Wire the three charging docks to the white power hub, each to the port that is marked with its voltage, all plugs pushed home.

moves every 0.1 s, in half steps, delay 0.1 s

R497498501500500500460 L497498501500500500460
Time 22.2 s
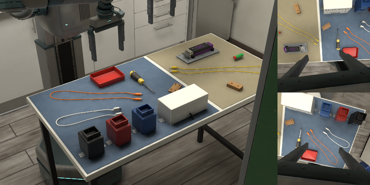C535 R464694600500600500423500436128e386617567 L524686672500600500423500436128e557627750

R495502497501500498460 L493500496500498500460
R491508492503500495460 L487502484500492500460
R483520479509502487460 L477508463500482500460
R470532466516504479460 L465514436500470500460
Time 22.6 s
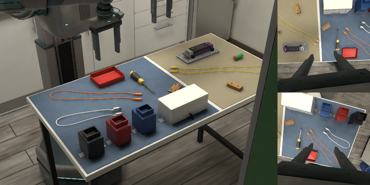C535 R463695599503600502423503437059e383619566 L522686670499600500426499433054e557626747

R460542452522504471475 L453520416501462498476
R452550446524504468500 L443526402501456498500
R450552445525506466500 L439532397500454500500e482472375
R450552445525506466500 L439540397498452499500
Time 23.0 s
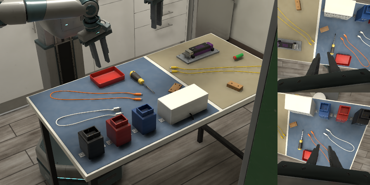C535 R456703591519597514423523440034e362632559 L515691655500600501443501418030e555622730

R453550445526506464500 L439546397498452499500
R453550445526506464500e361592504 L437552396498452499500
R453550445526506464500 L435558395497454501500
R453550445525506466500 L435562392497454501500
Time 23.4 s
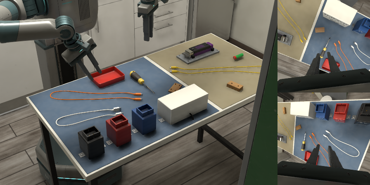C535 R449711582538589527429546448034e339647558 L505699638500600501466501406030e550619708

R453548447525506466500 L435566395497456501500
R457544450524504468500 L438570399497460501500e450524376
R464536457522504471500 L437574403497462501500
R472528470514504478500 L438576406497464501500
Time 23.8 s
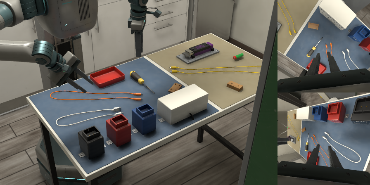C535 R442719574554576537438565457034e322660563 L494710622500600501489501401030e543623688

R482518483509504487500 L438580409497466501500
L440584413497468501500
L445588416498472499500e439554400
R499500502 L449592418498474499500
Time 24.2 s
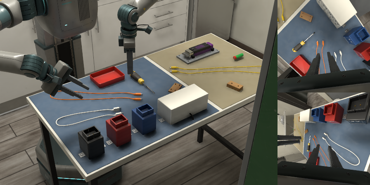C535 R440721571559571539441570461034e318663565 L485723607500600501508501400030e533630671

L451596422498476499500
L454600429497478501500
L461588443497482501500
L472566460497488501500
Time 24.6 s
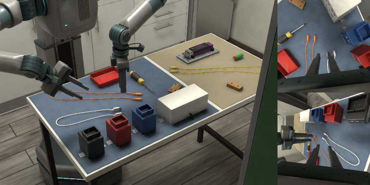C535 R439721571559571539441570461034e318663565 L476741594500600501521502402030e524641658

L482540476
hold
hold
hold
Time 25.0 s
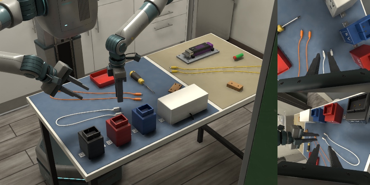C535 R440721571559571539441570461034e318663565 L475744592500600501523501403030e521645654

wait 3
R501496506 L499498504
L501496506
L501496506
R501496506
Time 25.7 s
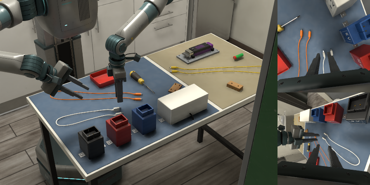C535 R440721571559571539441570461034e318663565 L475744592500600500523501403030e521645655

hold
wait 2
L499506504e496502495
L501516506498498499500
L500534507
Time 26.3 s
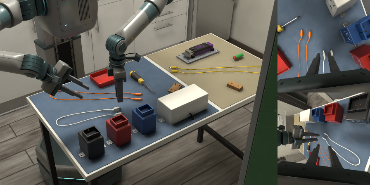C535 R440721571559571539441570461034e318662565 L475746592500600500524500403030e521645654

L500550507498496499500
L500562507
L503564507499496502500
L501552506
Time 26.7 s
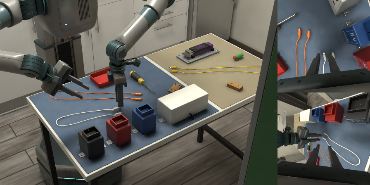C535 R440721571559571539441570461034e318662565 L475754593500600500525500403030e521650653

L502536504
L501520503498498499500
L501508503
hold
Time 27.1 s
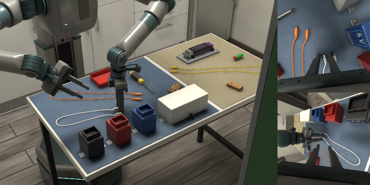C535 R440721572559571539441570461034e318662565 L475759593500600500526500404030e521654653

hold
hold
L501498503500500500470
hold
hold
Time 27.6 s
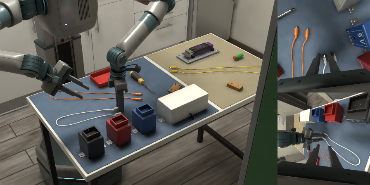C535 R440721571559571539441570461034e318662565 L475759593500600500526500404009e521654653

hold
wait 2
L503486502500504500500
L505472503500510500500e501482503
L509450501499520502500
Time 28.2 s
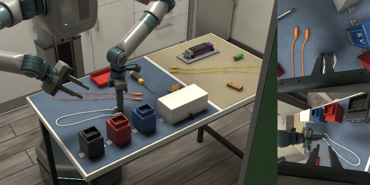C535 R440721571559571539441570461034e318662565 L475757593500600500523500403009e521653653

L512436503499530502500
L514440504497540501500
L517452504496544502500
L518464505493546503500
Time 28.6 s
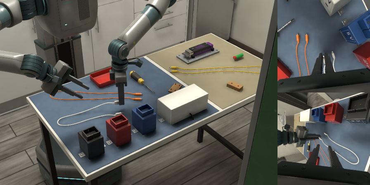C535 R440721572559571539441570461034e318662565 L478748593499600498502498400009e524647656

L519470503489546505500
L519474500487544506500e534496532
L519478500483544508500
L518480502482542509500
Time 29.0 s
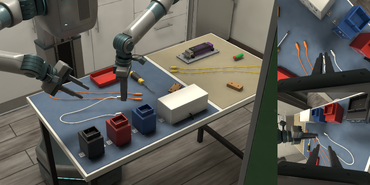C535 R440721571559571539441570461034e318662565 L480745592495600492480492402009e530646662

R502498504 L516482501481542511500
R512500508 L514484500478540512500
R525504517 L514486500477538513500
R551512531 L513486502475536517500
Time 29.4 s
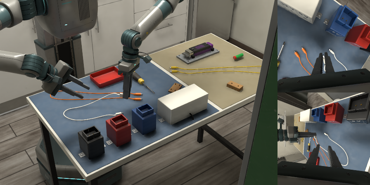C535 R441721572559571539441570461034e319663564 L483742592486598483460479411009e538649670

R575520547501498498500e572504471 L513486499473536518500
R596528558 L513486499472534517500e547540560
R603532561 L513490499471534519500
R604530564 L513488499471532519500
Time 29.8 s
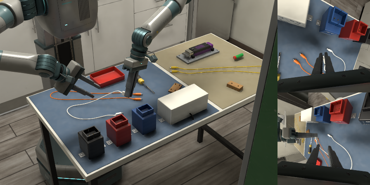C535 R455726580558570540442571461034e332663559 L485741591472592473446462425009e546655680

R601526565 L510490499471530522500
R601524565e611502477 L510490499470530523500
R599522561 L510492499470528523500
R583518548 L511492498468528522500e522578553
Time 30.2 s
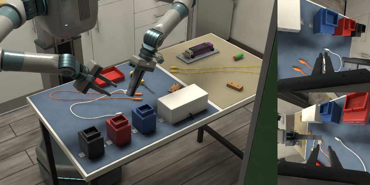C535 R471730589559570540442571461034e349664555 L486739591456583465441444442009e552666690

R562512534 L511492498471524522500
R534506520 L508492498476520518500
L504494501482514512500
L502494501488508507500
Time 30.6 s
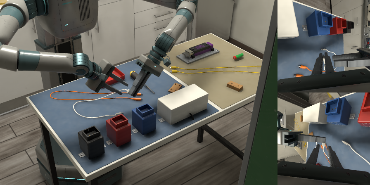C535 R479732593559570540442571461034e358664555 L488738590443572460441430459009e554676696

hold
hold
hold
hold
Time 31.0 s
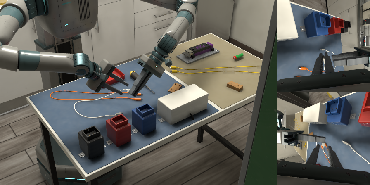C535 R479732593559570540442571461034e358664555 L488738590442571459441429461009e555677698

hold
hold
L496498502
R497498501
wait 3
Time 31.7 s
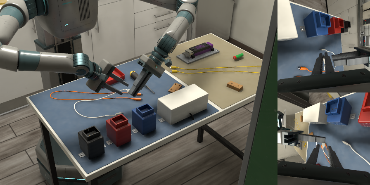C535 R479732593559570540442571461034e358664555 L488738590442571459441429461009e555677697

hold
R502502504
R507506507498498499500
R514514512497496498500
R522522517493492496500
R527526520492492494500
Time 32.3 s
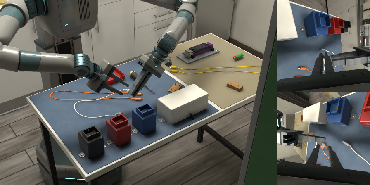C535 R480734594559570540443571459034e360665554 L488738590442571459441429461009e555677697

R527528520492492494500
R521522519493494496500
R513516513495494497500
hold
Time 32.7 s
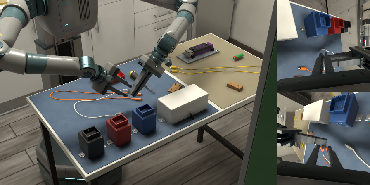C535 R485738597559570540447571453034e365667554 L488738590442571459441429461009e555677697

R502502504
hold
R501498503
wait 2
R501498503500500500466
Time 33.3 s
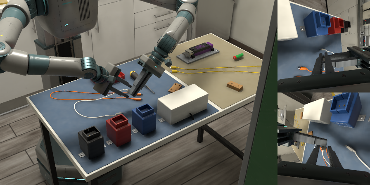C535 R485739597559570540448571453034e365668555 L488738590442571459441429461009e555677697

hold
hold
hold
hold
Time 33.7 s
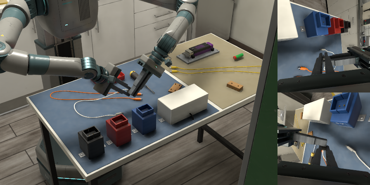C535 R485739597559570540447571453016e365668555 L488738590442571459441429460009e555677698

hold
L498500503500502500521
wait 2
L499498502
hold
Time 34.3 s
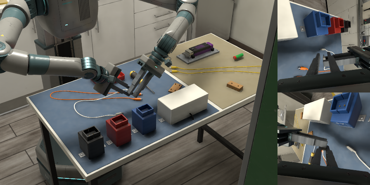C535 R485739597559570540448571453016e365668555 L488738590442571460441429461030e555677697

hold
L504488505
L511476512
L531458525
L550450538
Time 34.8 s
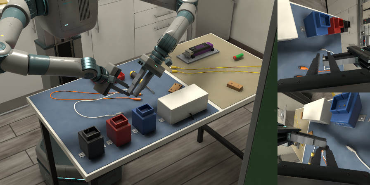C535 R485739597559570540448571453016e365668555 L490736591442571460441429461030e556676699

L571458552498498503500e524488566
L583474562497494505500
R505498503498502503500 L595492567494490508500
R511500505496504509500 L599502568492488512500
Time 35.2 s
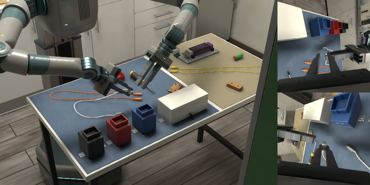C535 R485739597559570540448571453016e366667555 L500731599442569458443428460030e560675713

R525504509492506519500 L599510568488484514500
R537508510488508528500 L597518567487482516500e510542612
R546512511484508535500e622440516 L591522565486480517500
R552512508480510537500 L583522560486480517500
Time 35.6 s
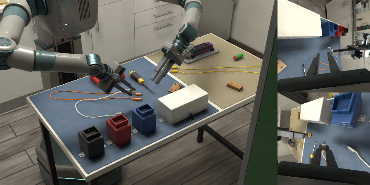C535 R490740598552578536439563452016e378661555 L516733609441562449452422460030e562681731

R553514506477508538500 L566518549487484516500
R553516506477508538500 L546514535491488511500
R553518504476506537500 L524508521
R555518500476504537500 L509504508
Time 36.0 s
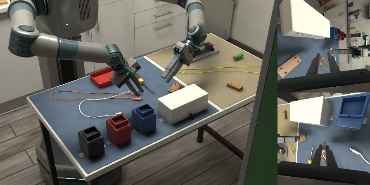C535 R499743600535590524425543449016e401652561 L527736617441554440462416462030e561686742

R554522498476502537500
R558526495474500536500
R558532493475500534500
R556536491475500531500
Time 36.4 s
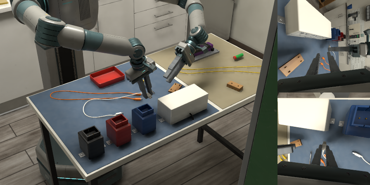C535 R508747599515598512419519445016e423650573 L528736617441553439463415462030e561686743

R546530492479500524500
R532522495483500518500
R515512496491500511500
hold
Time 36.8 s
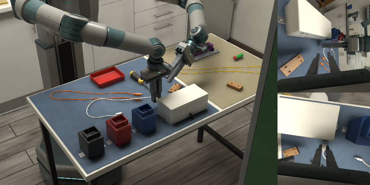C535 R516752598501600501417502444016e437654583 L528736617441553439463415462030e561686743

hold
hold
hold
hold
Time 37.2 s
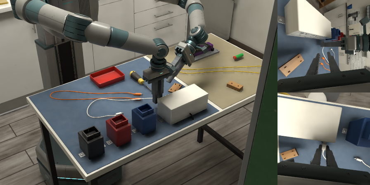C535 R516753597500600500417500444016e438654584 L528736617441553439463415462030e561686743

hold
hold
R496498499 L496496499
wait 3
R501498496498500499500
R504498491495500497500
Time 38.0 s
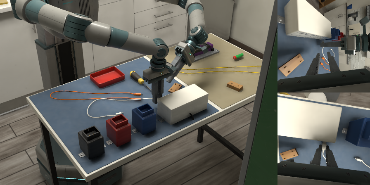C535 R516753597500600500417500444016e438654584 L528736617441553439463415462030e561686743

R506498487493500496500
R506496487493500496500
hold
hold
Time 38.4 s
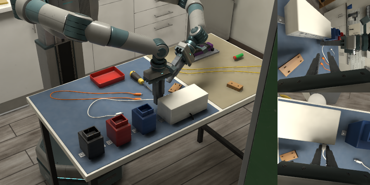C535 R518752595502600496417500444016e438653584 L528736617441553439463415462030e561686743

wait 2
R498500499
R499500497
R501500496
R501502496
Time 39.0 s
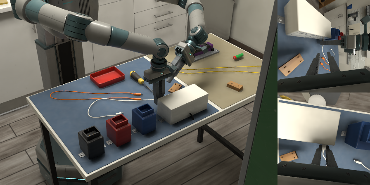C535 R518752595502600496417500444016e438653584 L528736617441553439463415462030e561686743

R502502494
R502502494
R503502492
R504502491 L498500499
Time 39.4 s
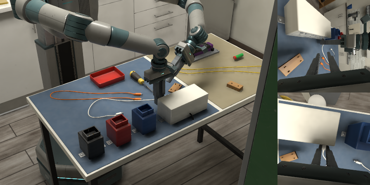C535 R518752594502600496417499444016e438654585 L528736617441553439463415462030e561686743

R504502491
R507502490
R508502488499500497500
R508502488
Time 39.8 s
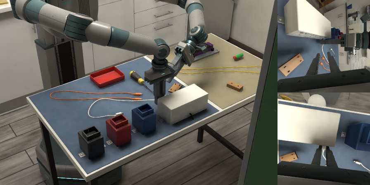C535 R518752594501600497417499444016e439655585 L528736617441553439463415462030e561686742

R506502487
Re504498505
L498498499
hold
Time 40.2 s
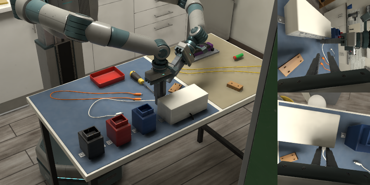C535 R519752593502600497417500444016e439654585 L528736617441553439463415462030e561686742

hold
hold
R506500492
R507500490
hold
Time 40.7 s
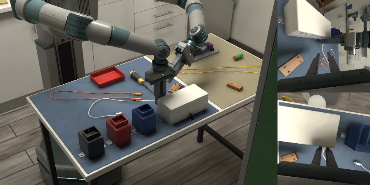C535 R519752593501600497417499444016e439654586 L528736617441553439463415462030e561686742

hold
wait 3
R504502493
R503500495
R501500498
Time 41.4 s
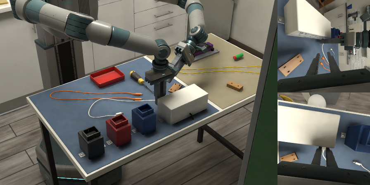C535 R519752593501600497417499444016e439654586 L528736617441553439463415462030e561686742

R500500500
R499500502
hold
R498500503
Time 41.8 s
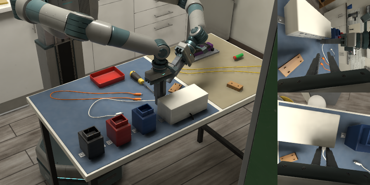C535 R519752593502600496417500444016e439653585 L528736617441553439463415462030e561686742

hold
hold
hold
hold
R497498505
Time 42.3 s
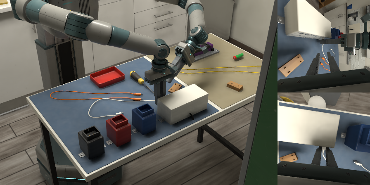C535 R519752593502600496417500444016e439653585 L528736617441553439463415462030e561686743

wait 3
R495498504500500500518
hold
R495498504
hold
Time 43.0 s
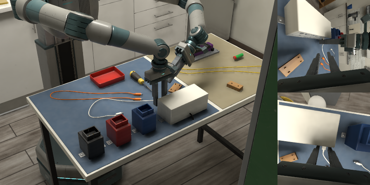C535 R519752594502600496417500444034e439652585 L528736617441553439463415462030e561686743

hold
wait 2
R496486502
R495468504
R490436508501500498500
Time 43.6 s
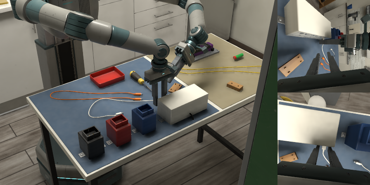C535 R518752594502600496417500444034e438651585 L528736617441553439463415462030e561686743

R479408510504500498500
R452400504508500491500
R423408493514500486500
R400426477520498480500
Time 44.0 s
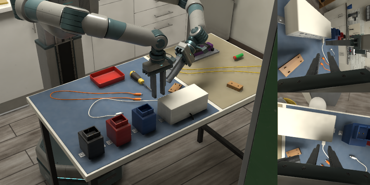C535 R513737595506600499417505444034e429641579 L528736617441553439463415462030e561686743

R387440468523498477500
R383452463527498474500e325494409 L491494499504496498500
R379460461527500474500 L485492497506492494500
R378466460525500473500 L474486495515486488500
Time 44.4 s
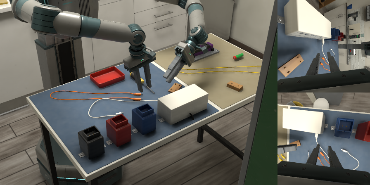C535 R495728589520597512420523445034e401638564 L527736617442554439463416460030e561685743

R375472461525500473500 L465482491521480483500
R373476457523500472500 L456478487528476480500
R374480455522498474500e307552473 L449480486529472478500
R375482453520500473500 L446482484532470478500e506404425
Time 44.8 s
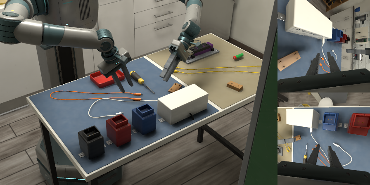C535 R478725583533592522424540449034e369644556 L522734615454566440461425447030e563673738

R378482453520500473500 L444484482532468480500
R381484455520500473500 L447486479534466482500
R382486453519500474500 L448492477533466483500
R383486452518500473500 L447496475532464485500e476442374
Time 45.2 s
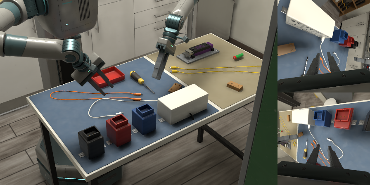C535 R459722575547582532431557454034e340654558 L513732612471580447464440429030e563660723

R388486452517500475500e365542540 L447500472530464487500
R408490458512500479500 L446500469532462488500
R434492469507500486500 L446500466531462489500
R463496483 L446502462530460491500
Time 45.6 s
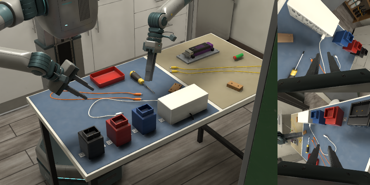C535 R440720567558572539440569460034e320659564 L503732607489591460478459412030e557652702

R486498493502500497500 L445506459529460493500
L442508457527460496500
L440510456527460499500e426486377
R498498503 L440514453525458502500
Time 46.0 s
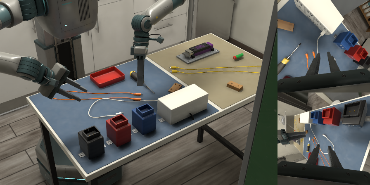C535 R439720566559571539442571460034e319660565 L496733600498596472495472404030e546649681

L439518450525458502500
L440526449524458504500
L443534445523460505500
L444548444524460507500
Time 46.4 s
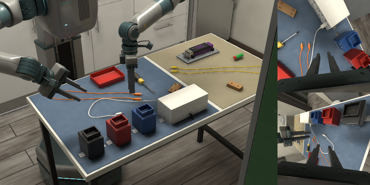C535 R438720566559571539441571460034e318660565 L486737592502599487519487403030e533650664

L445566445523462505500e408556410
L458588458517470504500
L473604472
L488596490502492501500
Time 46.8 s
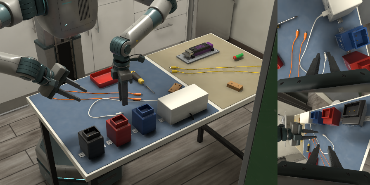C535 R438720565559571539441571461034e318659565 L477750583500600500539500408030e521660652

L496572499
L501540503
L501518503
hold
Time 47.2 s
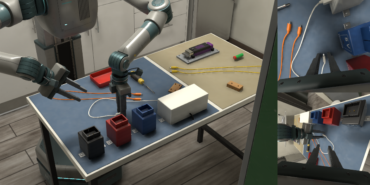C535 R438720566559571539441571460034e318659565 L477759583500600500540500408030e520667652

hold
hold
hold
hold
hold
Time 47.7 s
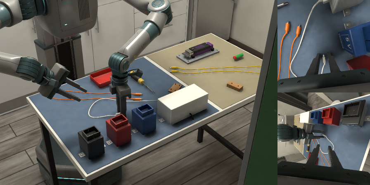C535 R438720566559571539441571460034e318659565 L477760583500600500540500408030e520667652

R502498504 L502498504
R504498505 L504498505
hold
hold
hold
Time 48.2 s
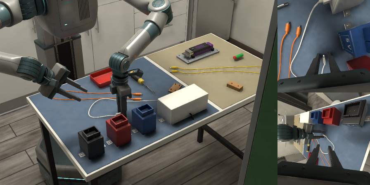C535 R439720566559571539441571460034e319659564 L477760583500600500540500408030e520667652

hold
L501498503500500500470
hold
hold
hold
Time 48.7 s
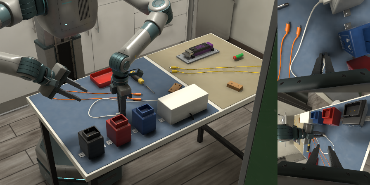C535 R439720566559571539441571460034e319659564 L478760583500600500540500408009e520667652

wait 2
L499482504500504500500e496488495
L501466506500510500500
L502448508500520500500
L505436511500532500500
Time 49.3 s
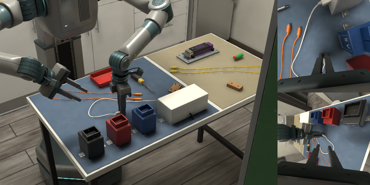C535 R439720566559571539441571460034e319661565 L478756583500600500535500406009e521664652

L508442510499540502500
L507456507497544501500
L506468506494546501500e514484512
R501498503 L506472506492546502500
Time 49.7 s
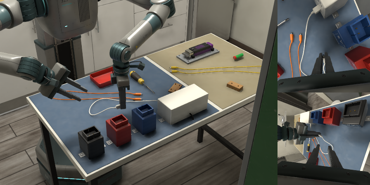C535 R439720566559571539441571460034e319661565 L479749584499600498513499401009e523660654

L506474506489544505500
L504476505487544506500
L505478503485542509500
L503480502482542509500
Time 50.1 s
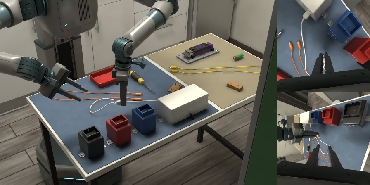C535 R439720566559571539441571460034e319660564 L479745584495600492488492401009e528658658

L502484501481542511500
R501498506 L502484501479540510500
R511504512 L501486503478540512500e538516540
R527510520 L499486502477538513500
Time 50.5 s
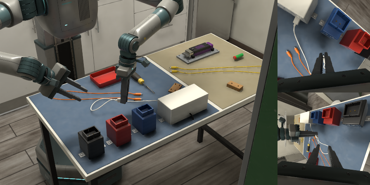C535 R439720566559571539441571461034e319660564 L480742584487598483467480408009e535660665

R556520539 L499488502474538514500
R582528554 L499490502473536516500
R600534566 L500490500472534517500
R609536574 L497490501473534518500
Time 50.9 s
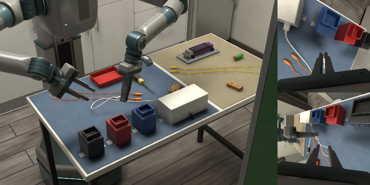C535 R452726575558571540441571460034e328661560 L479741583472592473450462423009e541665673

R610534577e611506470 L497490501472532517500
R602532575 L496490502471532519500e528550548
R582526561 L496490502470530521500
R558518546 L496490502471530522500
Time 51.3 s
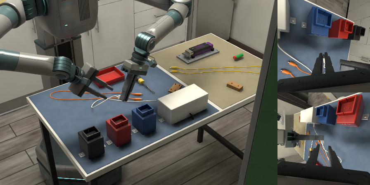C535 R468731585558571540441571460034e345661556 L479740583457583465442445440009e547672681

R532512528 L496492502471528522500
R514504514 L497492501472526520500
L497492501477522516500
L499492502482514512500
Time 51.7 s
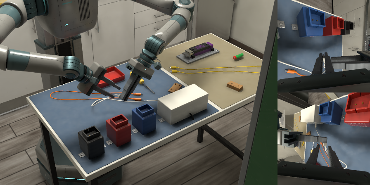C535 R471732587559571539441571460034e350661555 L478739583445574461441433455009e549682687

hold
L498498503495504504500
hold
hold
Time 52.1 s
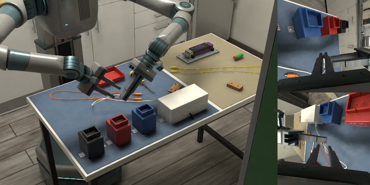C535 R471732588559571539441571460034e350661555 L478738583441570460442429460009e549685689

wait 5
L498498503
hold
hold
hold
R501502503498496499500
R503508502493492496500
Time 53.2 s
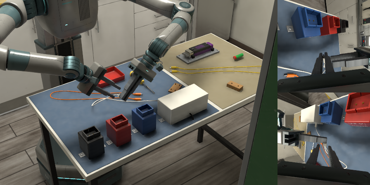C535 R471732587559571540442571460034e350661555 L478738583441570460442429460009e549685689

R508520506488486492500
R514528507483480489500
R519534510485482490500
R523532513488486492500
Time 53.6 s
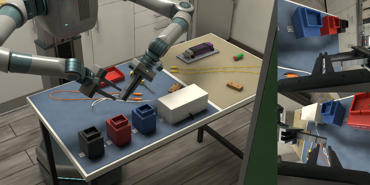C535 R473736588558571540449570450034e352665555 L478738583441570460442429460009e549685689

R519526515493492496500
R514516512
R506508509
hold
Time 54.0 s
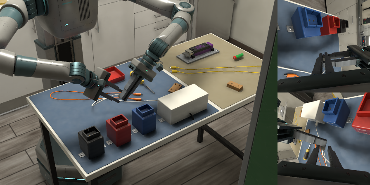C535 R475740589558571540452570446034e355667555 L478738583441570460442429460009e549685689

hold
hold
R501498503498500499466
hold
hold
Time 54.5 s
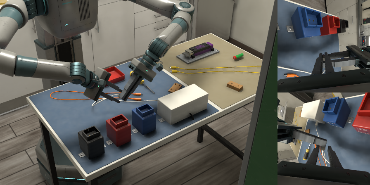C535 R476740590559570540453570446020e355667555 L478738583441570460442429460009e549685689

hold
hold
hold
L501496503500500500523
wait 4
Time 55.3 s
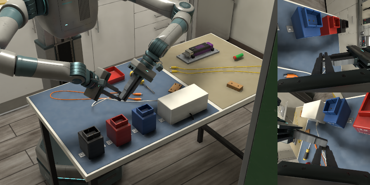C535 R476740590559571540453570446016e355667555 L478738583441570460442429460031e549685689

hold
hold
hold
L507488507
L517476514
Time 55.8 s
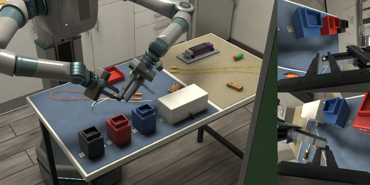C535 R476740590559571539453570446016e355667555 L478738583441570460442429460032e549685689

L533458529
L547446548502498497500
L554450567506488492500e537446560
L552462580512480486500
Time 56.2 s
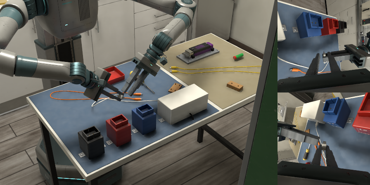C535 R476740590559571540453570446016e355667555 L485731589443572460442430459032e554680696

L543478584517472482500
L534490580520468480500
R499500502499502504500 L524498573522466478500
R502502501498504511500 L518502567523466477500
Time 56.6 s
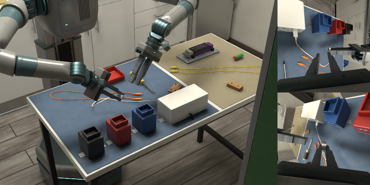C535 R476740590559571539452569446016e355667555 L491729601458581459443441442032e558669705

R506504502495508518500 L519504563524466478500
R511506502491512528500e566442498 L522506560523466479500
R514510497488514536500 L524508559524464482500e495454489
R516512494486514539500 L525510557525464483500
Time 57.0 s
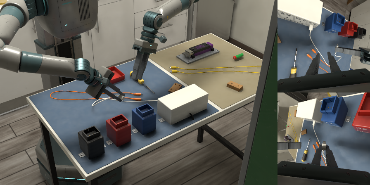C535 R477742590551579534441561447016e364659554 L494730611476590463450456425032e559661706

R518514488484514539500 L521512555527464484500
R520516484481512540500 L518516553529466485500
R522518481479510539500 L513516549528466487500
R526520479476508539500 L512518547528466490500
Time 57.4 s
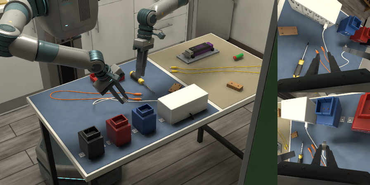C535 R480745587534591524426541447016e380650556 L498732619489596474463472411032e557656702

R529524474475506538500 L510520543530464491500
R532526473473504537500e633472542 L508522539530464494500
R537528469472502534500 L504526534530466494500
R538528468473502533500 L500526529528468494500
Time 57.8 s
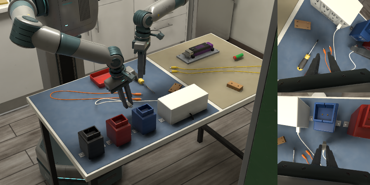C535 R486750582512599508418514445016e401645562 L500737626498600491483490402032e555654697

R532526473478500526500 L496524521522474495500
R522518481483500518500 L496516514517482497500
R512510489491500511500 L496508509
L497502505504494501500
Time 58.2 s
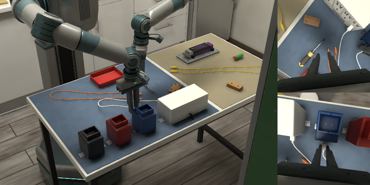C535 R490753579501600500417501444016e414646568 L499740628500600499493499400032e553654692

hold
hold
hold
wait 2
R497498501 L497498501
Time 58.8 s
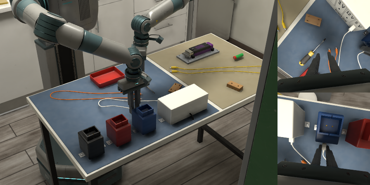C535 R490753579501600500417500444016e415646569 L499740629499600500494500400032e553655692

R496500499 L496498499
hold
hold
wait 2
R498496499
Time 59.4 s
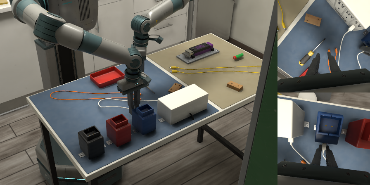C535 R490753578501600500417500444016e415646569 L499740628499600500494500400032e553655691

R498496496
R499494494
R497496493
hold
hold
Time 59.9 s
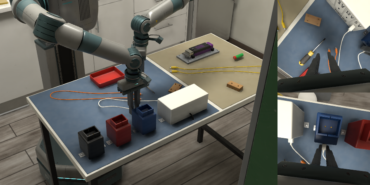C535 R490753577501600500417500444016e414646568 L499740628499600500494500400032e553655691

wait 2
R500498500
R502498501
R503500499
R503500499
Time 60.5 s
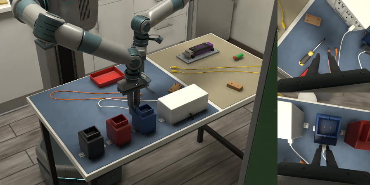C535 R490753577500600500417500444016e415646568 L499740628499600500494500400032e553655691

R504498498
R505498496
R505498496
R504498493
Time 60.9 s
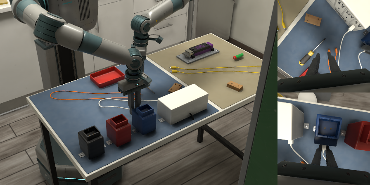C535 R491753577500600500417500444016e415647569 L499740628499600500494500400032e553655691

R506498492
R507500490
R507500490 L500500500
R507500490
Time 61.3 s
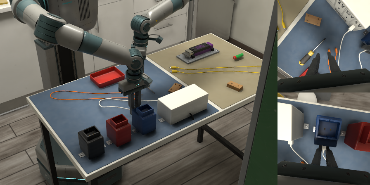C535 R491753576500600500417500444016e415647569 L499740628499600500494500400032e553655691

R508500488
R509500487
R508498488
hold
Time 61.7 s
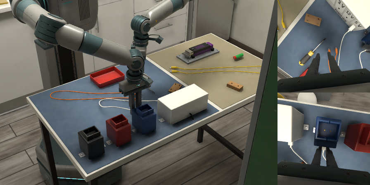C535 R492753575500600500417500444016e416648569 L499740628499600500494500400032e553655691

R506498492
hold
R506498492497500498500
hold
hold
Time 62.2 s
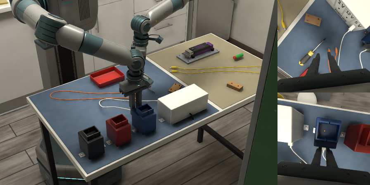C535 R492753575500600500417500444016e416648569 L499740628499600500494500400032e553655691

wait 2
R504498493
R503498495
R501498498
R499498502
R498500503
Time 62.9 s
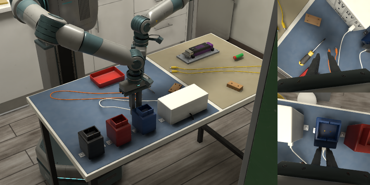C535 R492753575500600500417500444016e416648569 L499740628499600500494500400032e553655691

R497500505
hold
hold
hold
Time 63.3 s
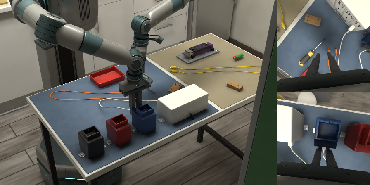C535 R492753575501600499417500444016e415647569 L499740628499600500494500400032e553655691

hold
R497498505502498501514
hold
R498498503500500500500
hold
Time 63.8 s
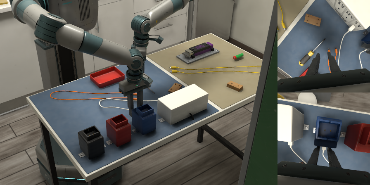C535 R492753576500600499417500444030e415647569 L499740628499600500494500400032e553655691

R499498502
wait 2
R497488501
R496474502
R492450504
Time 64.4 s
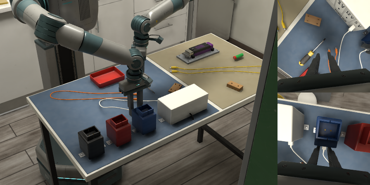C535 R492752576501600499417500444030e415646569 L499740628499600500494500400032e553655691

R488430511500498500500e484456502
R473422516500488500500
R459426518500476500500
R448442516502466501500
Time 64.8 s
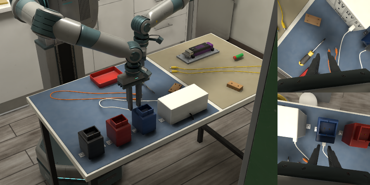C535 R489742577501600499419500441030e410638568 L499740628499600500494500400032e553655691

R443458510502458501500 L497500501
R443474503502456501500 L492506494
R443480499502454501500 L486516488
R446486498500454500500e457494486 L476538475501502498500
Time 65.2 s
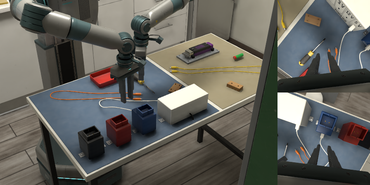C535 R481736579501600499434500425030e401635565 L499740628499600500494500400032e552656690

R446490498499454502500 L469560463
R447492496499454502500 L472578467
R450492496501454503500 L479588477e482556466
R451492494502454501500 L491576489
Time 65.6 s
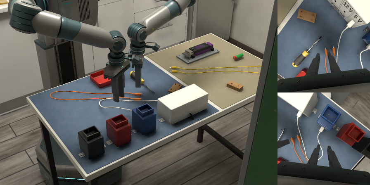C535 R472734578501600499456500410030e394634563 L495750623500600501493501400032e548663683

R453494495502454501500 L495556497
R450496496500456500500 L497532501
R453496495500458500500
R462496496500466500500
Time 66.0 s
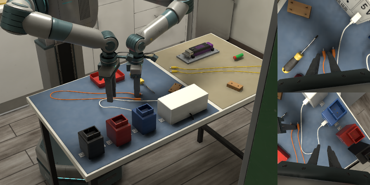C535 R464734577501600500480500402030e386634560 L494759622500600501493501400032e547667682

R472498498499476502500
R483500501499486502500
hold
hold
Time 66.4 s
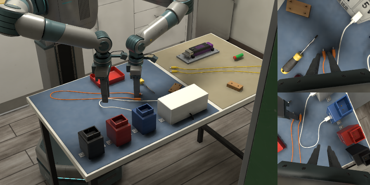C535 R460734576500600500493500400030e383634560 L494760622500600501493501400032e547668682

hold
hold
L499498502498500499468
hold
hold
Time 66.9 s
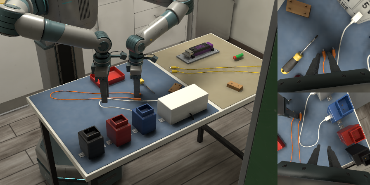C535 R460734576500600500494500400030e383634560 L494760622500600500493500400011e547667682

L499498504500500500500
hold
hold
L499498502
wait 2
L504488501500502500500
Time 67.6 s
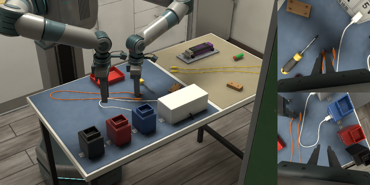C535 R460734576500600500494500400030e383634560 L494760622500600500493500400011e548667682

L509476501500504500500
L522458500500512500500
L532448499500522500500
L544454498500532500500
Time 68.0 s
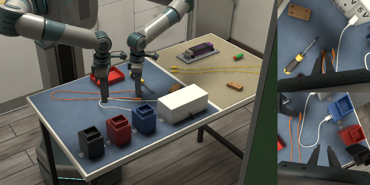C535 R460734576500600500494500400030e383634560 L497755621500600500488500401011e549664684

L554468495500540500500
L558482495500544500500
Re506504502 L559488491500548500500e510488521
L559490491500548500500
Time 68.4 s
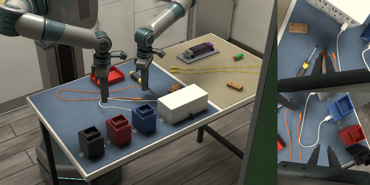C535 R460734576500600500494500400030e383634560 L505751620500600500465500406011e551661688

L558492488500548500500
L556494484498548499500
L555494479498548499500
L554496469498548499500
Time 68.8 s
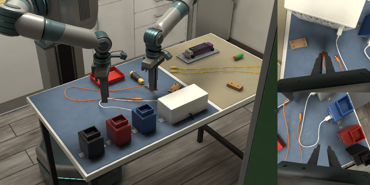C535 R460734576500600500494500400030e383634560 L515750617500600500441500419011e553661690

L554496459501548498500
R499498502 L555504443501544498500
L556510434499540497500e478512457
L544512440498530499500
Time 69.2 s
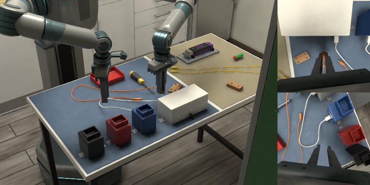C535 R460734576500600500494500400030e383634560 L523750609500600501423500437011e551662687

L531508456498520499500
L517502475
hold
L502498497498502499500
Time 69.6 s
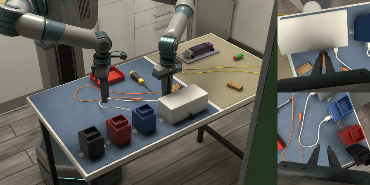C535 R460734576500600500494500400030e383634560 L528751603500600500418500443011e549663683

hold
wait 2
L500498500
L501498498
L502496497
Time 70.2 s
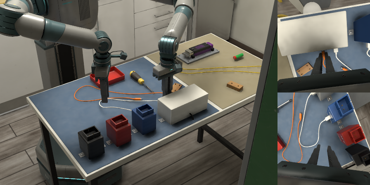C535 R460734576500600500494500400030e383634560 L528751602500600500417500444011e549663683

L503496495
hold
hold
hold
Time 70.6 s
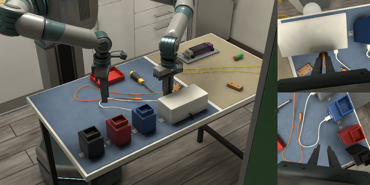C535 R460734576500600500494500400030e383634560 L528751601500600500417500444011e548663682

hold
hold
hold
hold
L501498503
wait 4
L500498500
L501498498
L502498497
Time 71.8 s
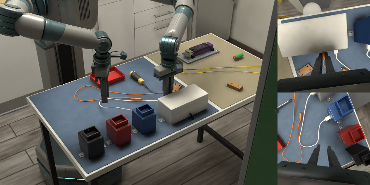C535 R460734576500600500494500400030e383634560 L528751601500600500417500444011e548663682

L503498495
L502498494
L502496494
L503496492
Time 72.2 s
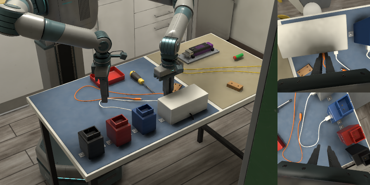C535 R460734576500600500494500400030e383634560 L529751601500600501417500444011e548663681

L506498492
L506498492
L507498490
L507498490
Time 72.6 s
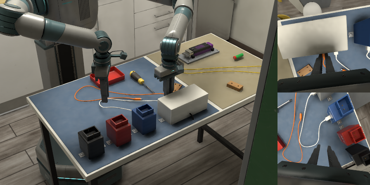C535 R460733576500600500494500400030e383634560 L529751600500600501417500444011e547664681

L507498490
hold
L504498493
hold
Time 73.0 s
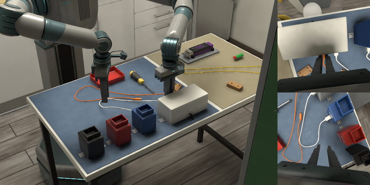C535 R460734576500600500494500400030e383634560 L530751599500600501417500444011e547664680

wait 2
L502496497
L501496498
L499496502
L497496505
L494496508
L493496510
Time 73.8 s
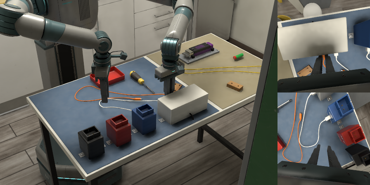C535 R460734576500600500494500400030e383634560 L530751599500600500417500444011e547664681

L492494512
hold
hold
hold
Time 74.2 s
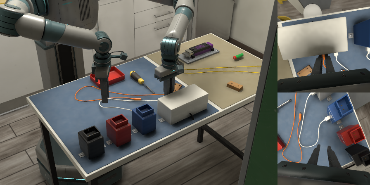C535 R460734575500600500494500400030e383634560 L529751600501600499417500444011e548663682

hold
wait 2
L496496507
L496496502
L497494501
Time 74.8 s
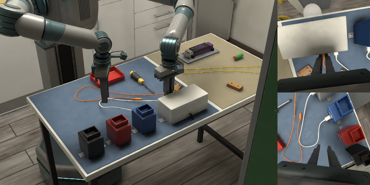C535 R460734576500600500494500400030e383634560 L529751600500600500417500444011e548663682

L501494498
L503494495
L504494493
L507496490
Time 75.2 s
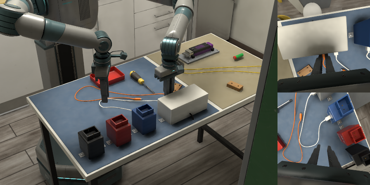C535 R460734576500600500494500400030e383634560 L529751600500600501417500444011e547664681

L508496488
L509496487
L508498488
L508498488
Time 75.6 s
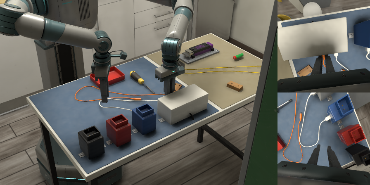C535 R460734576500600500494500400030e383634560 L530751599499600502417500444011e547664680

hold
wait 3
L507496490
L506498492
L504498493
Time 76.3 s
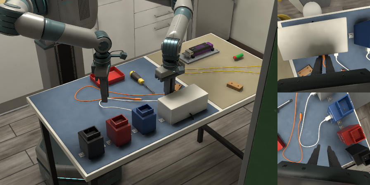C535 R460734576500600500494500400030e383634560 L530751599499600502417500444011e546664680

L503498495
L502498497
L500498500
L499498502
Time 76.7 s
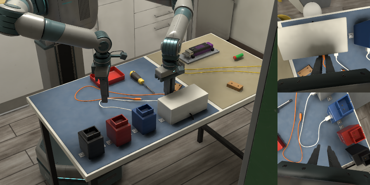C535 R460734576500600500494500400030e383634560 L530751599500600501417500444011e547664680

hold
L499496502
Le498496496
hold
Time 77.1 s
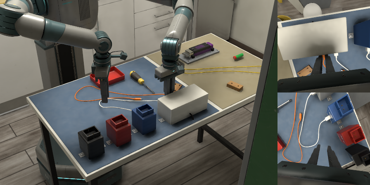C535 R460734576500600500494500400030e383634560 L530751599500600500417500444011e547664681

hold
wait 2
L498496503
hold
L499496504
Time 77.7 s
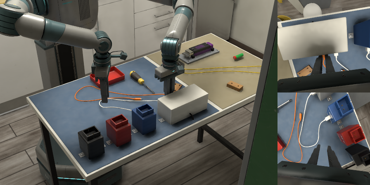C535 R460734576500600500494500400030e383634560 L530751599500600500417500444011e547663681

hold
hold
L498496506
L497496508
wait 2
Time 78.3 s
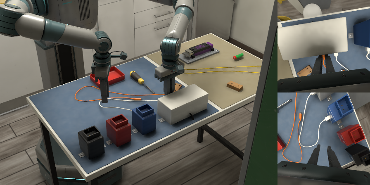C535 R460734576500600500494500400030e383634560 L530751599500600499417500444011e548663681

hold
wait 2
L497496508502500501517
hold
hold
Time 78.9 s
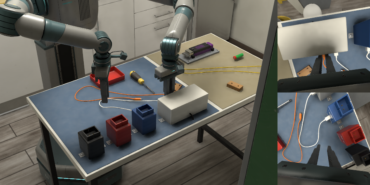C535 R460734576500600500494500400030e383634560 L529751600500600500417500444028e548663682

hold
hold
hold
hold
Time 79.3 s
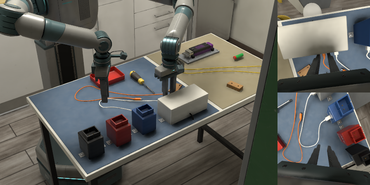C535 R460734576500600500494500400030e383634560 L529751600500600500417500444028e548663682

hold
R498496503500500500493 L498484503
R499498502 L496466507
L494438520500502500500
L494420534500508500500
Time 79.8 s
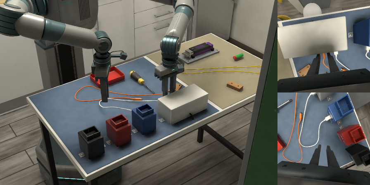C535 R460734576500600500494500400023e383634560 L529748600500600500417500444028e548661683

L497426551500520500500e521456540
L502448562500534500500
L509470563500544500500
L512482561500548500500
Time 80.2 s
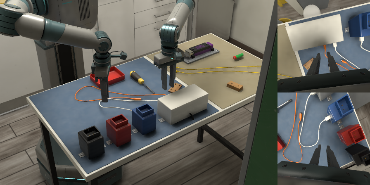C535 R460734576500600500494500400023e383634560 L529738608500600500411500454028e552655691

L516488556500550500500
L514490555502550501500
L514492552502550501500
L514492552502548501500
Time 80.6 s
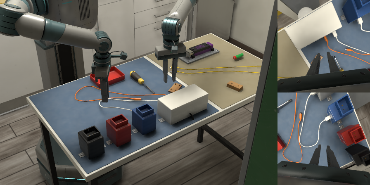C535 R460734576500600500494500400023e383634560 L531736617500600500402500481028e556654699

L515494550500548500500e515496543
L516496552500550500500
L519496551500550500500
R501498503 L518496553500550500500
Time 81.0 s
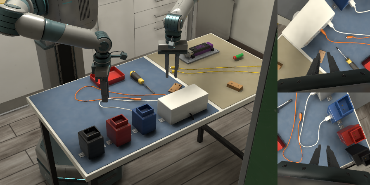C535 R460734576500600500494500400023e383634560 L534736625500600500400500508028e559654707

R509498511 L515496553501550498500
R523498520 L514496555501550498500
R550500540 L512498554500550500500
R574502559e588504522 L513502557500548500500
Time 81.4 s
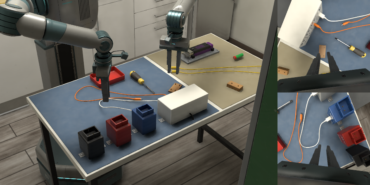C535 R462734578500600500494500400023e387634561 L536735633500600500407500536028e561654716

R593502573 L510506557500548500500
R600502581 L509508559500548500500
R602506584e617510544 L507510558500550500500e507502548
R602512584501498498500 L507510558500550500500
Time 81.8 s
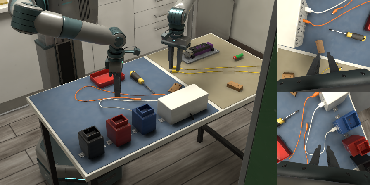C535 R477734589499600500494500400023e404635566 L538736642500600499420500560028e563655725

R600518585 L504514555503550499500
R593526583e608528555 L505518554500550500500
R588542580 L504524555500550500500
R581560573 L504528555500548500500
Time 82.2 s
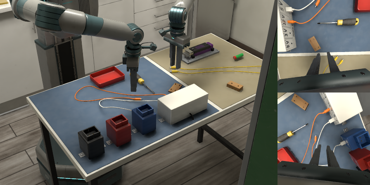C535 R493738602499600500494500400023e422639575 L540739651500600500440500580028e563656734

R559584556 L503532557500548500500
R536600536 L502536554501548498500
R515592517 L504534553501550498500
R506568506 L504532553500550500500
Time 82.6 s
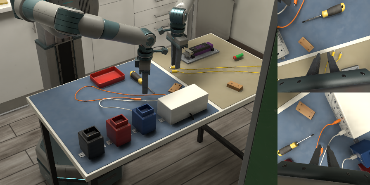C535 R503751611499600500494500400023e433649580 L541745661500600500463500593028e564660742

R499538502 L502534554500548500500
L502538554500546500500
L502532544500538500500
L502522530500526500500
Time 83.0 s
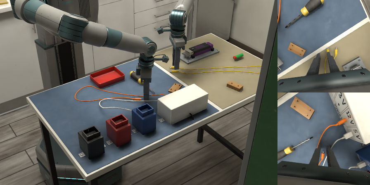C535 R504758611500600500495500400023e434653580 L542751669500600500490500599028e563663750

L500512514500516500500
hold
hold
hold
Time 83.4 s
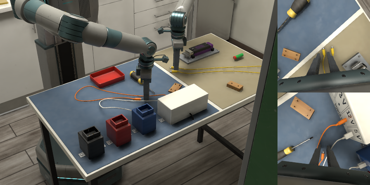C535 R504758611500600500495500400023e433653580 L542753672500600500499500600028e563663752

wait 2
L497496501
L496496499
L494494498
hold
L496496499
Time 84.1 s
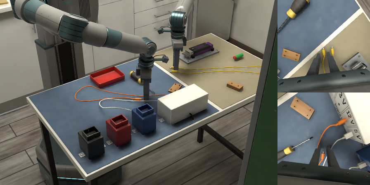C535 R504758611500600500494500400023e434653580 L542753672500600500499500600028e563663752

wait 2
R494500501 L497500501
R492504502e503500502 L496504502
R482506502 L496508502
R472508503 L496514502
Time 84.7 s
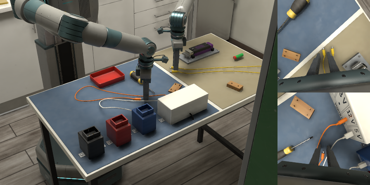C535 R503759611500600500495500400023e433652580 L542754672500600499499501600028e563663751

R465506503 L498518503
R462504503 L499520502
R460502502 L499520502
R461502501 L497518501
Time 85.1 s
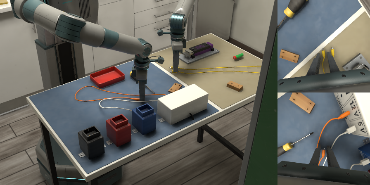C535 R497760612500600500494500400023e431651578 L542757672500600500499500600028e563665751

R467502502 L497514501
R476500501 L497510501
hold
R490498501
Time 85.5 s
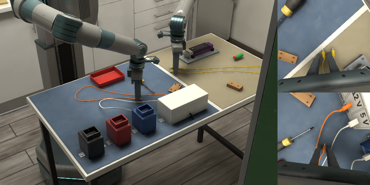C535 R493760612500600500495500400023e428651576 L542759672500600500499500600028e563666751

R494498501
hold
hold
R497498501500500500477 L497498501500500500472
hold
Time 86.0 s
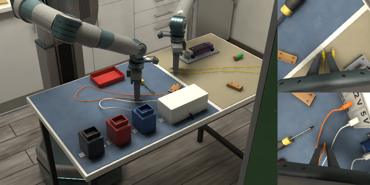C535 R493760612500600500495500400021e428651576 L542759672500600500499500600027e563666751

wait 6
L497500501
hold
hold
R498492499 L497490501501496498500
R498484499500502500500 L494476501501490498500
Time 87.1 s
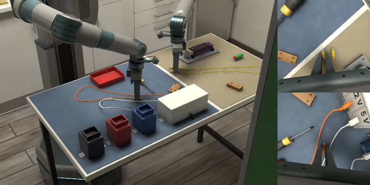C535 R493760612500600500494500400011e428651576 L542759672500600500498500600011e563666751

R498468499 L491450496500480500500
R498454499500504500500 L487432491500472500500
R501444498500508500500 L483430489500464500500
R501440496500510500500 L484440485500458500500
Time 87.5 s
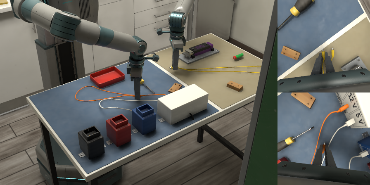C535 R493754611500600500492500400011e427647576 L540751671500600499485501599011e563663751

R497442491500514500500 L486454481502454501500
R489444483500516500500 L489460476500454500500
R480448475500520500500 L491466470500454500500
R472454467500522500500 L492470466500454500500e502484461
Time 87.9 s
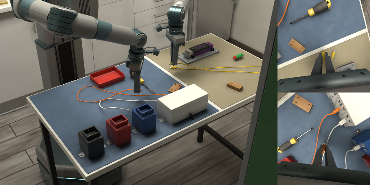C535 R493745609500600500484500401011e424641575 L539744667500600500461500592011e563661748

R467460464500522500500e463470483 L490472460500452500500
R463466461500522500500 L493476457500452500500
R462470460500522500500 L492478454500454500500
R460474459500522500500 L492482454500454500500
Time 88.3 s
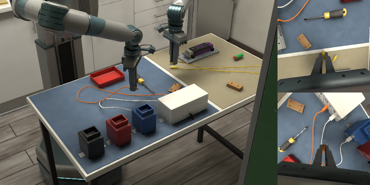C535 R487739602500600500470500405011e417636571 L538740660500600500435500576011e564658741

R461476457500522500500 L493484452500454500500
R460480459499522502500 L493486452500454500500
R459482456499522502500 L493486452500454500500
R458484455500522500500 L495488453498452499500
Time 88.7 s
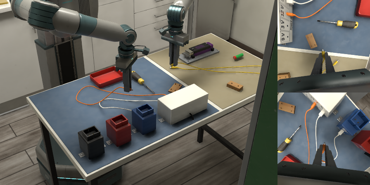C535 R481736596500600500460500408011e409634568 L538738653500600500420500560011e564657733

R457486452500524500500e452490482 L498490453498452499500
R454490453500524500500 L499492454498452499500
R457496452500526500500 L501496455500454500500
R460502452500526500500 L504498457500454500500
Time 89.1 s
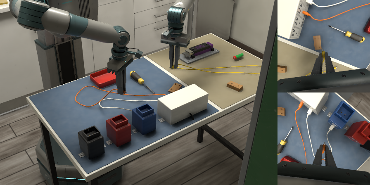C535 R474735588500600500446500416011e401632565 L538737644500600500406500533011e563657727

R463508451500524500500 L505504460500454500500
R463514451500524500500 L508510459501454498500e494502455
R463520454500524500500 L508514459501454498500
R463522454500524500500 L509516458498454499500
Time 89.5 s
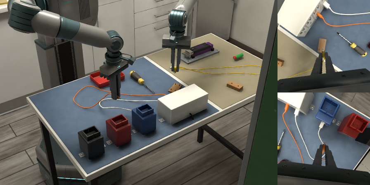C535 R469737581500600500437500423011e394633562 L539739638500600500401500511011e562658720

R466524454500522500500 L510518456498454499500
R469526453500522500500e476516489 L512520453498452499500
R473528454500522500500 L513522451500452500500
R476530453498522499500 L515526452500452500500
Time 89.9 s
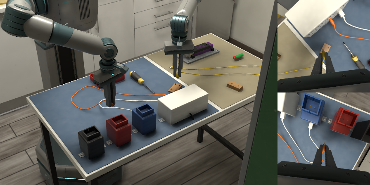C535 R464741573500600500427500431011e389636560 L542742631500600500401500484011e561660713

R482532452497520501500 L516528453498454499500
R489534452497520501500 L518526452498454499500
R499536454500518500500 L519526450498454499500e485516447
R505534456500516500500e512534496 L518528452498456499500
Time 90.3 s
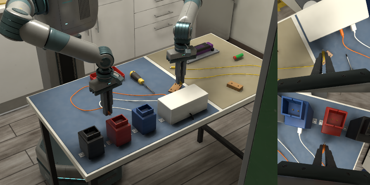C535 R462747565500600500420500440011e387640559 L545747623500600500409500459011e559663706

R507528464 L515524459498466499500
R508516474498506499500 L510518471498476499500
R503512488 L505514484500486500500
hold
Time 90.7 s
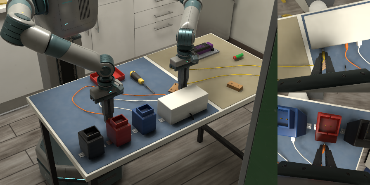C535 R464751560500600500417500444011e389643559 L547751617500600500416500445011e557664701

hold
R499498502
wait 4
L499496504
hold
hold
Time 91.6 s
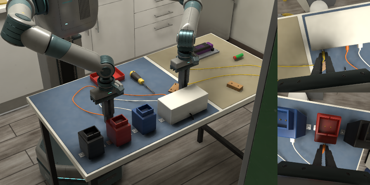C535 R464751560500600500417500444011e389643559 L547751617500600500417500444011e557664700

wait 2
L500498500
L501500498
R500498500 L502500497
R501500498 L505498496
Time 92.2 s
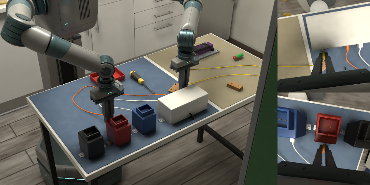C535 R464751560500600500417500444011e389643559 L548751617500600500417500444011e557664700

R502500497 L506498494
R502500497 L505498496
L504498498
R503500499 L501498498
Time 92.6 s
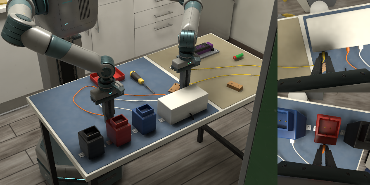C535 R465752559500600500417500444011e389644559 L549751616500600500417500444011e556664699

hold
hold
R499498502
L499498502
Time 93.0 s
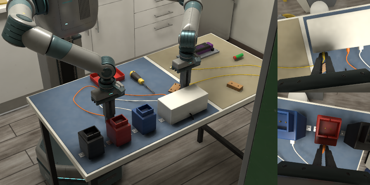C535 R465752559500600500417500444011e390644559 L549751615500600500417500444011e556664699

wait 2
R497498501
R498498499
R499498497 L499498502
R501498496
R502498497
R503500495
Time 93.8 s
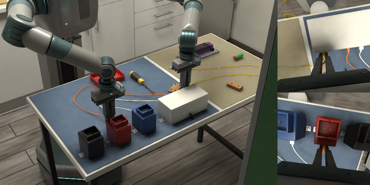C535 R465752558500600500417500444011e390644559 L549751615500600500417500444011e556664699

R503500495
R504498491
R504498491
R507498490
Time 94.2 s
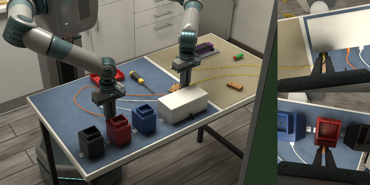C535 R466752558500600500417500444011e390645559 L549751615500600500417500444011e556664699

R508498488
R509498487
R509498487
R510498485
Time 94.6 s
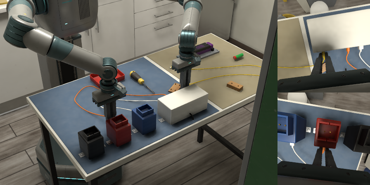C535 R466752557499600501417500444011e391645559 L549751615500600500417500444011e556665699

hold
hold
R507498490
hold
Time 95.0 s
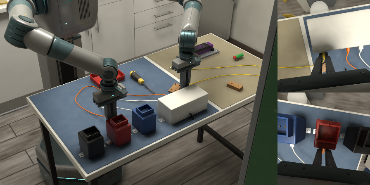C535 R467752557499600501417499444011e392646559 L549751615500600500417500444011e556665699

hold
R506498492
hold
R504498493
R503498495
R501498498
R500498500
R498498503
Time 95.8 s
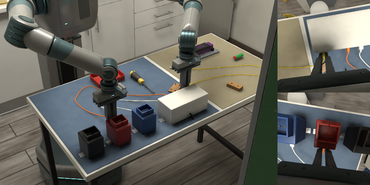C535 R467752557499600500417499444011e391645559 L549751615500600500417500444011e556665699

R497498505
hold
R495496504
hold
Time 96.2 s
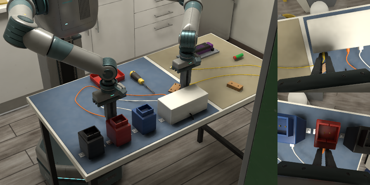C535 R467752557500600499417500444011e391645559 L549751615500600500417500444011e556664699

hold
hold
R497496505502500501519
hold
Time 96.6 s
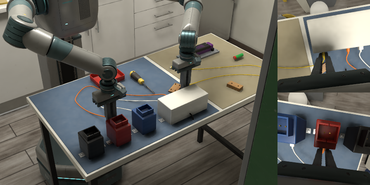C535 R466752557500600500417500444023e390645559 L549751615500600500417500444011e556664699

hold
hold
hold
hold
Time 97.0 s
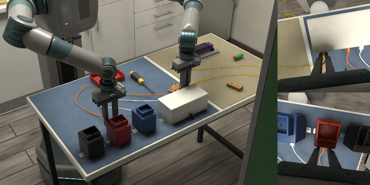C535 R466752557500600500417500444030e390645559 L549751615500600500417500444011e556664699

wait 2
L499498502
L503496499
L504496498
L503498495
L506498494
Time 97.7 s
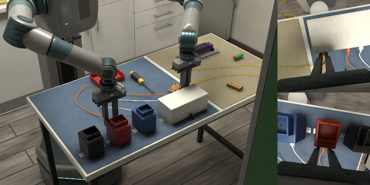C535 R466752557500600500417500444030e390645559 L549751615499600500417500445011e556665699

L506498494
L507498493
L508498491
L509498489
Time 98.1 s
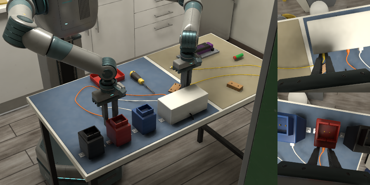C535 R466752557500600500417500444030e390645559 L550751614499600501417500445011e556665698

L509498489
L510498488
L510498488
L509498489
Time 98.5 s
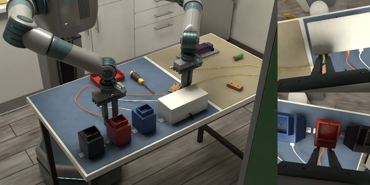C535 R466752557500600500417500444030e391645559 L550751613499600501417500445011e555665696

L508498491
L509498489
hold
hold
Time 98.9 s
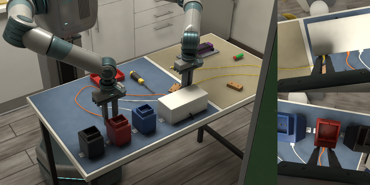C535 R466752557500600500417500444030e391645559 L550751613498600502417500444011e555665696

hold
L510498492
hold
L509498494
L507498497
L506498499
L504498501
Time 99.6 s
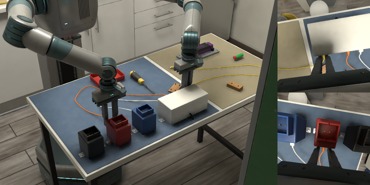C535 R466752557500600500417500444030e391645559 L550751613499600501417500445011e555665696

L503498502
L502500504
L499500504
hold
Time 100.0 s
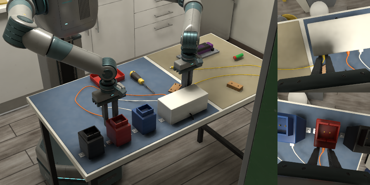C535 R466752557500600500417500444030e390645559 L550751613499600500417500445011e556665697

hold
hold
hold
L500500507
L499500509
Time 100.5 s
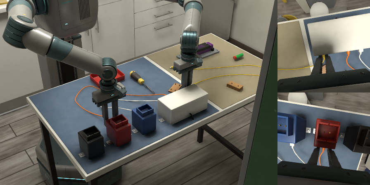C535 R466752557500600500417500444030e390645559 L550751613500600500417499445011e556665698

hold
R498498503
hold
hold
L499500509503498499517
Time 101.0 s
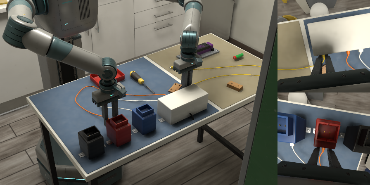C535 R466752557500600500417500444030e390645559 L550751613500600499417499445011e556665698

hold
hold
hold
hold
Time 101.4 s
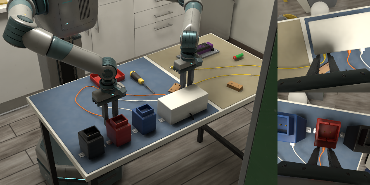C535 R466752557500600500417500444030e390645559 L551751614500600500417500444028e556665698

hold
hold
hold
R499490502 L496482502
R498482503 L492466504
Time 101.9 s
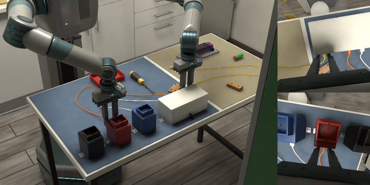C535 R466752557500600500417500444030e390645559 L551751614500600500417500444028e556665698

R496464507 L486438514500502500500
R493448510e492468504 L478418529500508500500
R488434514 L477424545500520500500
R486428517 L481446557500534500500
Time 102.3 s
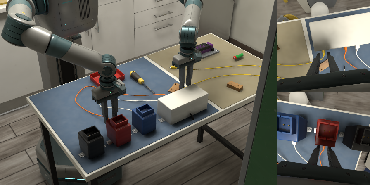C535 R466745558500600500417500444030e388640559 L548740617500600500415500447028e558659702

R483428518 L487470559500542500500
R481428518 L492484555500546500500
R478430519 L497490551500548500500
R474432521 L499494549502550501500
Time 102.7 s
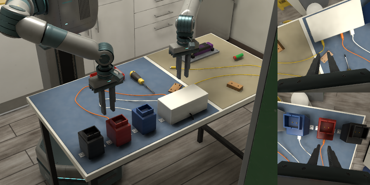C535 R463735560500600500417500444030e384633560 L546737625500600500406500466028e560658711

R470432521e470458506 L500494548502550501500e509496537
R467430521500500500500 L501496549502548501500
R462430521 L500496548500548500500
R458432520 L500498548500548500500
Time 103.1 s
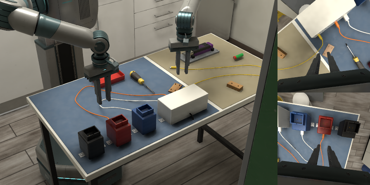C535 R458723564500600500417500444030e377626561 L547736634500600500400500497028e562657718

R453436520 L496498545500548500500
R451440520 L495496547500548500500
R450444522 L497496548500550500500
R447448522e452472511 L499496549500550500500
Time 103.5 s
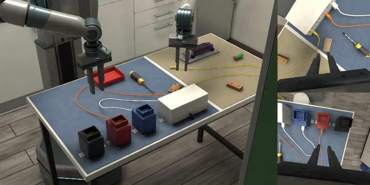C535 R452714567500600500417500444030e369621562 L546736640500600500402500520028e563657725

R445450526 L497496551500548500500e503496543
R443452525 L496494553500548500500
R440454525 L495494554500548500500
R439456524 L495496554502548501500
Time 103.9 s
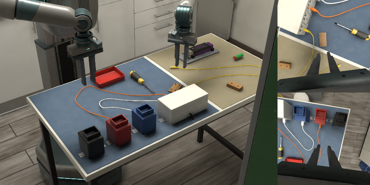C535 R443706570500600500417500444030e359617564 L546736648500600499411500546028e563657734

R437458526e446482510 L495500554503548499500
R437460526 L495504554503548499500
R436460527 L494506553500550500500
R432464530 L495508552500550500500
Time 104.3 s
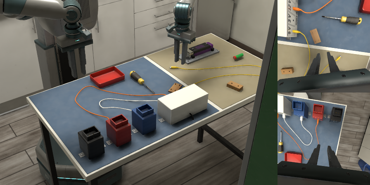C535 R432699575500600500417500444030e349615566 L545736658500600500430500571028e564657741

R432462530 L495508552500550500500
R431464529e437496516 L494508553500548500500
R432466527 L491514557500548500500
R432468527 L490518558500548500500
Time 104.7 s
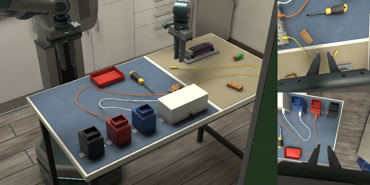C535 R423694579501600500417500444030e337614569 L545737666500600500449500586028e563658750

R432472527 L490524558501548498500
R432476530 L490528556501548498500
R430482530e439512520 L490534556502548501500
R431484529 L491546554500548500500
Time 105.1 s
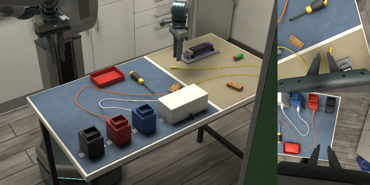C535 R411689584501600500417500444030e326616572 L543742676501600500477500597028e562661758

R432486527 L492568545500538500500
R436486527 L494588534500528500500e497526512
R448488523 L497584519500516500500
R464492515 L498566511
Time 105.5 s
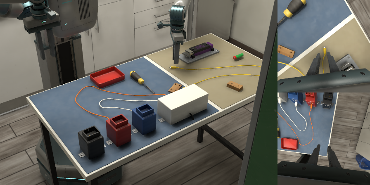C535 R401687588501600500417500444030e316620575 L542755682500600500495500600028e561665762

R478494507 L498538503
L499518502
hold
hold
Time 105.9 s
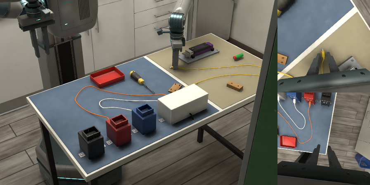C535 R398686589500600500417500444030e314621576 L542760682500600500496500600028e561666761

hold
L499498502500500500472
hold
hold
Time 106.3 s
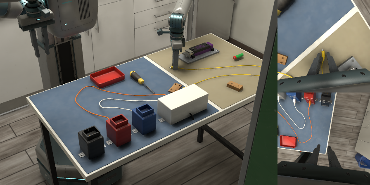C535 R398686589500600500417500444030e314621576 L542760682500600500496500600011e561666761

hold
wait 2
L498488499
L499472497500498500500
L496444495500496500500
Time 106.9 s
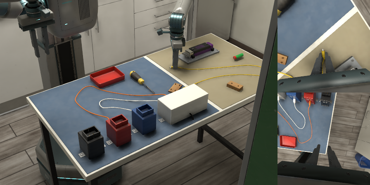C535 R398686589500600500417500444030e314621576 L542757682500600500496500600011e561666761

L492420494500494500500
L486402488500490500500
L482394481500488500500
L474396471500484500500
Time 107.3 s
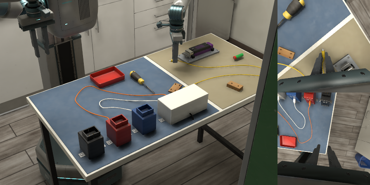C535 R398686589500600500417500444030e314621576 L541744680501600500491500600011e561661762

L465398462502482501500
L459400454502480501500e510452442
L457400450500480500500
L452404446500478500500
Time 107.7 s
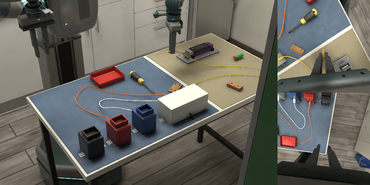C535 R398686589500600500417500444030e314621576 L535728673500600500481500598011e562654754

L445408445500478500500
L445414442500478500500
R498498503 L447420443502480501500
L445422442502480501500
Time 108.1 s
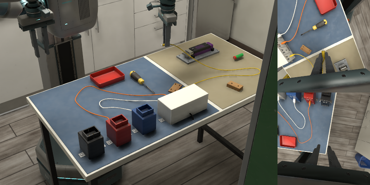C535 R398686589500600500417500444030e314621576 L527714664501600500469500595011e563647741

L439424443502482501500e490444414
L436426441502482501500
L434430440502484501500
L434434437502484501500
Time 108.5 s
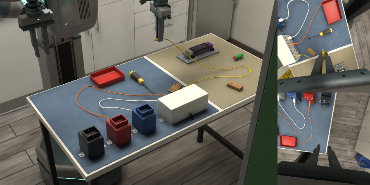C535 R398686589500600500417500444030e314621576 L517702654500600502459499591011e560638727

L433436431502484501500
L430440432503486502500e466450403
L427444433503486502500
L426450434503484502500
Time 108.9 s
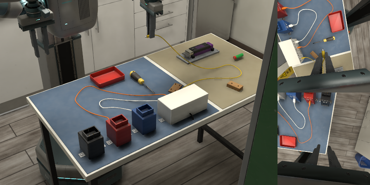C535 R398686589500600500417500444030e314621576 L505692641499600504451496587011e555629711

L424454433503484502500
L423458435502482504500e451462410
L423462432502482504500
L422470429502480504500
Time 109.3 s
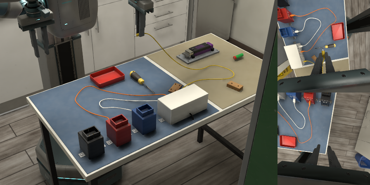C535 R398686589500600500417500444030e314621576 L494686631497600506444494582011e547623696

L420480425504480505500
L418488424504478505500e440486410
L417494423503478507500
L415496425503476507500
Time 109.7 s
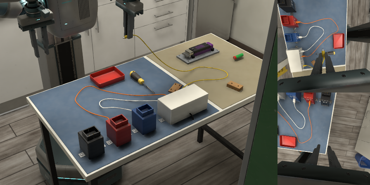C535 R398686588500600500417500444030e314621576 L481683619494599508435490575011e538620681

L414498424503474509500
L415498425505472511500e432504421
L417500423505472511500
R501498503 L417498423506472513500
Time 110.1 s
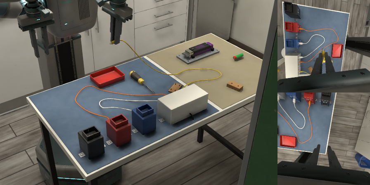C535 R398686589500600500417500444030e314621576 L466683604487599510424483562011e527620668

L415498425506472513500
L414500424506470516500e430518432
L414504424506470516500
L416508420506468516500
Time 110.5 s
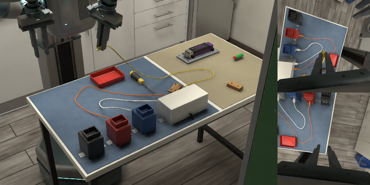C535 R398686588500600500417500444030e314621576 L452684591477597512416474548011e515623657

L418512417506468516500
L417512419506466516500
L414510419508466517500e420536443
L417510423508466517500
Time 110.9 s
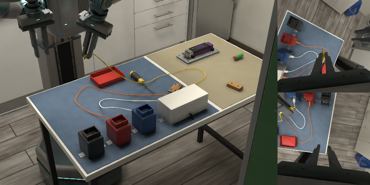C535 R398686588500600500417500444030e315621576 L440686579467594511412465533011e503629647

L420512428506468516500
L437514444503474514500
L453510462502482511500
L474506481
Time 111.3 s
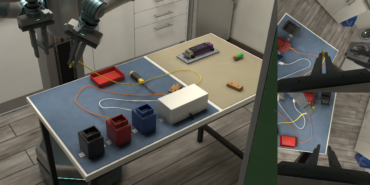C535 R398686588500600500417500444030e315620576 L428688568458590509411457518011e493634641

hold
L496498499499498502500
hold
L499498504
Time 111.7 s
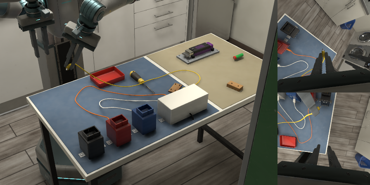C535 R398686588500600500417500444030e315620576 L427688567457590508412456516011e492635640

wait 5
L501498506
hold
hold
hold
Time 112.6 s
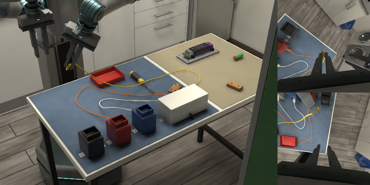C535 R398686588500600500417500444030e315620576 L428688568457590508412456516011e493635641

L499506504500496500500
L499518502500490500500e503504499
L499542497500482500500
L501564491500474500500
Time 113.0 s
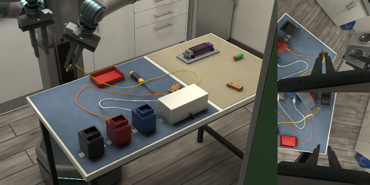C535 R398686588500600500417500444030e315620576 L427691567457590506411456512011e494635641

L504584486500468500500
L507594483500464500500e523540501
L507594478498464499500
L507590478498464499500
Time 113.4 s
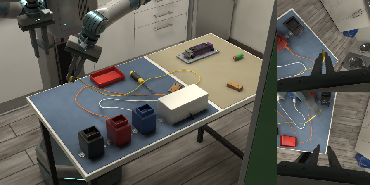C535 R398686588500600500417500444030e315620576 L428706564456590499410456496011e498641641

L508586474497464501500
L509584472499464502500
L511586469499466502500e497542491
L515588467500468500500
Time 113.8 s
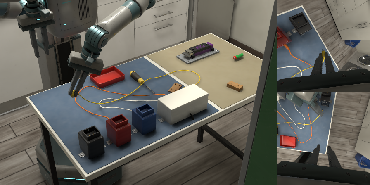C535 R398686588500600500417500444030e315620576 L430720559457590490413456478011e500647641

L519590464498468499500
L522590464498468499500
L524588463498468499500
L526586460498470499500e476552486
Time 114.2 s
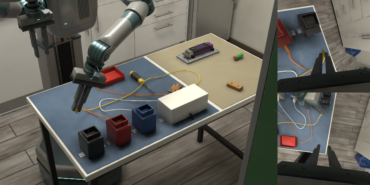C535 R398686588500600500417500444030e315620576 L434737552460590482419456461011e498655639

L526582457498472499500
L525574454498476499500
L523558462498480499500
L516540472
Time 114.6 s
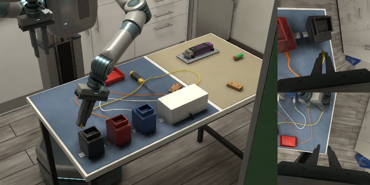C535 R398686588500600500417500444030e315620576 L437748546463590477424456452011e494663637

L512522486498492499500
hold
hold
hold
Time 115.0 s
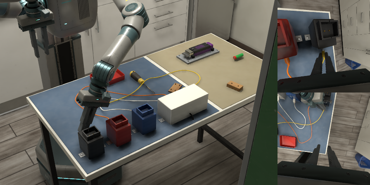C535 R398686589500600500417500444030e315620576 L438751543464590475425456450011e492666637

hold
L499498502
hold
L499496497
L501496496
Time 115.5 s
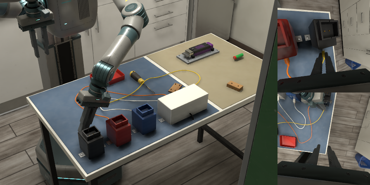C535 R398686588500600500417500444030e315620576 L438751543464590475425456450011e492666637

L502498494
L504498493
L503498495
hold
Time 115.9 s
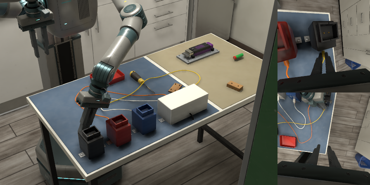C535 R398686588500600500417500444030e315620576 L439751541464590476425456450011e490667636

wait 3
L501498503
hold
L503498499
L506496499
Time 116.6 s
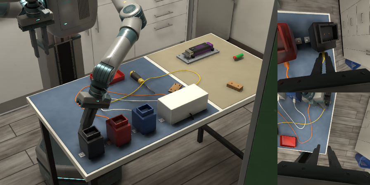C535 R398686588500600500417500444030e315620576 L439751541464590475425456450011e490667636

L506498499
L507498497
L507496497
L507496497
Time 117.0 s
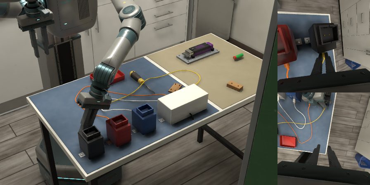C535 R398686589500600500417500444030e315620576 L439751540464590476425456450011e489668636

L508496496
L509498494
L510498492
L508498491
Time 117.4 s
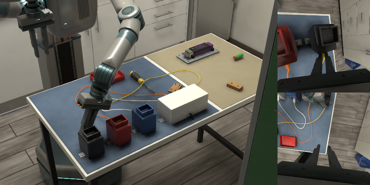C535 R398686589500600500417500444030e315620576 L440751540463590477425456450011e488669636

L509498489
L510498488
hold
hold
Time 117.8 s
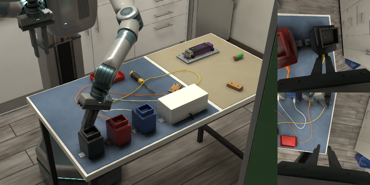C535 R398686589500600500417500444030e315620576 L440751539463590477425457450011e486670635

L506498494
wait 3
L507498493
L508498491
hold
hold
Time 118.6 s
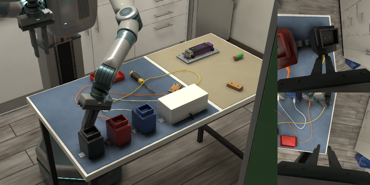C535 R398686589500600500417500444030e315620576 L440751539463590477425457450011e486671635

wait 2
L507498493
L506498494
L503498495
L504498498
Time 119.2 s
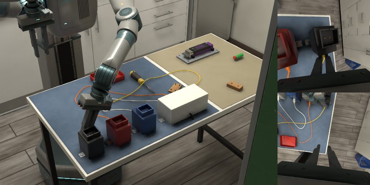C535 R398686589500600500417500444030e315620576 L440751539463590477425457450011e486670635

L502498501
L501498503
L499496504
L498496506
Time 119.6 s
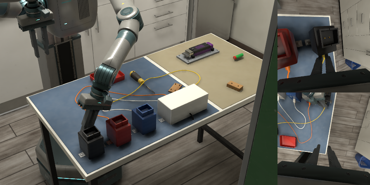C535 R398686588500600500417500444030e315620576 L440751539464590476425457450011e487670636

L498498506
hold
hold
hold
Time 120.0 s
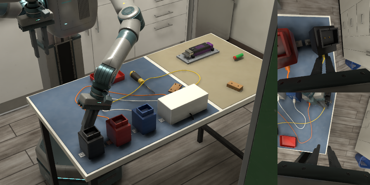C535 R398686588500600500417500444030e315620576 L440751539464590475425456450011e488669636

L497496508
L496496509
hold
hold
hold
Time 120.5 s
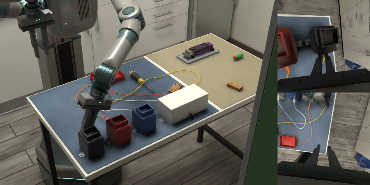C535 R398686588500600500417500444030e315620576 L440751539464590475425456450011e489669636

L496496509502500501521
hold
hold
hold
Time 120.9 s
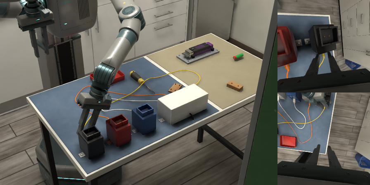C535 R398686589500600500417500444030e315620576 L440751540464590475426456449032e489669636

hold
hold
hold
hold
Re500510500 L504484508
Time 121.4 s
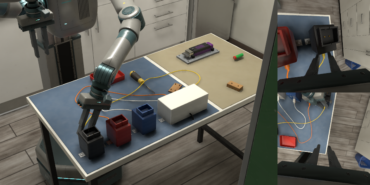C535 R398686588500600500417500444030e315620576 L440751539464590476426456449032e488669636

L509468511
L520440525
L528414540
L538402561501500498500
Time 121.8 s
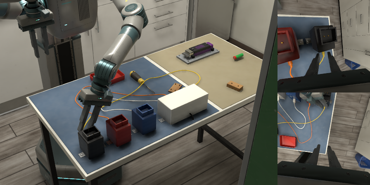C535 R398686588500600500417500444030e315621576 L443742543464590475426456449032e495663638

L541404583503500495500e582404542
L542414600507502493500
L540424610509502489500
L538432616510502488500e558402553
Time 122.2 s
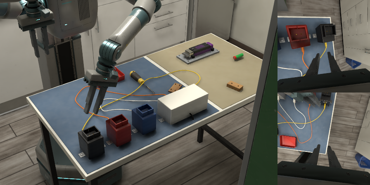C535 R398686589500600500417500444030e314621576 L450728558468592478424461448032e509647646

L538436621512500486500
L543440624513500484500
L546440626513500484500e538410561
L553442624513500484500
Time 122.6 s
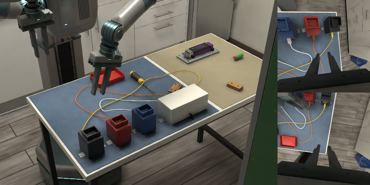C535 R398686588500600500417500444030e314621576 L455720574475595482421469447032e517630655

L559444621514500483500
L563450618514500483500e534430565
L566454621517500482500
L572458620517500482500e530438570
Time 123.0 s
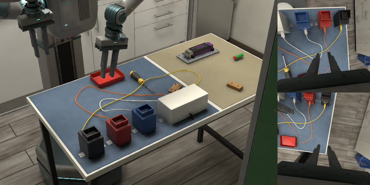C535 R398686589500600500417500444030e314621576 L465711593484598488419480445032e523617667

L579460620515500481500
L581462616515502481500
L577464608515502481500e522454568
L561472589513500484500
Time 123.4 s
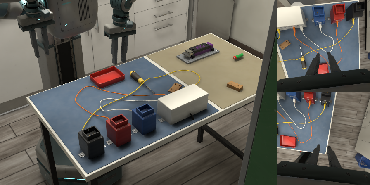C535 R398686589500600500417500444030e314622576 L478705611495600495417493444032e528609679

L542480566510500488500
L524490540
hold
hold
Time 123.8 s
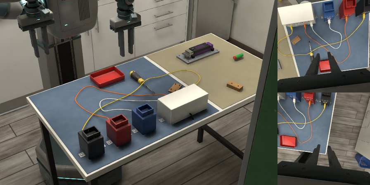C535 R398686588500600500417500444030e314622576 L483703619500600500417500444032e529605684

hold
hold
hold
hold
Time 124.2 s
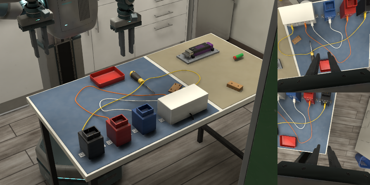C535 R398686589500600500417500444030e314622576 L483703619500600500417500444032e529605685

hold
hold
hold
hold
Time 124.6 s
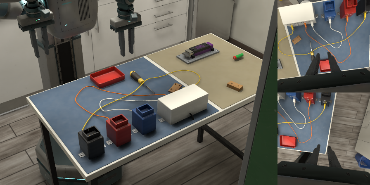C535 R398686588500600500417500444030e314622576 L483703619500600500417500444032e529605684

done
